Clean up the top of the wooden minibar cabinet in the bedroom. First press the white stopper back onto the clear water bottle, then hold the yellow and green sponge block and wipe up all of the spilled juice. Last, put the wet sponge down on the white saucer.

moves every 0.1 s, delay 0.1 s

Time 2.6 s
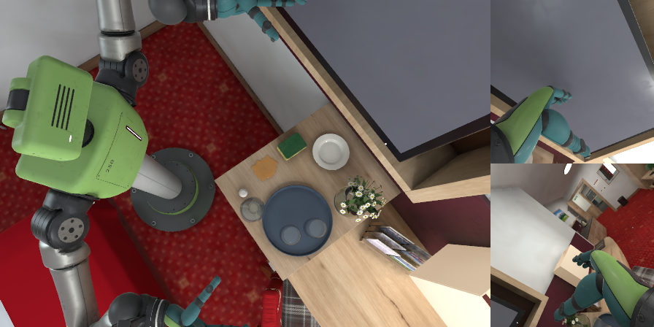C579 R497677212585497553553501415096t515488623i521606624m504606625r487607622l472604602e396742175 L524630350584505446446493416096t515512623i521394624m504394625r487393622l472396602e425642422

hold
Lm500502500
Li498500500m500519499r500511501l500502501
Li496500500m500544485r500542494l502524507
Li495500500m502555462r502563467l506554496
Lm502540456r503550448l507561468
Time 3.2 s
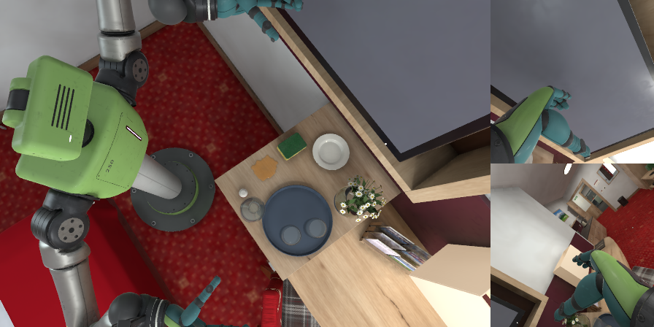C579 R497677212585497553553501415096t515488623i521606624m504606625r487607622l472604602e396742175 L524630350584505446447493416080t515512623i517394624m504439609r488438613l474424609e425642422

Li498500500r502523457l505538455
Ll501511465
Lm500501494l500500486
Lm500500495r500500498l501500497
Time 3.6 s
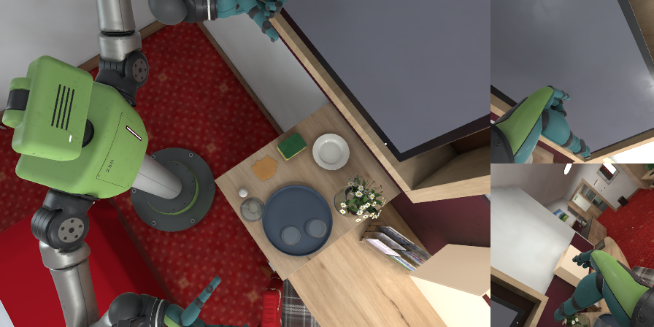C579 R497677212585497553553501415096t515488623i521606624m504606625r487607622l472604602e396742175 L524630350584505446447493416072t515512623i515395624m506457578r490461570l478462563e425642422

L500501500r500500498l501500498
L502505498497502502500r500500498
L504513494492504505500r500500498
L506522490487506509500l500500499e509504503
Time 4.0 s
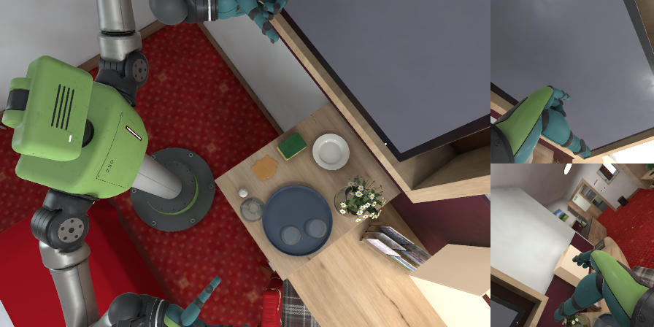C579 R497677212585497553553501415096t515488623i521606624m504606625r487607622l472604602e396742175 L524631349583505444445489417072t515512623i515394624m506456574r490461568l479462561e425643423

L507530487481508513500e511506505
L507537483476509517500r500499499l500499499e515509507
L506543480471510521500e519513509
L503546476465510525500r500499499e521516510
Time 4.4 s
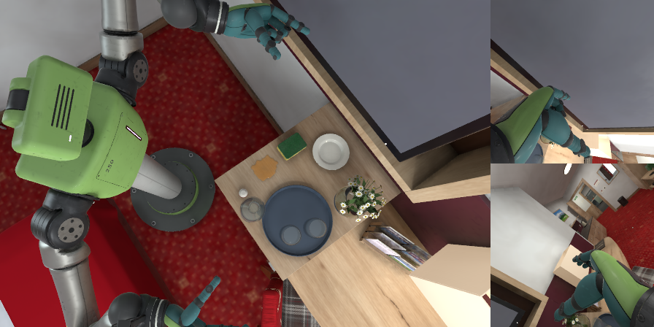C579 R497677212585497553553501415096t515488623i521606624m504606625r487607622l472604602e396742175 L527645342575503434442453433072t515512623i515394624m506456574r490460567l479461560e430645425

L499548474460508529500e522519511
L495548473457506534500e523522512
L490546473453504538500e523526513
L487541474451501543500
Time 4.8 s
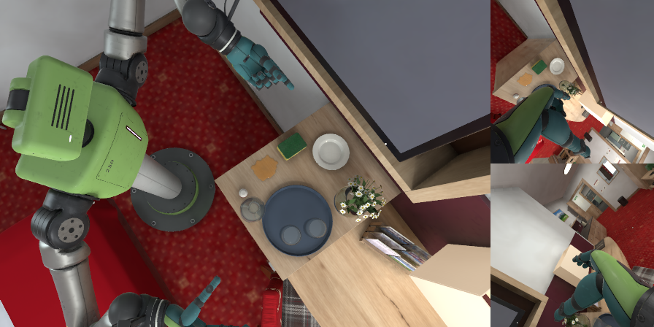C579 R497677212585497553553501415096t515488623i521606624m504606625r487607622l472604602e396742175 L524668329570491429480402493072t515512623i515394624m506456574r490460566l479461560e442656430

L485536475449498548500
L485529478449495551500
L485523483450493555500
L488519488449491560500
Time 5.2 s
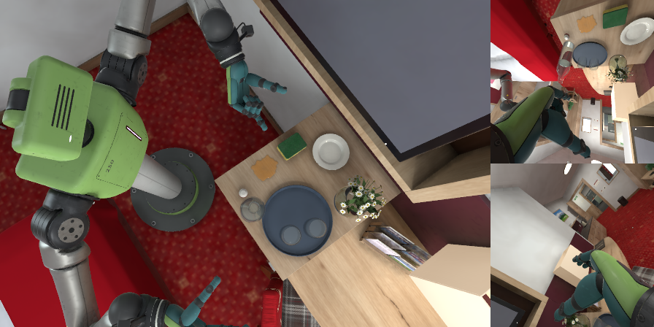C579 R497677212585497553553501415096t515488623i521606624m504606625r487607622l472604602e396742175 L519680320579496439540428556072t515512623i515394624m506456574r490460566l479461560e449665434

L494514494451490560500
L498513499452489563500
L504512505455488562500
L508513510457487560500
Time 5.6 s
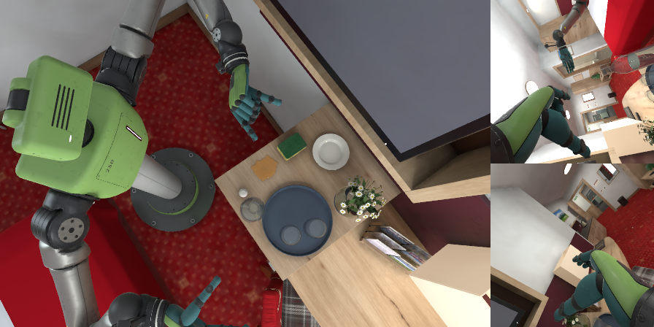C579 R497677212585497553553501415096t515488623i521606624m504606625r487607622l472604602e396742175 L517688319575535443541543580072t515512623i515394624m506456574r490460566l479461560e454686440

L511516513460487558500
L513519517463487556500
L514522519465487552500
L513524519468487548500
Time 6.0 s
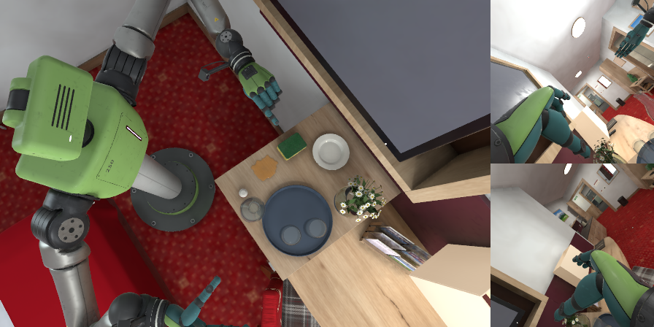C579 R497677212585497553553501415096t515488623i521606624m504606625r487607622l472604602e396742175 L521696324551552431477585547072t515512623i515394624m506456574r490460566l479461560e452698443

L512526518472488542500
L509526516476489537500
L507525515480490532500
L505521513484491526500
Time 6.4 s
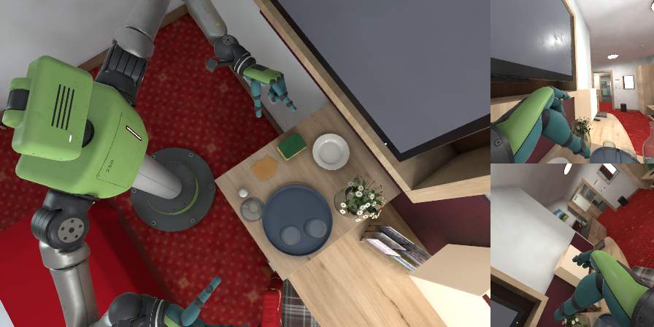C579 R497677212585497553553501415096t515488623i521606624m504606625r487607622l472604602e396742175 L525708332531546417420560503072t515512623i515394624m506456574r490460566l479461560e447710445

L504518510488493520500
L502513507492495513500e496503501
L501507503496497507500
L500502501499499503500
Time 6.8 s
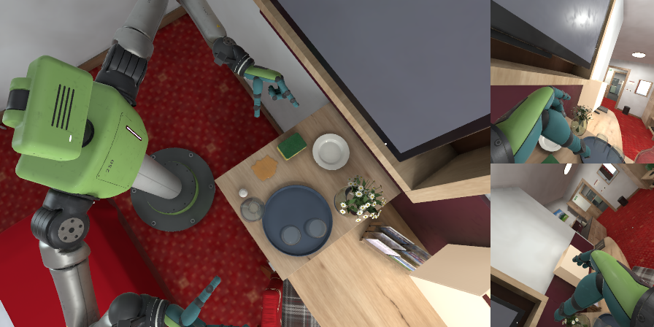C579 R497677212585497553553501415096t515488623i521606624m504606625r487607622l472604602e396742175 L526713336529541413409541489072t515512623i515394624m506456574r490460566l479461560e445713445

hold
L500500500500500500500
hold
L499502499t500497501i500503501
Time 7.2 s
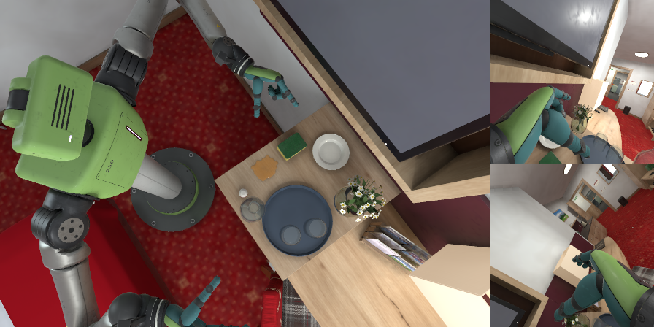C579 R497677212585497553553501415096t515488623i521606624m504606625r487607622l472604602e396742175 L526713336528541413409539489072t515512623i515394624m506456574r490460566l479461560e444713445

L496510498499502501500t500491502i500508502
L493519497498504502500t500489501i500511501
L489531494498506503500t500488500i500513500
L485538489498507505500t500492500i500507500
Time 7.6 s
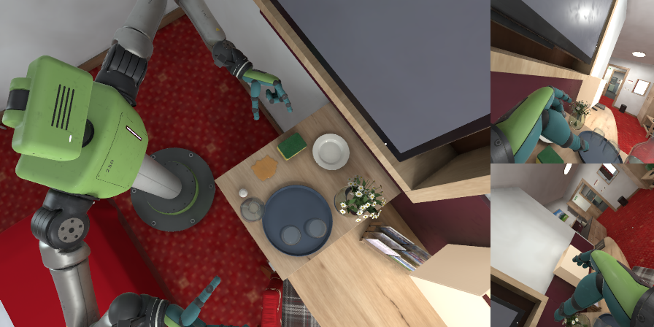C579 R497677212585497553553501415096t515488623i521606624m504606625r487607622l472604602e396742175 L523722334523540411407537493054t515500625i515407625m506456574r490460566l479461560e443716446

L485537484499507506500t500491501i500509501m500500499r500500499l500500499
L486535481500506506500t500497500i500502500m501500500
L487533479500504505500t500493500i500507500e510520493
L487532477501503506500t500486499i500514499m500500497r500500497l500500498e510530490
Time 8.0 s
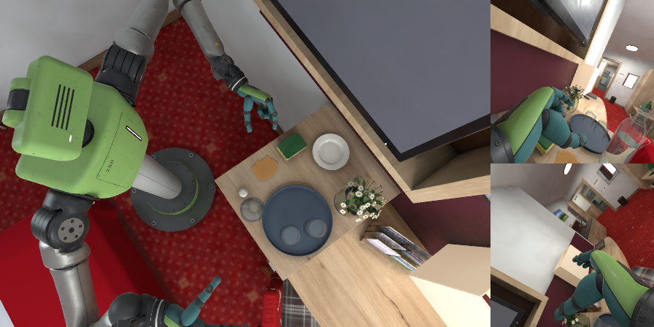C579 R497677212585497553553501415096t515488623i521606624m504606625r487607622l472604602e396742175 L516737326512540409404529500043t515493625i516414626m507456574r490460566l478461559e446723444

L487531475502502507500t500502500i500498500m500500501r500500501l500500501
L486533471504502507500m500500501r500500501
L485534467505501508500m500500502
L485534464506499509500
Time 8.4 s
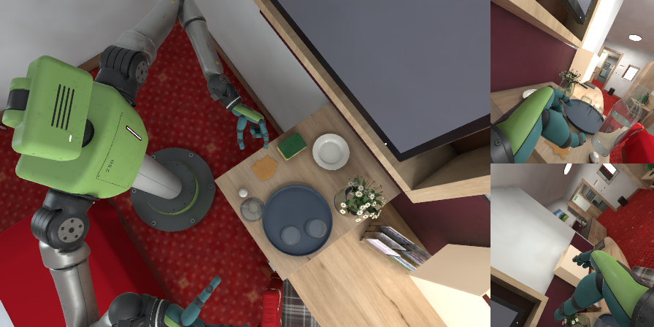C579 R497677212585497553553501415096t515488623i521606624m504606625r487607622l472604602e396742175 L510751313505545411402519504044t515494625i515413626m506456574r490460566l478461560e452739436

L486533465508498509500
L486533465509498509500l501500500
L488531467509497508500e515539461
L490527472508496507500e512532464
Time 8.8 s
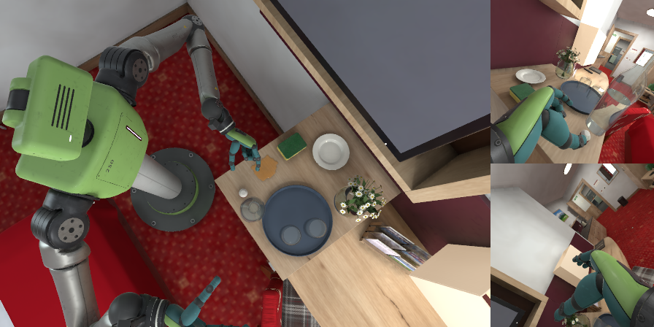C579 R497677212585497553553501415096t515488623i521606624m504606625r487607622l472604602e396742175 L504764300501554416400507503046t515495625i515412626m506456574r490460566l479461560e457754425

L492523478507496506500
L494518485
L496513490
hold
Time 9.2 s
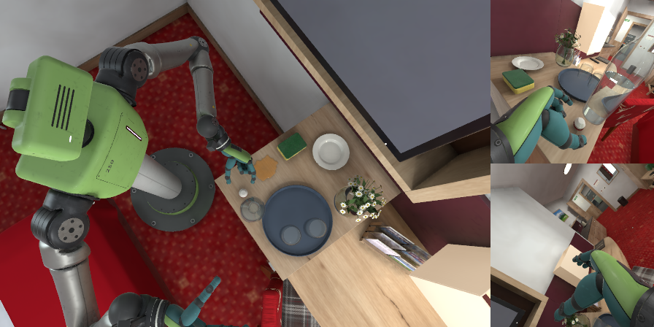C579 R497677212585497553553501415096t515488623i521606624m504606625r487607622l472604602e396742175 L501773291501561420400500499046t515495625i515412626m506456574r490460566l479461560e460765412

L499502499
hold
hold
L503507494t500498500i500503500
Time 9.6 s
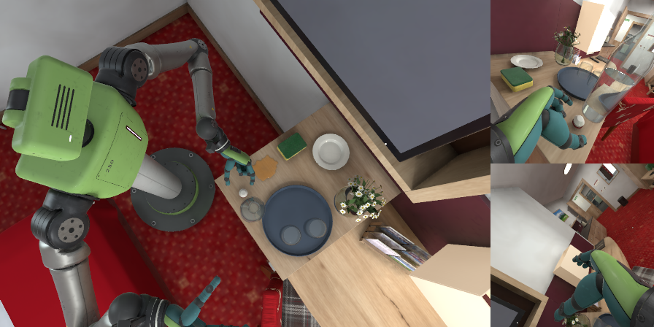C579 R497677212585497553553501415096t515488623i521606624m504606625r487607622l472604602e396742175 L500774290501561420400500499046t515495625i515412626m506456574r490460566l479461560e459767410

L506515487t500497500i500504500
L506519485
L505519487t500497500
L503517492t500501500
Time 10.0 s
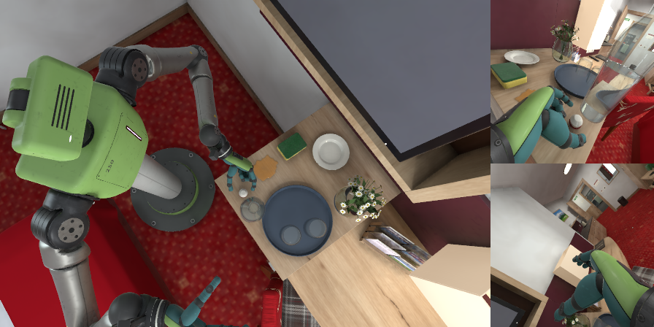C579 R497677212585497553553501415096t515488623i521606624m504606625r487607622l472604602e396742175 L503782285501561420400500499041t515492625i516416626m506456574r490460566l479461560e458771405

L501513495t500496500i500506500m500500499r500500499l500500499
L500507498t500500499i499500500m499500500r500499500e501500498
L500503499t500498500i500502500m499500500r500499500e503499500
Li500497500m500500501r500500501e502499500
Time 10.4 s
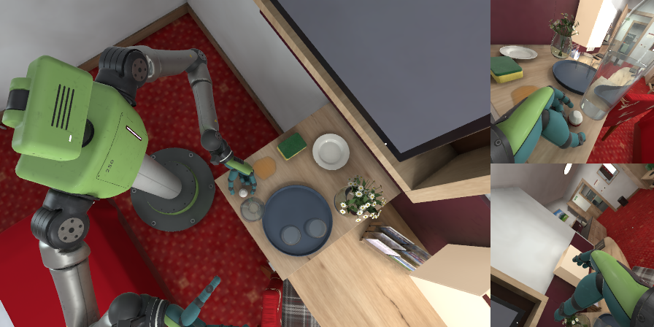C579 R497677212585497553553501415096t515488623i521606624m504606625r487607622l472604602e396742175 L503785283501561420400500499038t515490624i515418626m506456574r490460566l479461559e458772404

L500500500l500500501
Lt500498500i500503500
L500500500t500493500i500509500
Lt500489500i500511500
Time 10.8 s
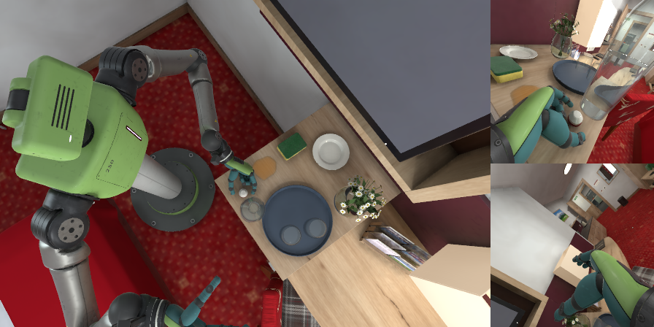C579 R497677212585497553553501415096t515488623i521606624m504606625r487607622l472604602e396742175 L503785283501561420400500499034t515488625i515421626m506456575r490460566l478461560e458772404

L500501500t500489500i500512500
Lt500490500i500513500
Lt500490500i500512500
Lt500489500i500507500
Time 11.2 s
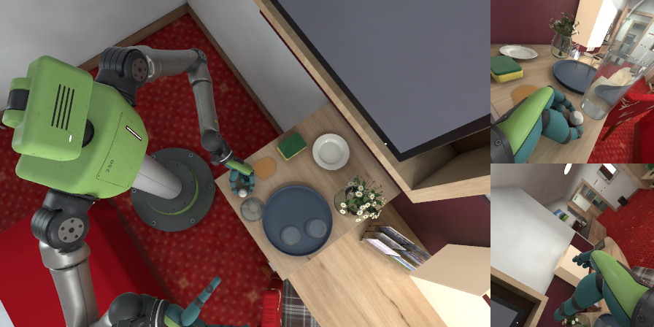C579 R497677212585497553553501415096t515488623i521606624m504606625r487607622l472604602e396742175 L503785283501560420400500499017t515477625i515434626m506456575r490460566l478461560e458772404

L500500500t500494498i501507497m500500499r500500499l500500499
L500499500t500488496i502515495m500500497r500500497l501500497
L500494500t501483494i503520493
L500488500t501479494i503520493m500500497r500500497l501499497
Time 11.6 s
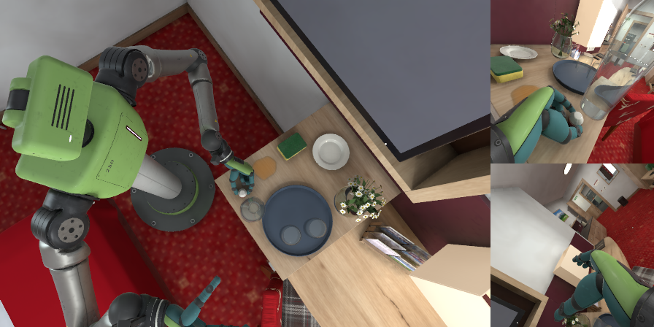C579 R497677212585497553553501415096t515488623i521606624m504606625r487607622l472604602e396742175 L503784283501561420400500499015t515476625i515436625m506456572r490460564l479461558e458772404

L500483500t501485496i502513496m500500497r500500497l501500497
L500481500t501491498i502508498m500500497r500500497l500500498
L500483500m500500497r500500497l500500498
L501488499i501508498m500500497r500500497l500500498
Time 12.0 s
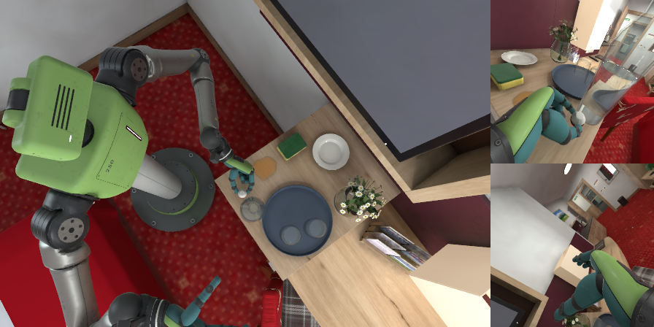C579 R497677212585497553553501415096t515488623i521606624m504606625r487607622l472604602e396742175 L503777284501561420400500499014t515475624i516436625m506456569r490460561l479460555e461771403

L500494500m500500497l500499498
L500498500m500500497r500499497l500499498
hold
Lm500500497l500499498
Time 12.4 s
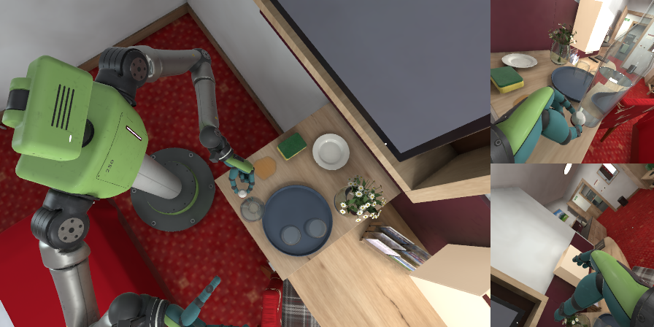C579 R497677212585497553553501415096t515488623i521606624m504606625r487607622l472604602e396742175 L503776284501561420400500499014t515475624i515436625m506456565r490459557l478459552e462770403

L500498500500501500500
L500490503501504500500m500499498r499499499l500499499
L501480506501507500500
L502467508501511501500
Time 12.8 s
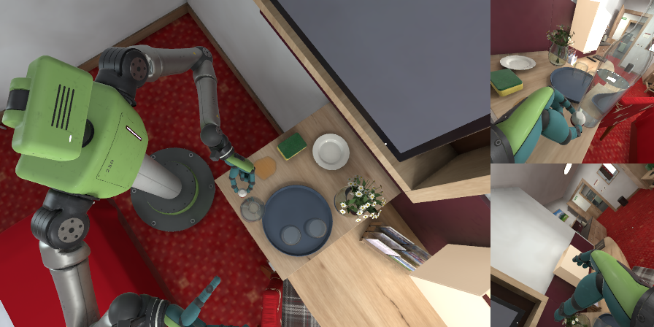C579 R497677212585497553553501415096t515488623i521606624m504606625r487607622l472604602e396742175 L503773284498561421400500503015t515475624i515436625m506455563r490459556l478458551e463769404

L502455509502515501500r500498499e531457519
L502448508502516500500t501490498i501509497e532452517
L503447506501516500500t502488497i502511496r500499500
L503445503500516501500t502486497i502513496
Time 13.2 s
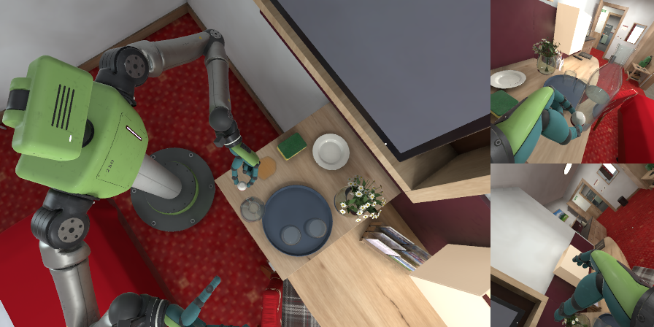C579 R497677212585497553553501415096t515488623i521606624m504606625r487607622l472604602e396742175 L503754288482563425403500523015t515475624i515436625m506455563r490457556l478458551e475753411

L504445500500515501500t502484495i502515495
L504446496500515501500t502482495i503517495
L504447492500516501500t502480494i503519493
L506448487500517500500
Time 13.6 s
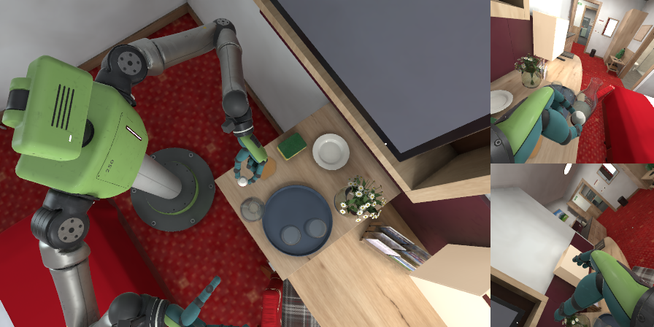C579 R497677212585497553553501415096t515488623i521606624m504606625r487607622l472604602e396742175 L504727287462564433412499548013t516474624i515436625m506455563r490457556l478458551e488735408

L508452481499517500500
L509460474498517501500t502484496i503516495
L510472470498515501500t501490498i502510497
L510485470498513501500t500493498i501507498
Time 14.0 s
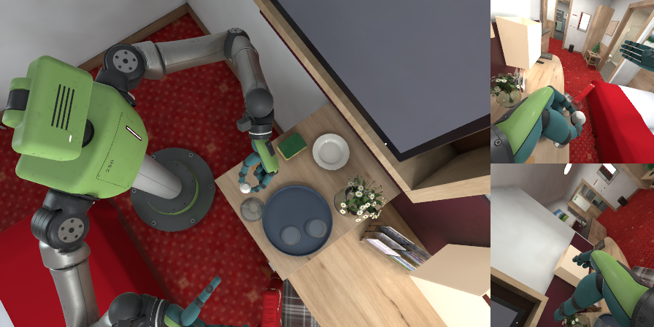C579 R497677212585497553553501415096t515488623i521606624m504606625r487607622l472604602e396742175 L507710277446562443427499568014t516475624i516437625m506455563r490457556l478458551e499728391

L509497472498510501500
L508503478
L506504484
L503503492
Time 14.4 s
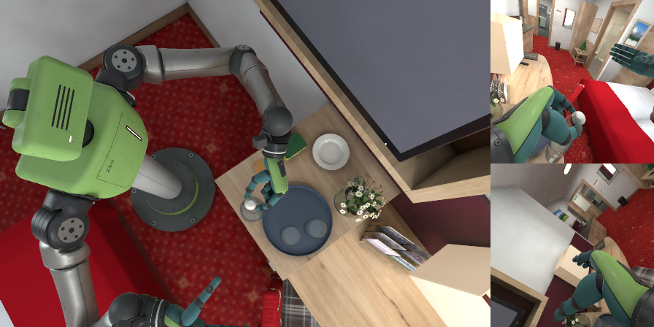C579 R497677212585497553553501415096t515488623i521606624m504606625r487607622l472604602e396742175 L510709268440561448434500575015t515475624i515436625m506455563r490457556l478458551e502728381

L501502497500500500500
hold
Lt501492499
L500501500
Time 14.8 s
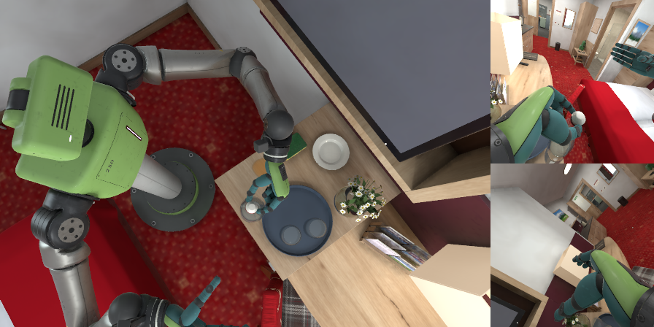C579 R497677212585497553553501415096t515488623i521606624m504606625r487607622l472604602e396742175 L511710266440561448434500575015t515475624i515436625m506455563r490457556l478458551e503729379

L503505501
L505509502
L505511501
L503511500
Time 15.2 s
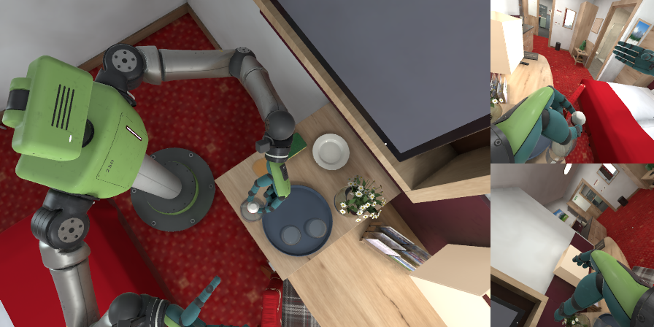C579 R497677212585497553553501415096t515488623i521606624m504606625r487607622l472604602e396742175 L512713267441561447434500575015t515475624i515436625m506455563r490457556l478458551e502731380

L501510500
L500509500
L500509500
L500509500
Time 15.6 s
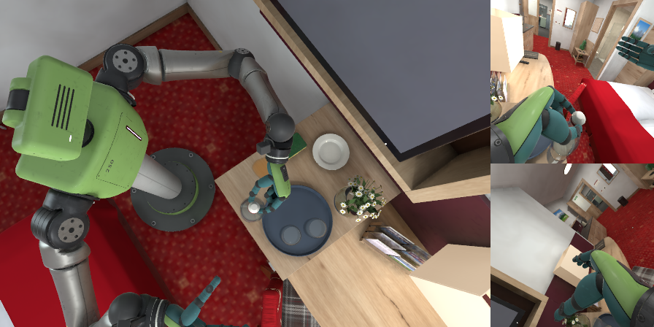C579 R497677212585497553553501415096t515488623i521606624m504606625r487607622l472604602e396742175 L513716267441561447434500575015t516475624i515436625m506455563r490457556l478458551e501732380

L500508500t500489497i502509497
Lt499487497i502512497
Lt498485496i501514496
Lt498483495i501516495
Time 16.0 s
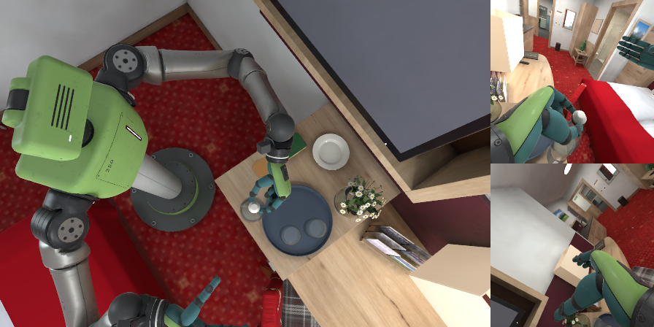C579 R497677212585497553553501415096t515488623i521606624m504606625r487607622l472604602e396742175 L513717267441560447434501575014t518475624i516437625m506455563r490457556l478458551e501733381

L499505499t498482495i502516495
L499502500t498483495i502515495
L499499500t498486496i502513496m500500501l501500501
L499498500t499492498i501508498m500500502r500501501l501501502
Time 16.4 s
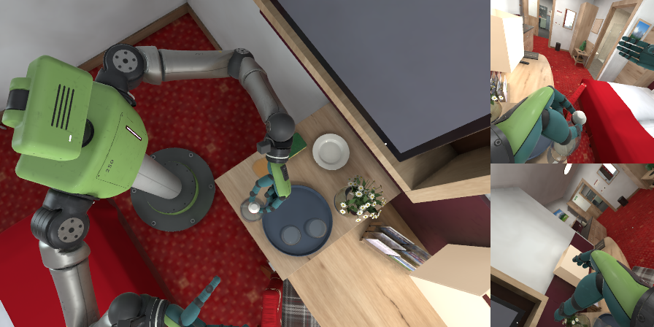C579 R497677212585497553553501415096t515488623i521606624m504606625r487607622l472604602e396742175 L513717267441561447434500575013t516474624i515437625m506455563r490457556l478458551e501733381

Lt500496499i501505499m500501503r500501503l501501503
Lm500501504r500501503
hold
L500500500t500496500i500504499m500500501
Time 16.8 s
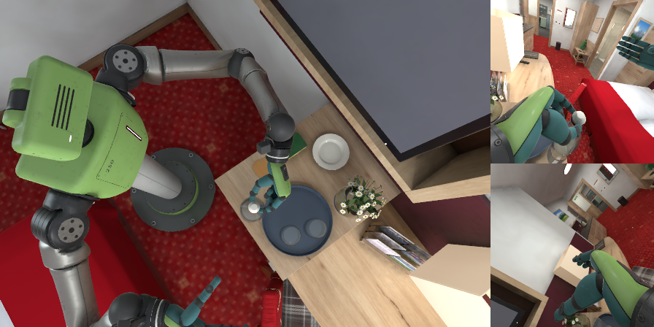C579 R497677212585497553553501415096t515488623i521606624m504606625r487607622l472604602e396742175 L513716267441561447434500575013t515475624i515436625m507456566r490458559l479459554e501733380

Lt500499500i500501500m500500499r500500499
L500501500t500501500i500499500m500500498l500500499
Li500499500
Lt500502500i500498500
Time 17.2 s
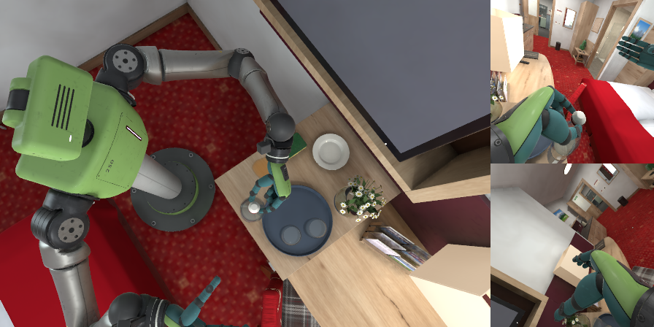C579 R497677212585497553553501415096t515488623i521606624m504606625r487607622l472604602e396742175 L513717267441561447434500575015t515476624i515435625m507456565r490458559l478459553e501733380

Lt500503500i500498500
Lt500506500i500492500m500500501r500500501l500500501
Lt500511500i500486500m500500502r500500502
Lt500515500i500483500m500500506l500500502
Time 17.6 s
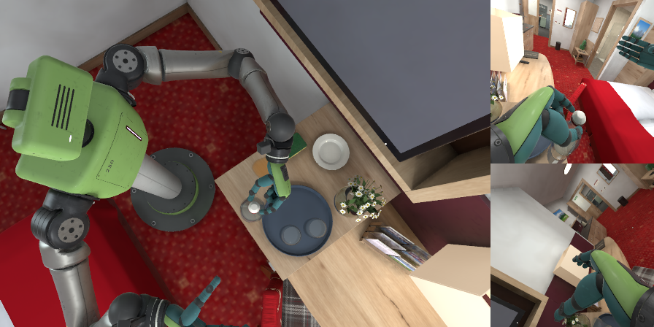C579 R497677212585497553553501415096t515488623i521606624m504606625r487607622l472604602e396742175 L513717267441561447434500575026t515482624i515426625m507456566r490458559l478459554e501733380

Lt500510500m500500506r500500502l501502503
Lm500500506r500500502l501502503
Lr500500502l500501504
L501499500r500500502
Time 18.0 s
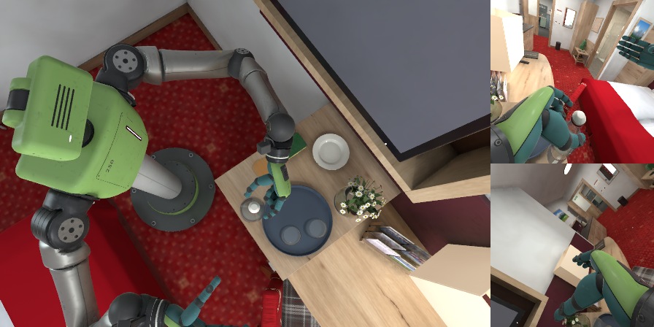C579 R497677212585497553553501415096t515488623i521606624m504606625r487607622l472604602e396742175 L513717267441561447434500575041t515492624i515415625m507457573r490458562l479461557e501733380

L506494505r500500502l500500502
L511488511m500500501r500500502
L515484515500498500500
L518482517500495500500r500501501
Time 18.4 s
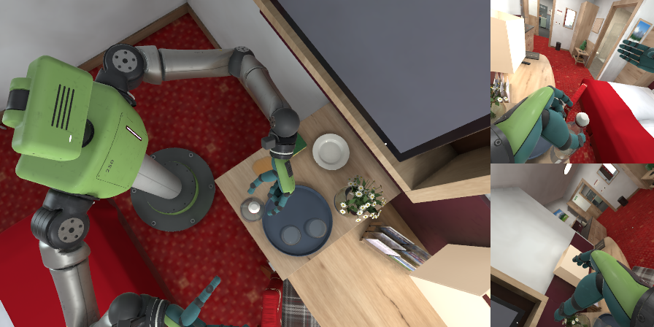C579 R497677212585497553553501415096t515488623i521606624m504606625r487607622l472604602e396742175 L516713270441561447433500575041t515492624i515415625m507457574r490458564l478461559e502731381

L519483522500490500500r500501501e498487520
L520486528500484500500
L518491532500482500500r500501501
L517498533500481500500
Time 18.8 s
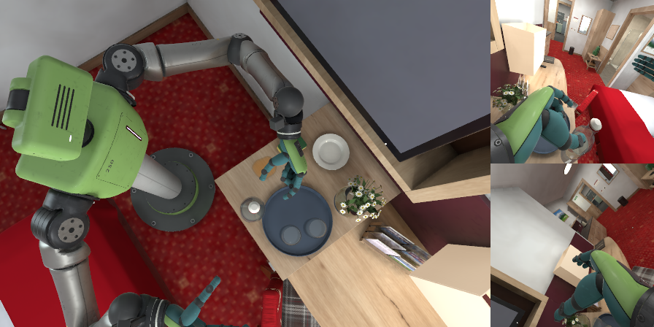C579 R497677212585497553553501415096t515488623i521606624m504606625r487607622l472604602e396742175 L526706282454561436419500558041t515492624i515415625m507457574r490460565l478461559e499726393

L515506535500481500500
L514512537501481500500
L512518538501481500500
L511523538501481500500
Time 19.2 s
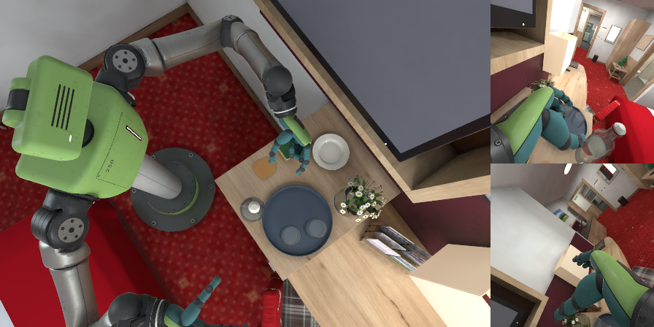C579 R497677212585497553553501415096t515488623i521606624m504606625r487607622l472604602e396742175 L533711297474561425405499533041t515492624i515415625m507457574r490460566l478461559e491726409

L509527537500481500500
L508532536500481499500
L507536535501481500500
L506538533501481500500
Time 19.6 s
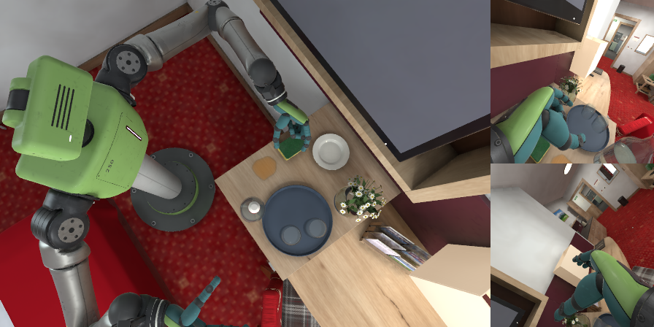C579 R497677212585497553553501415096t515488623i521606624m504606625r487607622l472604602e396742175 L537723311494561421400500508041t515492624i515415625m507457574r490460566l478461559e481728420

L506542530501481500500
L505543527500482500500
L505545523500481500500e483508510
L505546520501481500500
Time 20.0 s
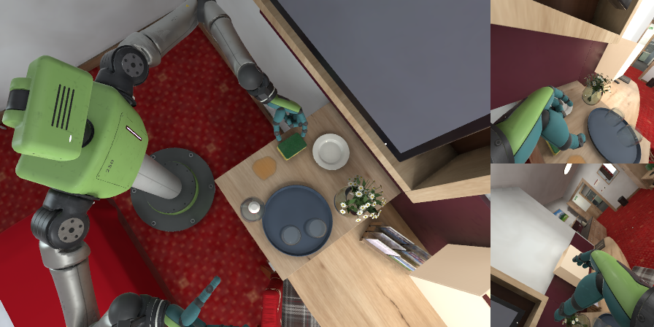C579 R497677212585497553553501415096t515488623i521606624m504606625r487607622l472604602e396742175 L541743325519562424403499476041t515492624i515415625m507457574r490460566l478461559e468731430

L505546515501481500500
L505545510501481500500
L505543504501482500500
L505539499500485500500
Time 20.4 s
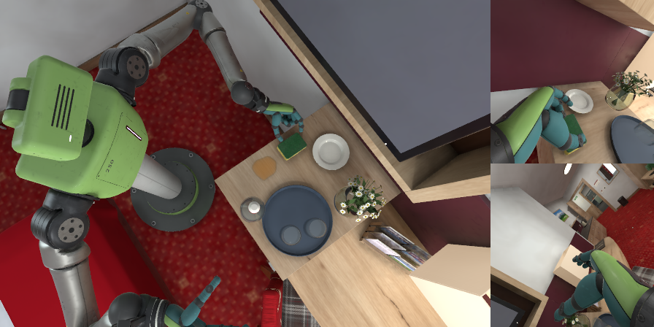C579 R497677212585497553553501415096t515488623i521606624m504606625r487607622l472604602e396742175 L544761330537562431412500453041t515492624i515415625m507457574r490460566l478461559e466739429

L504531497500491500500
L504521497e500512492
L502511498e501503496
L501503499
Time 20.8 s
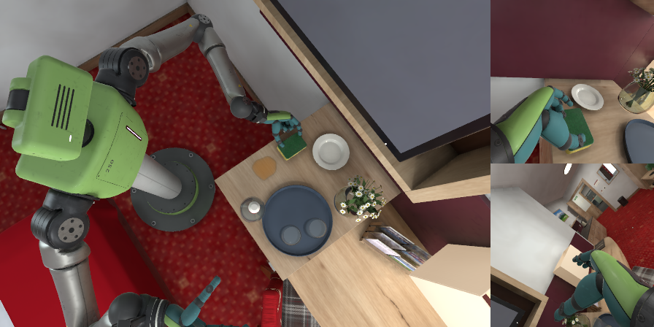C579 R497677212585497553553501415096t515488623i521606624m504606625r487607622l472604602e396742175 L546772329544562435417500444041t515492624i515415625m507457574r490460566l478461559e465749423

hold
hold
Li500499500
Lt500504501i502494501m499499511
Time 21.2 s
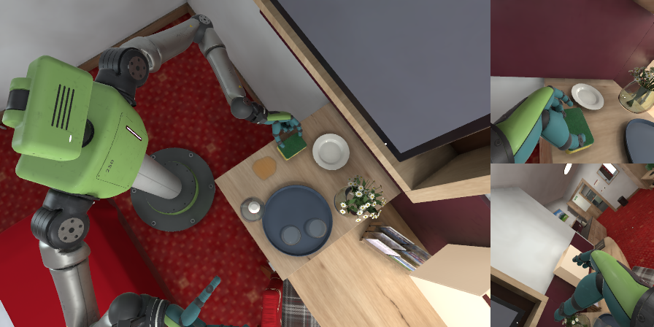C579 R497677212585497553553501415096t515488623i521606624m504606625r487607622l472604602e396742175 L546773329544562435417500444041t515492624i515415625m507457574r490460566l478461559e465749422

Lt500512501i505490501m498490532
Lt500517499i506484499m499462546
Lt500515498i506489499m501441537
Li504492498m502456517
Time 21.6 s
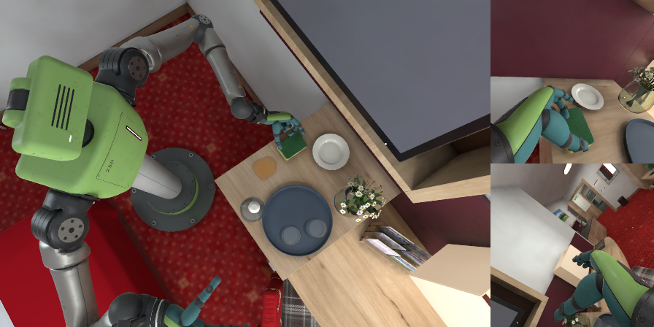C579 R497677212585497553553501415096t515488623i521606624m504606625r487607622l472604602e396742175 L546773329544562435417500444073t515506624i521400626m505435617r490460566l478461559e465749422

Li502496499m501475502
Lm500489500
hold
Lm500496500
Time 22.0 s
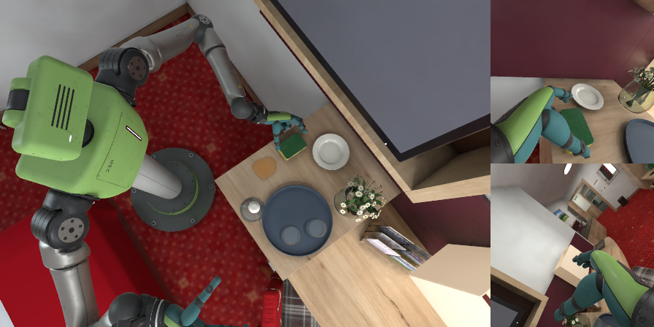C579 R497677212585497553553501415096t515488623i521606624m504606625r487607622l472604602e396742175 L546773329544562435417500444096t515512623i524394624m506396626r490460566l478461559e465749422

hold
hold
hold
hold
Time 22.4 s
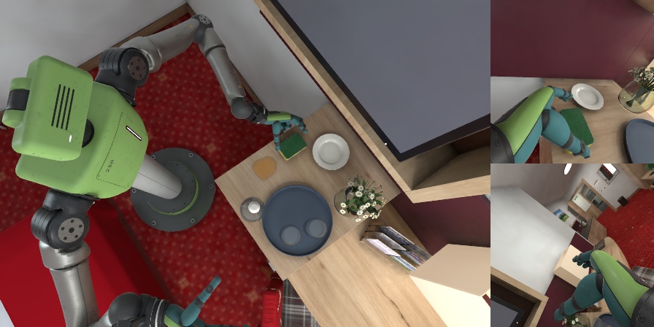C579 R497677212585497553553501415096t515488623i521606624m504606625r487607622l472604602e396742175 L546773329544562435417500444096t515512623i524394624m506393625r490460566l478461559e465749422

hold
hold
hold
hold
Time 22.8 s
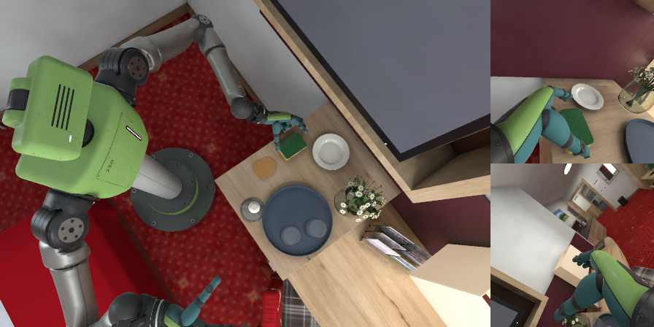C579 R497677212585497553553501415096t515488623i521606624m504606625r487607622l472604602e396742175 L546773329544562435417500444096t515512623i524394624m506393625r490460566l478461559e465749422

hold
hold
hold
hold
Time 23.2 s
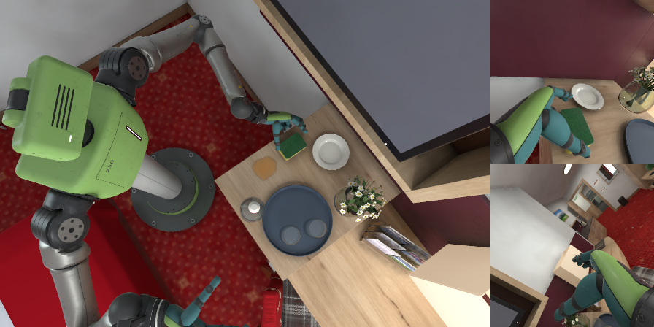C579 R497677212585497553553501415096t515488623i521606624m504606625r487607622l472604602e396742175 L546773329544562435417500444096t515512623i524394624m506393625r490460566l478461559e465749422

hold
hold
hold
hold
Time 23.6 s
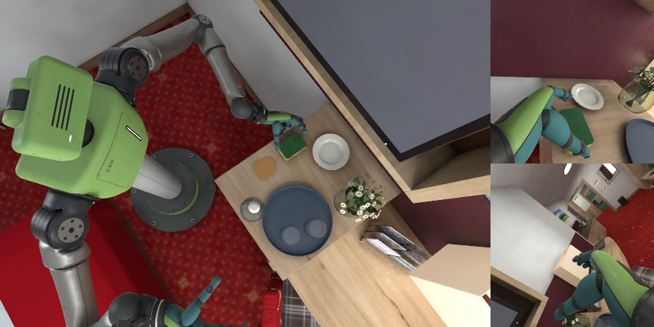C579 R497677212585497553553501415096t515488623i521606624m504606625r487607622l472604602e396742175 L546773329544562435417500444096t515512623i524394624m506393625r490460566l478461559e465749422

hold
hold
hold
hold
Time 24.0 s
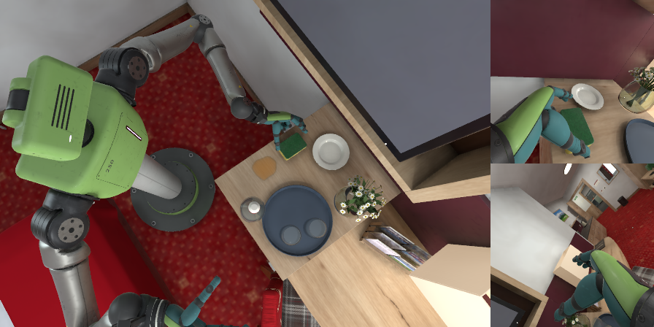C579 R497677212585497553553501415096t515488623i521606624m504606625r487607622l472604602e396742175 L546773329544562435417500444096t515512623i524394624m506393625r490460566l478461559e465749422

hold
hold
hold
hold
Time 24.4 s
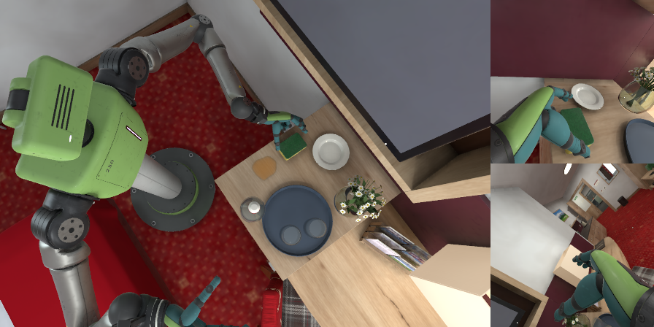C579 R497677212585497553553501415096t515488623i521606624m504606625r487607622l472604602e396742175 L546773329544562435417500444096t515512623i524394624m506393625r490460566l478461559e465749422

hold
hold
hold
hold
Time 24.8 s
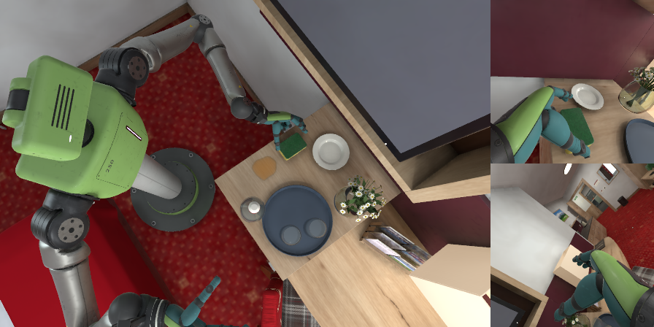C579 R497677212585497553553501415096t515488623i521606624m504606625r487607622l472604602e396742175 L546773329544562435417500444096t515512623i524394624m506393625r490460566l478461559e465749422

hold
hold
hold
hold
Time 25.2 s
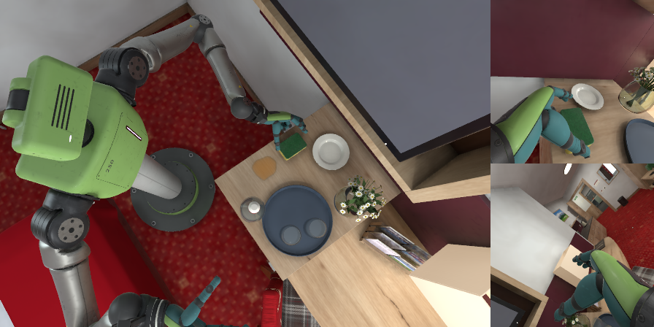C579 R497677212585497553553501415096t515488623i521606624m504606625r487607622l472604602e396742175 L546773329544562435417500444096t515512623i524394624m506393625r490460566l478461559e465749422

hold
hold
hold
hold
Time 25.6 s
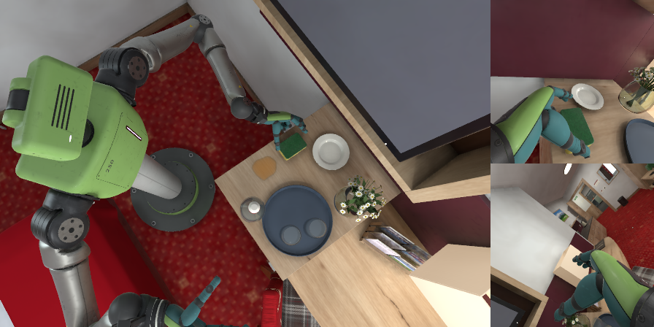C579 R497677212585497553553501415096t515488623i521606624m504606625r487607622l472604602e396742175 L546773329544562435417500444096t515512623i524394624m506393625r490460566l478461559e465749422

hold
hold
hold
hold
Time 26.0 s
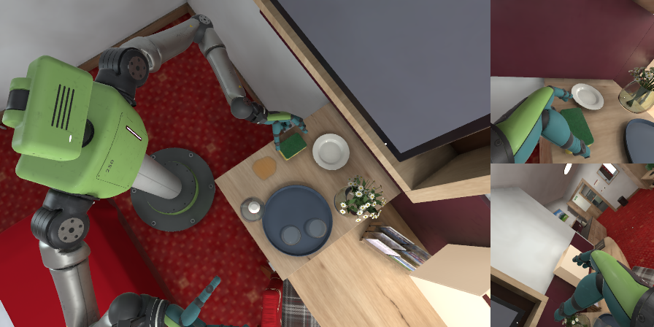C579 R497677212585497553553501415096t515488623i521606624m504606625r487607622l472604602e396742175 L546773329544562435417500444096t515512623i524394624m506393625r490460566l478461559e465749422

hold
hold
hold
hold
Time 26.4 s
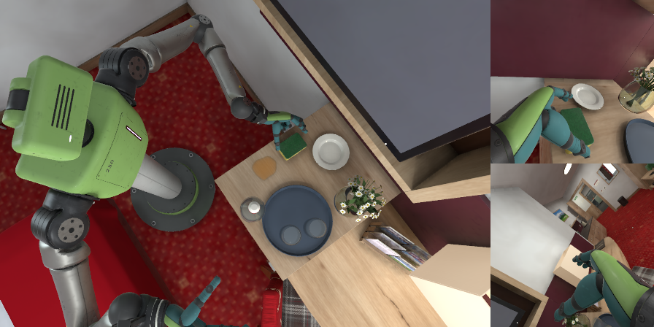C579 R497677212585497553553501415096t515488623i521606624m504606625r487607622l472604602e396742175 L546773329544562435417500444096t515512623i524394624m506393625r490460566l478461559e465749422

hold
hold
hold
hold
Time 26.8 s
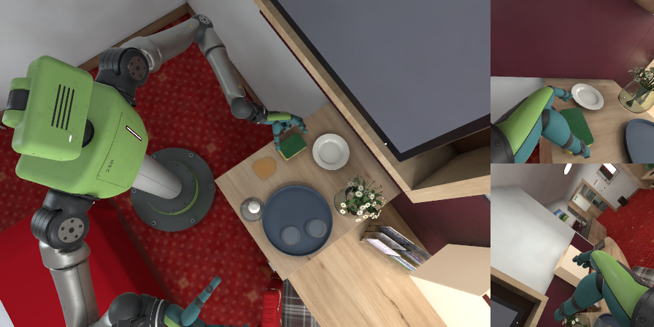C579 R497677212585497553553501415096t515488623i521606624m504606625r487607622l472604602e396742175 L546773329544562435417500444096t515512623i524394624m506393625r490460566l478461559e465749422

hold
hold
hold
hold
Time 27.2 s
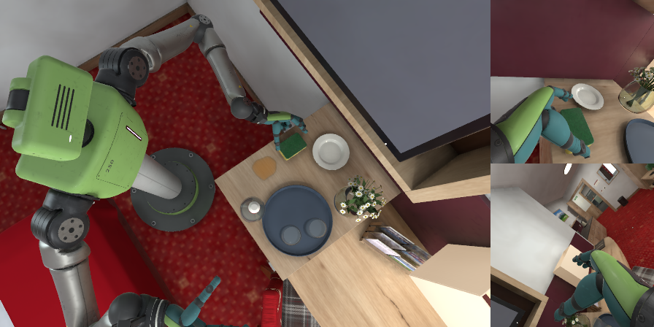C579 R497677212585497553553501415096t515488623i521606624m504606625r487607622l472604602e396742175 L546773329544562435417500444096t515512623i524394624m506393625r490460566l478461559e465749422

hold
hold
hold
hold
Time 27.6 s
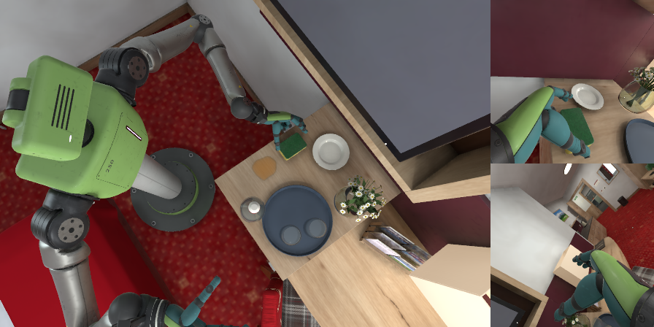C579 R497677212585497553553501415096t515488623i521606624m504606625r487607622l472604602e396742175 L546773329544562435417500444096t515512623i524394624m506393625r490460566l478461559e465749422

hold
hold
hold
hold
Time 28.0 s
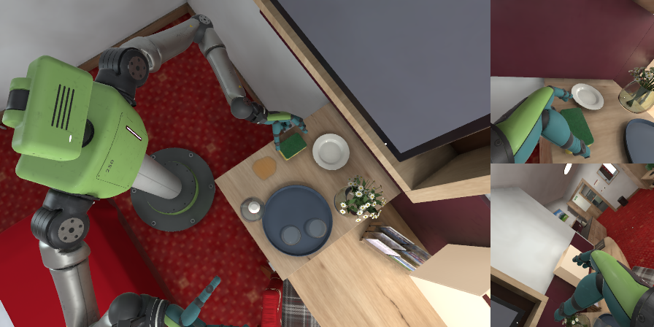C579 R497677212585497553553501415096t515488623i521606624m504606625r487607622l472604602e396742175 L546773329544562435417500444096t515512623i524394624m506393625r490460566l478461559e465749422

hold
hold
hold
hold
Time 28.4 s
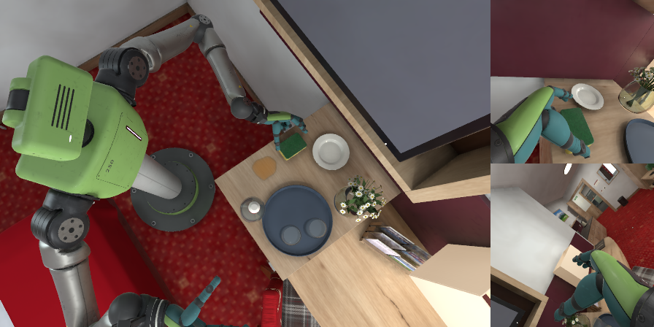C579 R497677212585497553553501415096t515488623i521606624m504606625r487607622l472604602e396742175 L546773329544562435417500444096t515512623i524394624m506393625r490460566l478461559e465749422

hold
hold
hold
hold
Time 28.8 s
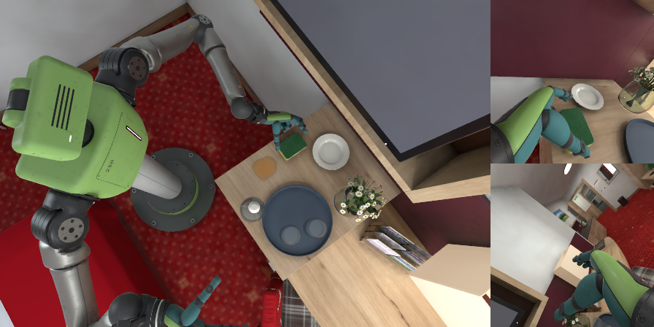C579 R497677212585497553553501415096t515488623i521606624m504606625r487607622l472604602e396742175 L546773329544562435417500444096t515512623i524394624m506393625r490460566l478461559e465749422

hold
hold
hold
hold
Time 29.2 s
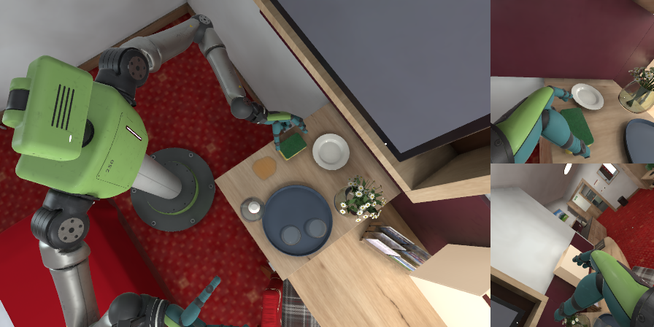C579 R497677212585497553553501415096t515488623i521606624m504606625r487607622l472604602e396742175 L546773329544562435417500444096t515512623i524394624m506393625r490460566l478461559e465749422

hold
hold
hold
hold
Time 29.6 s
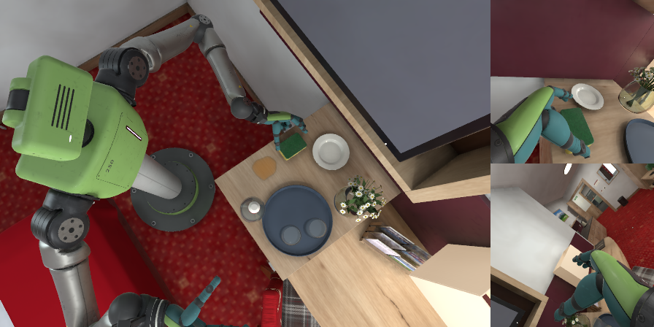C579 R497677212585497553553501415096t515488623i521606624m504606625r487607622l472604602e396742175 L546773329544562435417500444096t515512623i524394624m506393625r490460566l478461559e465749422

L503508496
L505516493
L505520493
L503519496
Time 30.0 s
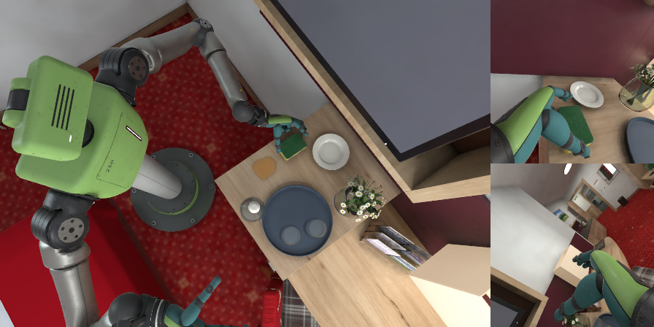C579 R497677212585497553553501415096t515488623i521606624m504606625r487607622l472604602e396742175 L548778327544562435417500444096t515512623i524394624m506393625r490460566l478461559e465753419

L501518498
L500515500
L500508500
hold
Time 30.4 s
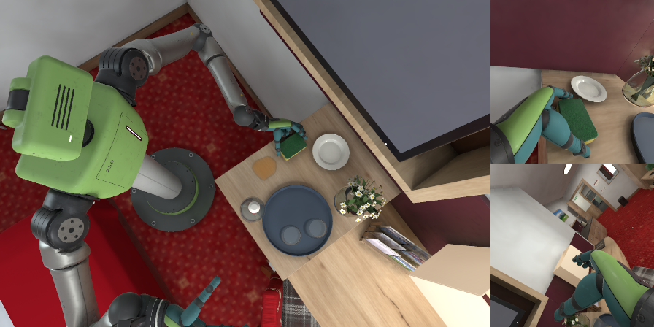C579 R497677212585497553553501415096t515488623i521606624m504606625r487607622l472604602e396742175 L548784326544562435417500444096t515512623i524394624m506393625r490460566l478461559e464756418

hold
hold
hold
hold
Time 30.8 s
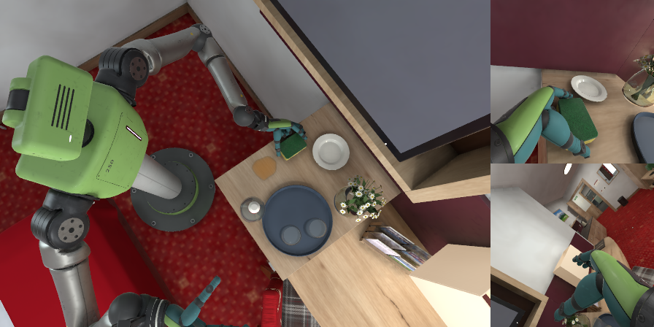C579 R497677212585497553553501415096t515488623i521606624m504606625r487607622l472604602e396742175 L548784326544562435417500444096t515512623i524394624m506393625r490460566l478461559e464756418

hold
hold
hold
L500501500t500495501i500503501m500501500
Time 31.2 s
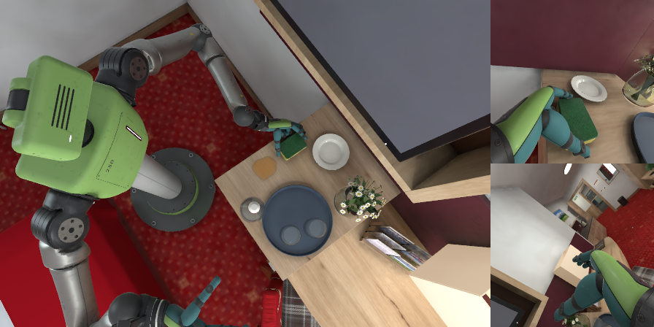C579 R497677212585497553553501415096t515488623i521606624m504606625r487607622l472604602e396742175 L548784326544562435417500444096t515512623i524394624m506393625r490460566l478461559e464756418

Lt500491501i500508501m500505500
L500501500t500492501
Li500506500m500505500
Lm500505500
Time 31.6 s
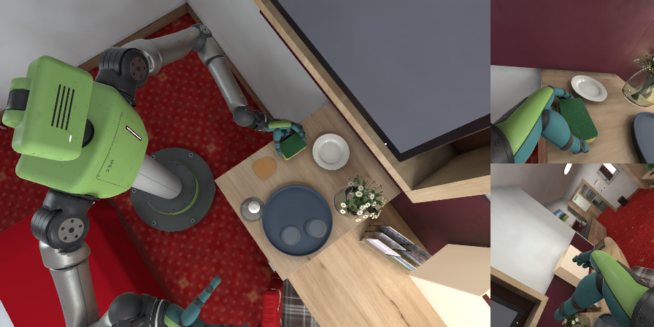C579 R497677212585497553553501415096t515488623i521606624m504606625r487607622l472604602e396742175 L548784326544562435417500444090t515505624i524401625m506398625r490460566l478461559e464756418

Lm500505500
Lt500492501i500504501m500502500
L498501499t500486501i500507501m500504500r500500497l501499498
L491502496t500486501m500504500e500501500
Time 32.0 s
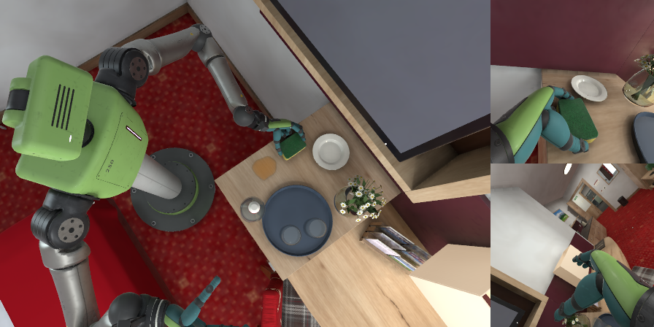C579 R497677212585497553553501415096t515488623i521606624m504606625r487607622l472604602e396742175 L548784326544562435417500444086t515503624i524404625m506401625r490460566l478461559e464756418

L484504491t500491501r500500497l501500497e498504498
L478503487t500495500r500500497l500500498e496508496
L475502485t499498500r500500497l500500498e495510495
L473501484t499499500i499503500m500502500r500499498e495511494
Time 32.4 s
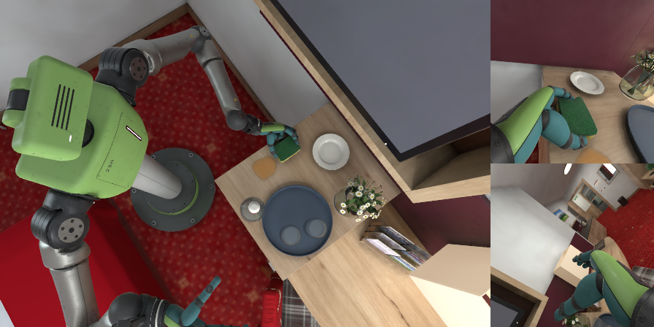C579 R497677212585497553553501415096t515488623i521606624m504606625r487607622l472604602e396742175 L539785322544562435417500444078t516497625i524405625m506402625r490460561l479460556e462759417

L474502485t499499500r500499500e495511493
L474502484r500499501l500500501
L474501483t499499500r500500502
L474501482l500500502
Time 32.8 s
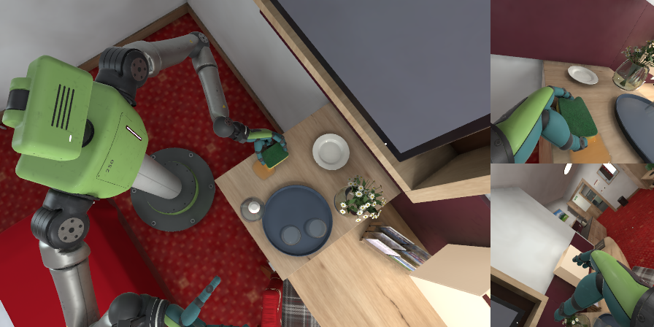C579 R497677212585497553553501415096t515488623i521606624m504606625r487607622l472604602e396742175 L530785316544562435418500443081t516499624i524405625m507402625r490459561l479460556e461762414

L475501482r500500502
L476502481i500503500m500501500l500500502e497514485
L478502480r500500502e498513483
L489501478
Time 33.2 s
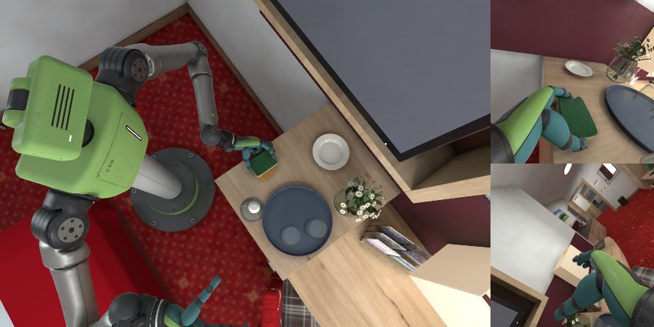C579 R497677212585497553553501415096t515488623i521606624m504606625r487607622l472604602e396742175 L518785308544562435418500443082t516500624i524404625m507401625r490459564l478460558e458770407

L502501477
L515501486
L523501498
L525500509
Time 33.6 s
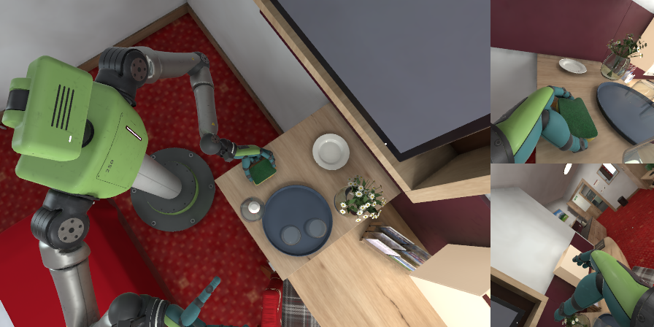C579 R497677212585497553553501415096t515488623i521606624m504606625r487607622l472604602e396742175 L521785302544562435417500444083t515501624i524405625m507402625r490460565l478460558e460773401

L525501515t500497501e508487512
L525500517
L526500517
L526496516
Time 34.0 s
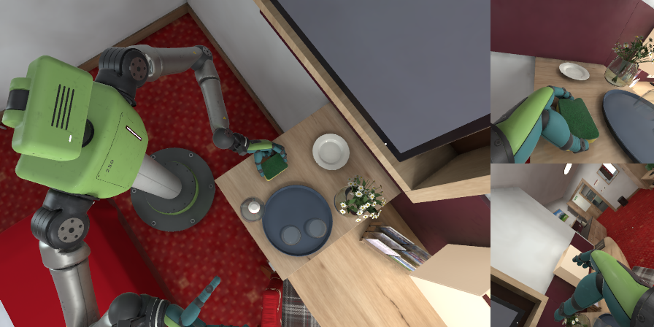C579 R497677212585497553553501415096t515488623i521606624m504606625r487607622l472604602e396742175 L533785309544562435417499444084t516503624i524405625m507402625r490460565l478460558e464767406

L528491516t499495500
L529483513e513484507
L530477512e516483505
L524479509e513487502
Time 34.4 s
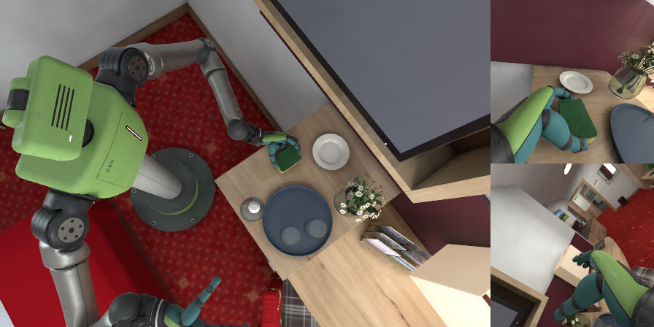C579 R497677212585497553553501415096t515488623i521606624m504606625r487607622l472604602e396742175 L545780314544562435417500444083t515502624i524405625m507402625r490460565l478460558e467762408

L517486506e508492501
L508493502
hold
L500500500
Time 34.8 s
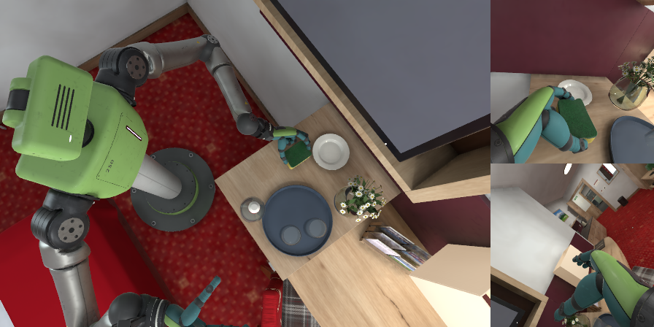C579 R497677212585497553553501415096t515488623i521606624m504606625r487607622l472604602e396742175 L551775316544562435417500444083t515502624i524406625m507402625r490460565l478460558e471758409

hold
L501500500500499500500
L508500501500496500500
L518498503500493500500
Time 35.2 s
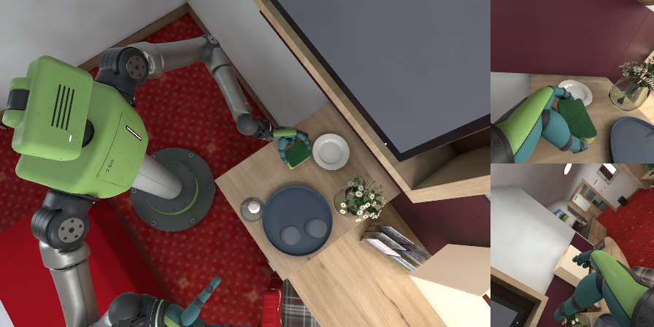C579 R497677212585497553553501415096t515488623i521606624m504606625r487607622l472604602e396742175 L551775316545562436418500443083t515502624i524406625m507402625r490460565l478460558e471758409

L531495504500489500500
L540492506500485500500e519502472
L543493506500483500500e521500469
L539495505501484500500e519499469
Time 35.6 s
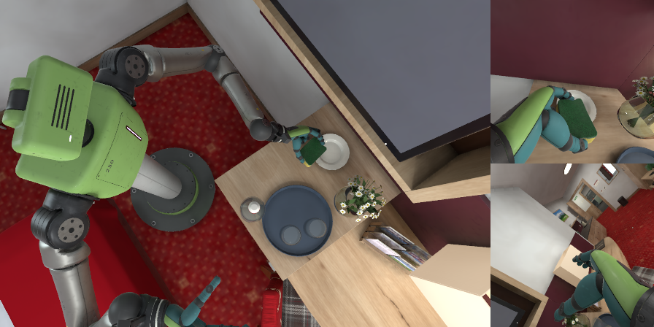C579 R497677212585497553553501415096t515488623i521606624m504606625r487607622l472604602e396742175 L567773319556562445430499429083t515502624i524406625m507402625r490460565l478460558e477760400

L533499504501486499500
L526504503500489499500
L519509503500491500500
L516511503500493500500
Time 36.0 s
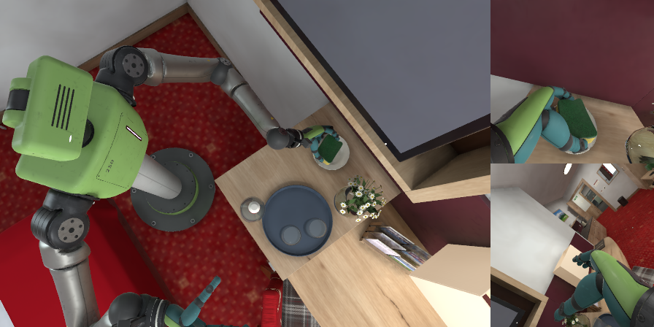C579 R497677212585497553553501415096t515488623i521606624m504606625r487607622l472604602e396742175 L580773321565562457444500417083t515502624i524406625m507402625r490460565l478460558e483760388

L510513501500496500500
L505513501
L502514500
L500513501
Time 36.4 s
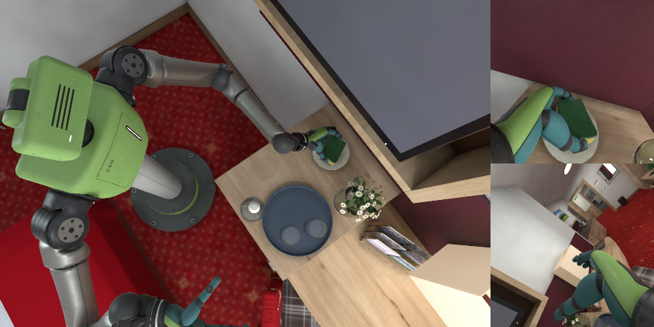C579 R497677212585497553553501415096t515488623i521606624m504606625r487607622l472604602e396742175 L585779321567562460449500414083t515502624i524406625m507402625r490460565l478460558e484762383

L499508500
L500502500
hold
hold
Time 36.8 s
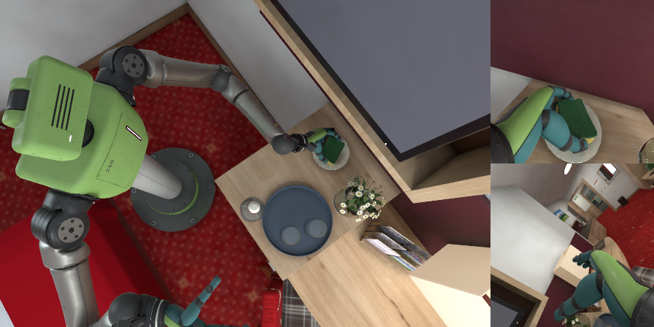C579 R497677212585497553553501415096t515488623i521606624m504606625r487607622l472604602e396742175 L584782321567562460449500414083t515502624i524406625m507402625r490460565l478460558e483762383

hold
L500499500t500500501i500499501m500499501r500500501l501501501
Lt500506501i500493501m500495501
Lt500510499i499493500m500493500
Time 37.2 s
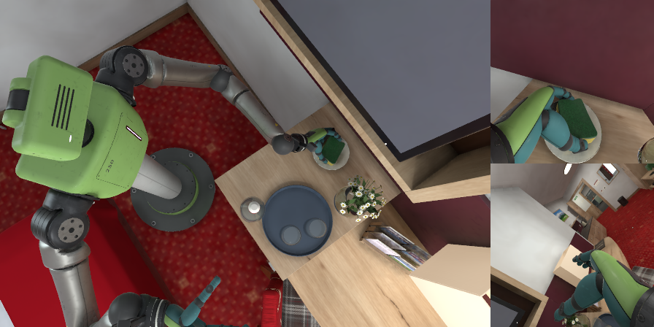C579 R497677212585497553553501415096t515488623i521606624m504606625r487607622l472604602e396742175 L584781321567562460449500414086t515503624i524403625m507400625r490460565l479461559e483762383

Lt500508498i499494499m500494499
Li500495499m500497500
hold
L500498500e502497502
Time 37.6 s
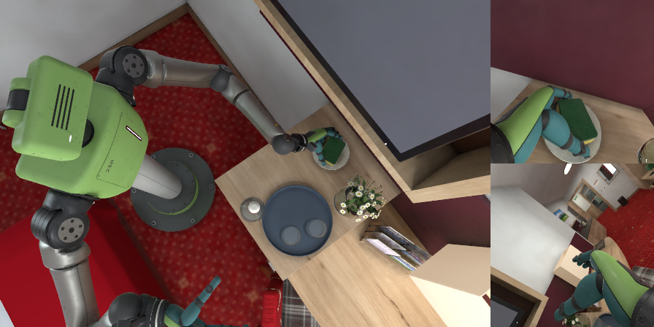C579 R497677212585497553553501415096t515488623i521606624m504606625r487607622l472604602e396742175 L584781321567562460449500414096t515512623i524395624m507394625r491460566l479461559e483762383

L498491501e503495504
L496482502e503494506
L495476503
L493473504
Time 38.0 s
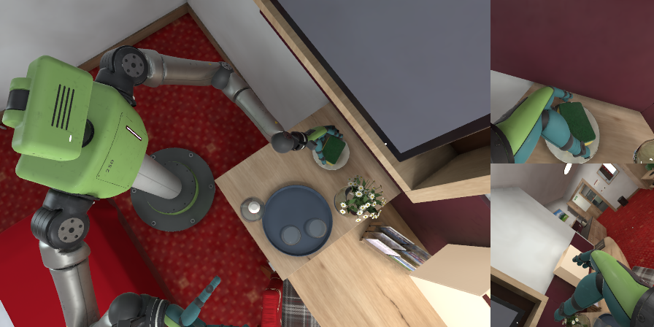C579 R497677212585497553553501415096t515488623i521606624m504606625r487607622l472604602e396742175 L583774322567562460449500414096t515513623i524396625m507394626r491460566l479461559e484760385

L482473506
L469473508
L457482509e488501523
L451491509e484503526
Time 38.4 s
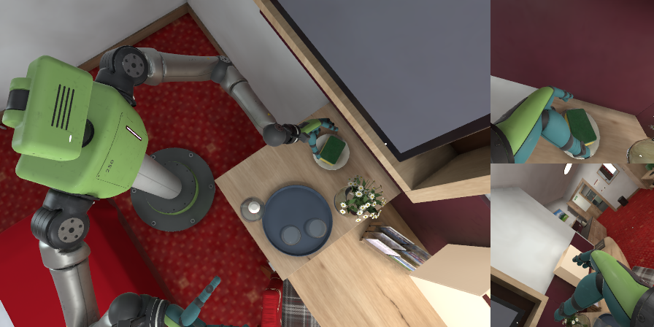C579 R497677212585497553553501415096t515488623i521606624m504606625r487607622l472604602e396742175 L573764325567562460449500414096t515513623i524396625m507394626r491460566l479461559e483759389

L454496509e484504522
L460497508e486504518
L471497506e490502512
L479497504e493501508
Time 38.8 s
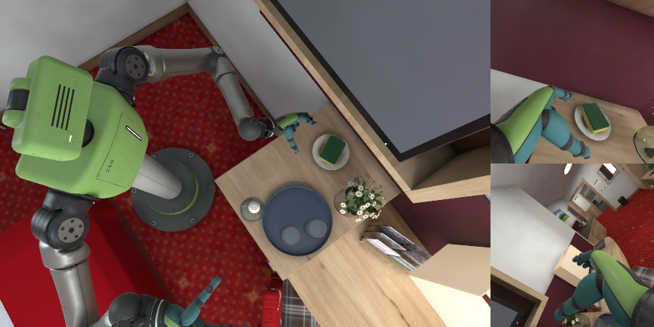C579 R497677212585497553553501415096t515488623i521606624m504606625r487607622l472604602e396742175 L553762329567562460449500414096t515513623i524396625m507394626r491460566l479461559e476761400

L489499502
hold
hold
hold
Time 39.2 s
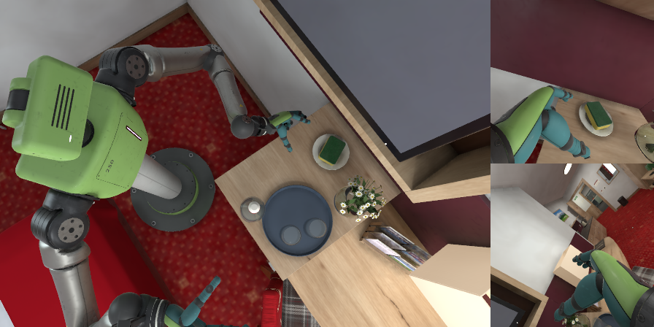C579 R497677212585497553553501415096t515488623i521606624m504606625r487607622l472604602e396742175 L551761330567562460449500414096t515513623i524395625m507394626r491460566l479461559e475761401

hold
hold
hold
hold
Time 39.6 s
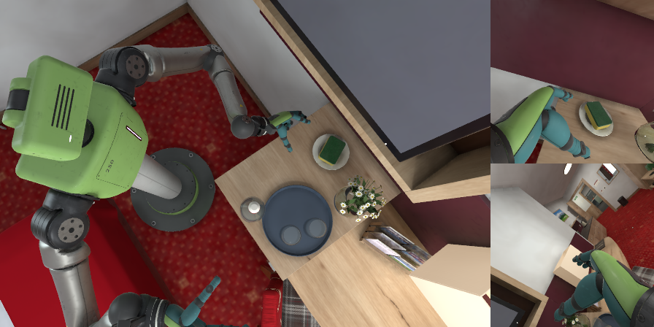C579 R497677212585497553553501415096t515488623i521606624m504606625r487607622l472604602e396742175 L551761330567562460449500414096t515513623i524395625m507394626r491460566l479461559e475761401

hold
hold
hold
hold
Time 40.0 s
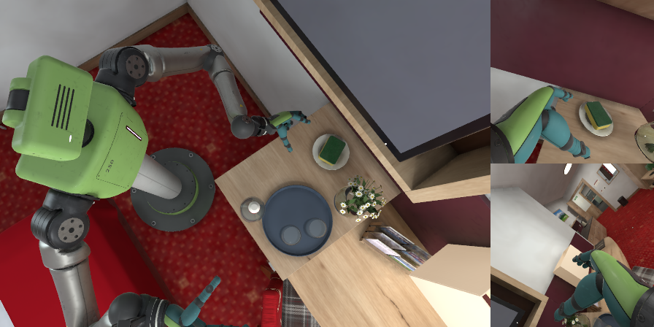C579 R497677212585497553553501415096t515488623i521606624m504606625r487607622l472604602e396742175 L551761330567562460449500414096t515513623i524395625m507394626r491460566l479461559e475761401

hold
hold
hold
hold
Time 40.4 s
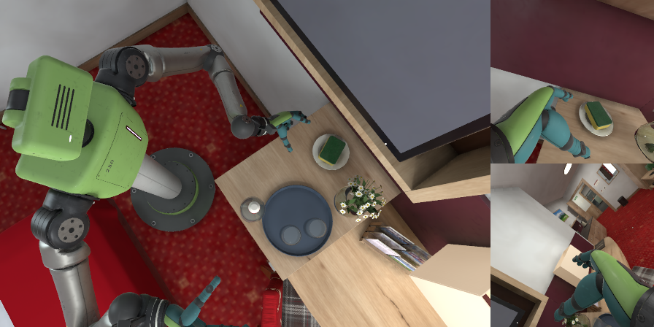C579 R497677212585497553553501415096t515488623i521606624m504606625r487607622l472604602e396742175 L551761330567562460449500414096t515513623i524395625m507394626r491460566l479461559e475761401

hold
hold
hold
hold
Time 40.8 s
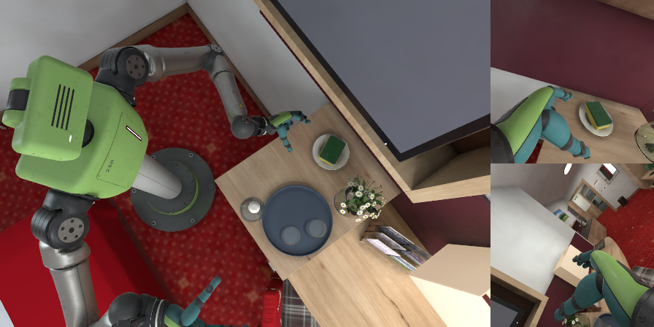C579 R497677212585497553553501415096t515488623i521606624m504606625r487607622l472604602e396742175 L551761330567562460449500414096t515513623i524395625m507394626r491460566l479461559e475761401

hold
hold
hold
hold
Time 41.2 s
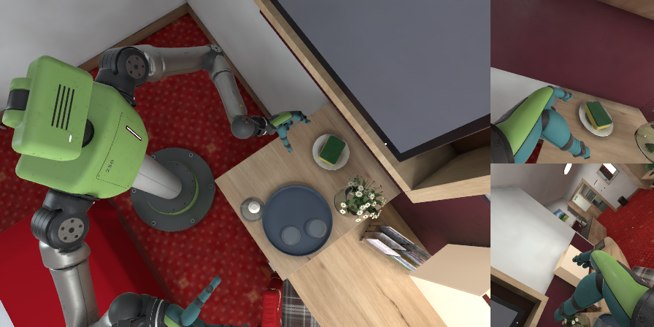C579 R497677212585497553553501415096t515488623i521606624m504606625r487607622l472604602e396742175 L551761330567562460449500414096t515513623i524395625m507394626r491460566l479461559e475761401

hold
hold
hold
hold
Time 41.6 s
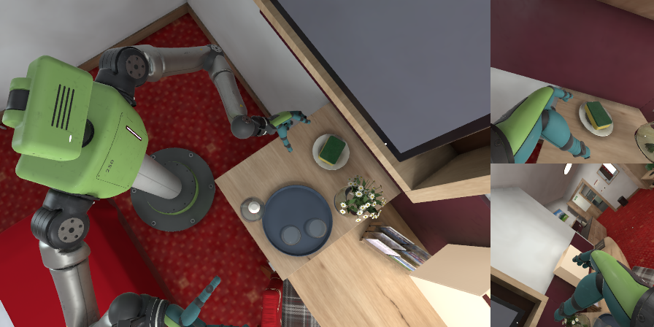C579 R497677212585497553553501415096t515488623i521606624m504606625r487607622l472604602e396742175 L551761330567562460449500414096t515513623i524395625m507394626r491460566l479461559e475761401

hold
hold
hold
hold
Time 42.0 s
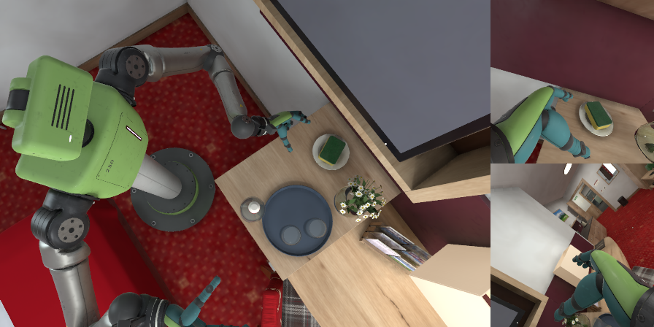C579 R497677212585497553553501415096t515488623i521606624m504606625r487607622l472604602e396742175 L551761330567562460449500414096t515513623i524395625m507394626r491460566l479461559e475761401

hold
hold
hold
hold
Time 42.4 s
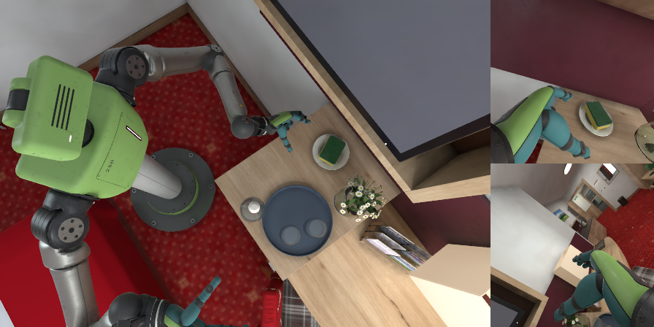C579 R497677212585497553553501415096t515488623i521606624m504606625r487607622l472604602e396742175 L551761330567562460449500414096t515513623i524395625m507394626r491460566l479461559e475761401

hold
hold
hold
hold
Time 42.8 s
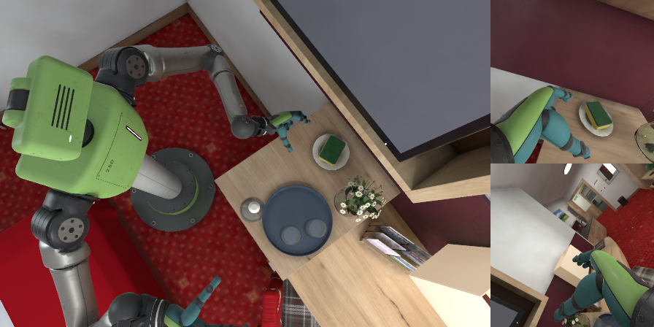C579 R497677212585497553553501415096t515488623i521606624m504606625r487607622l472604602e396742175 L551761330567562460449500414096t515513623i524395625m507394626r491460566l479461559e475761401

hold
hold
hold
hold
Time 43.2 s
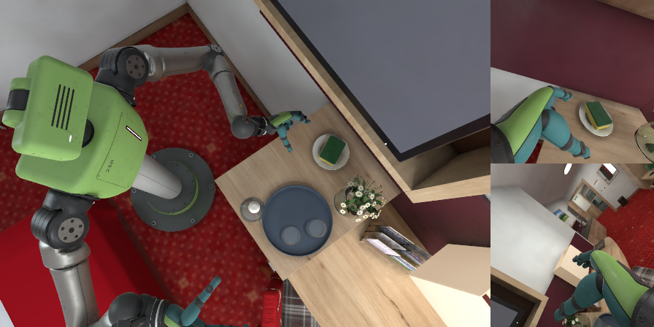C579 R497677212585497553553501415096t515488623i521606624m504606625r487607622l472604602e396742175 L551761330567562460449500414096t515513623i524395625m507394626r491460566l479461559e475761401

hold
hold
hold
hold
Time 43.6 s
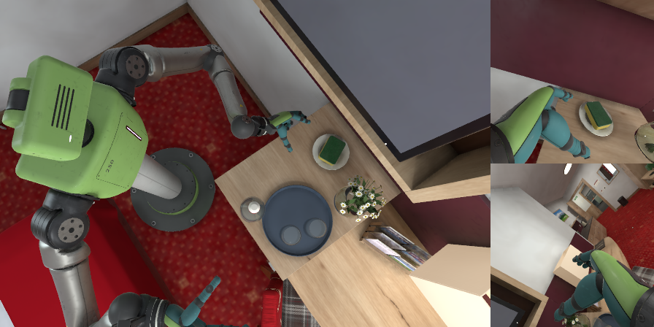C579 R497677212585497553553501415096t515488623i521606624m504606625r487607622l472604602e396742175 L551761330567562460449500414096t515513623i524395625m507394626r491460566l479461559e475761401

hold
hold
hold
hold
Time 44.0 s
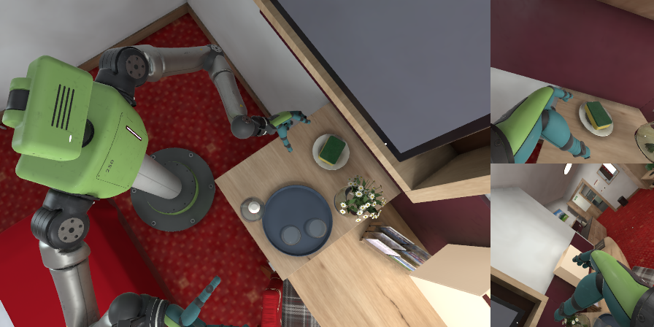C579 R497677212585497553553501415096t515488623i521606624m504606625r487607622l472604602e396742175 L551761330567562460449500414096t515513623i524395625m507394626r491460566l479461559e475761401

done
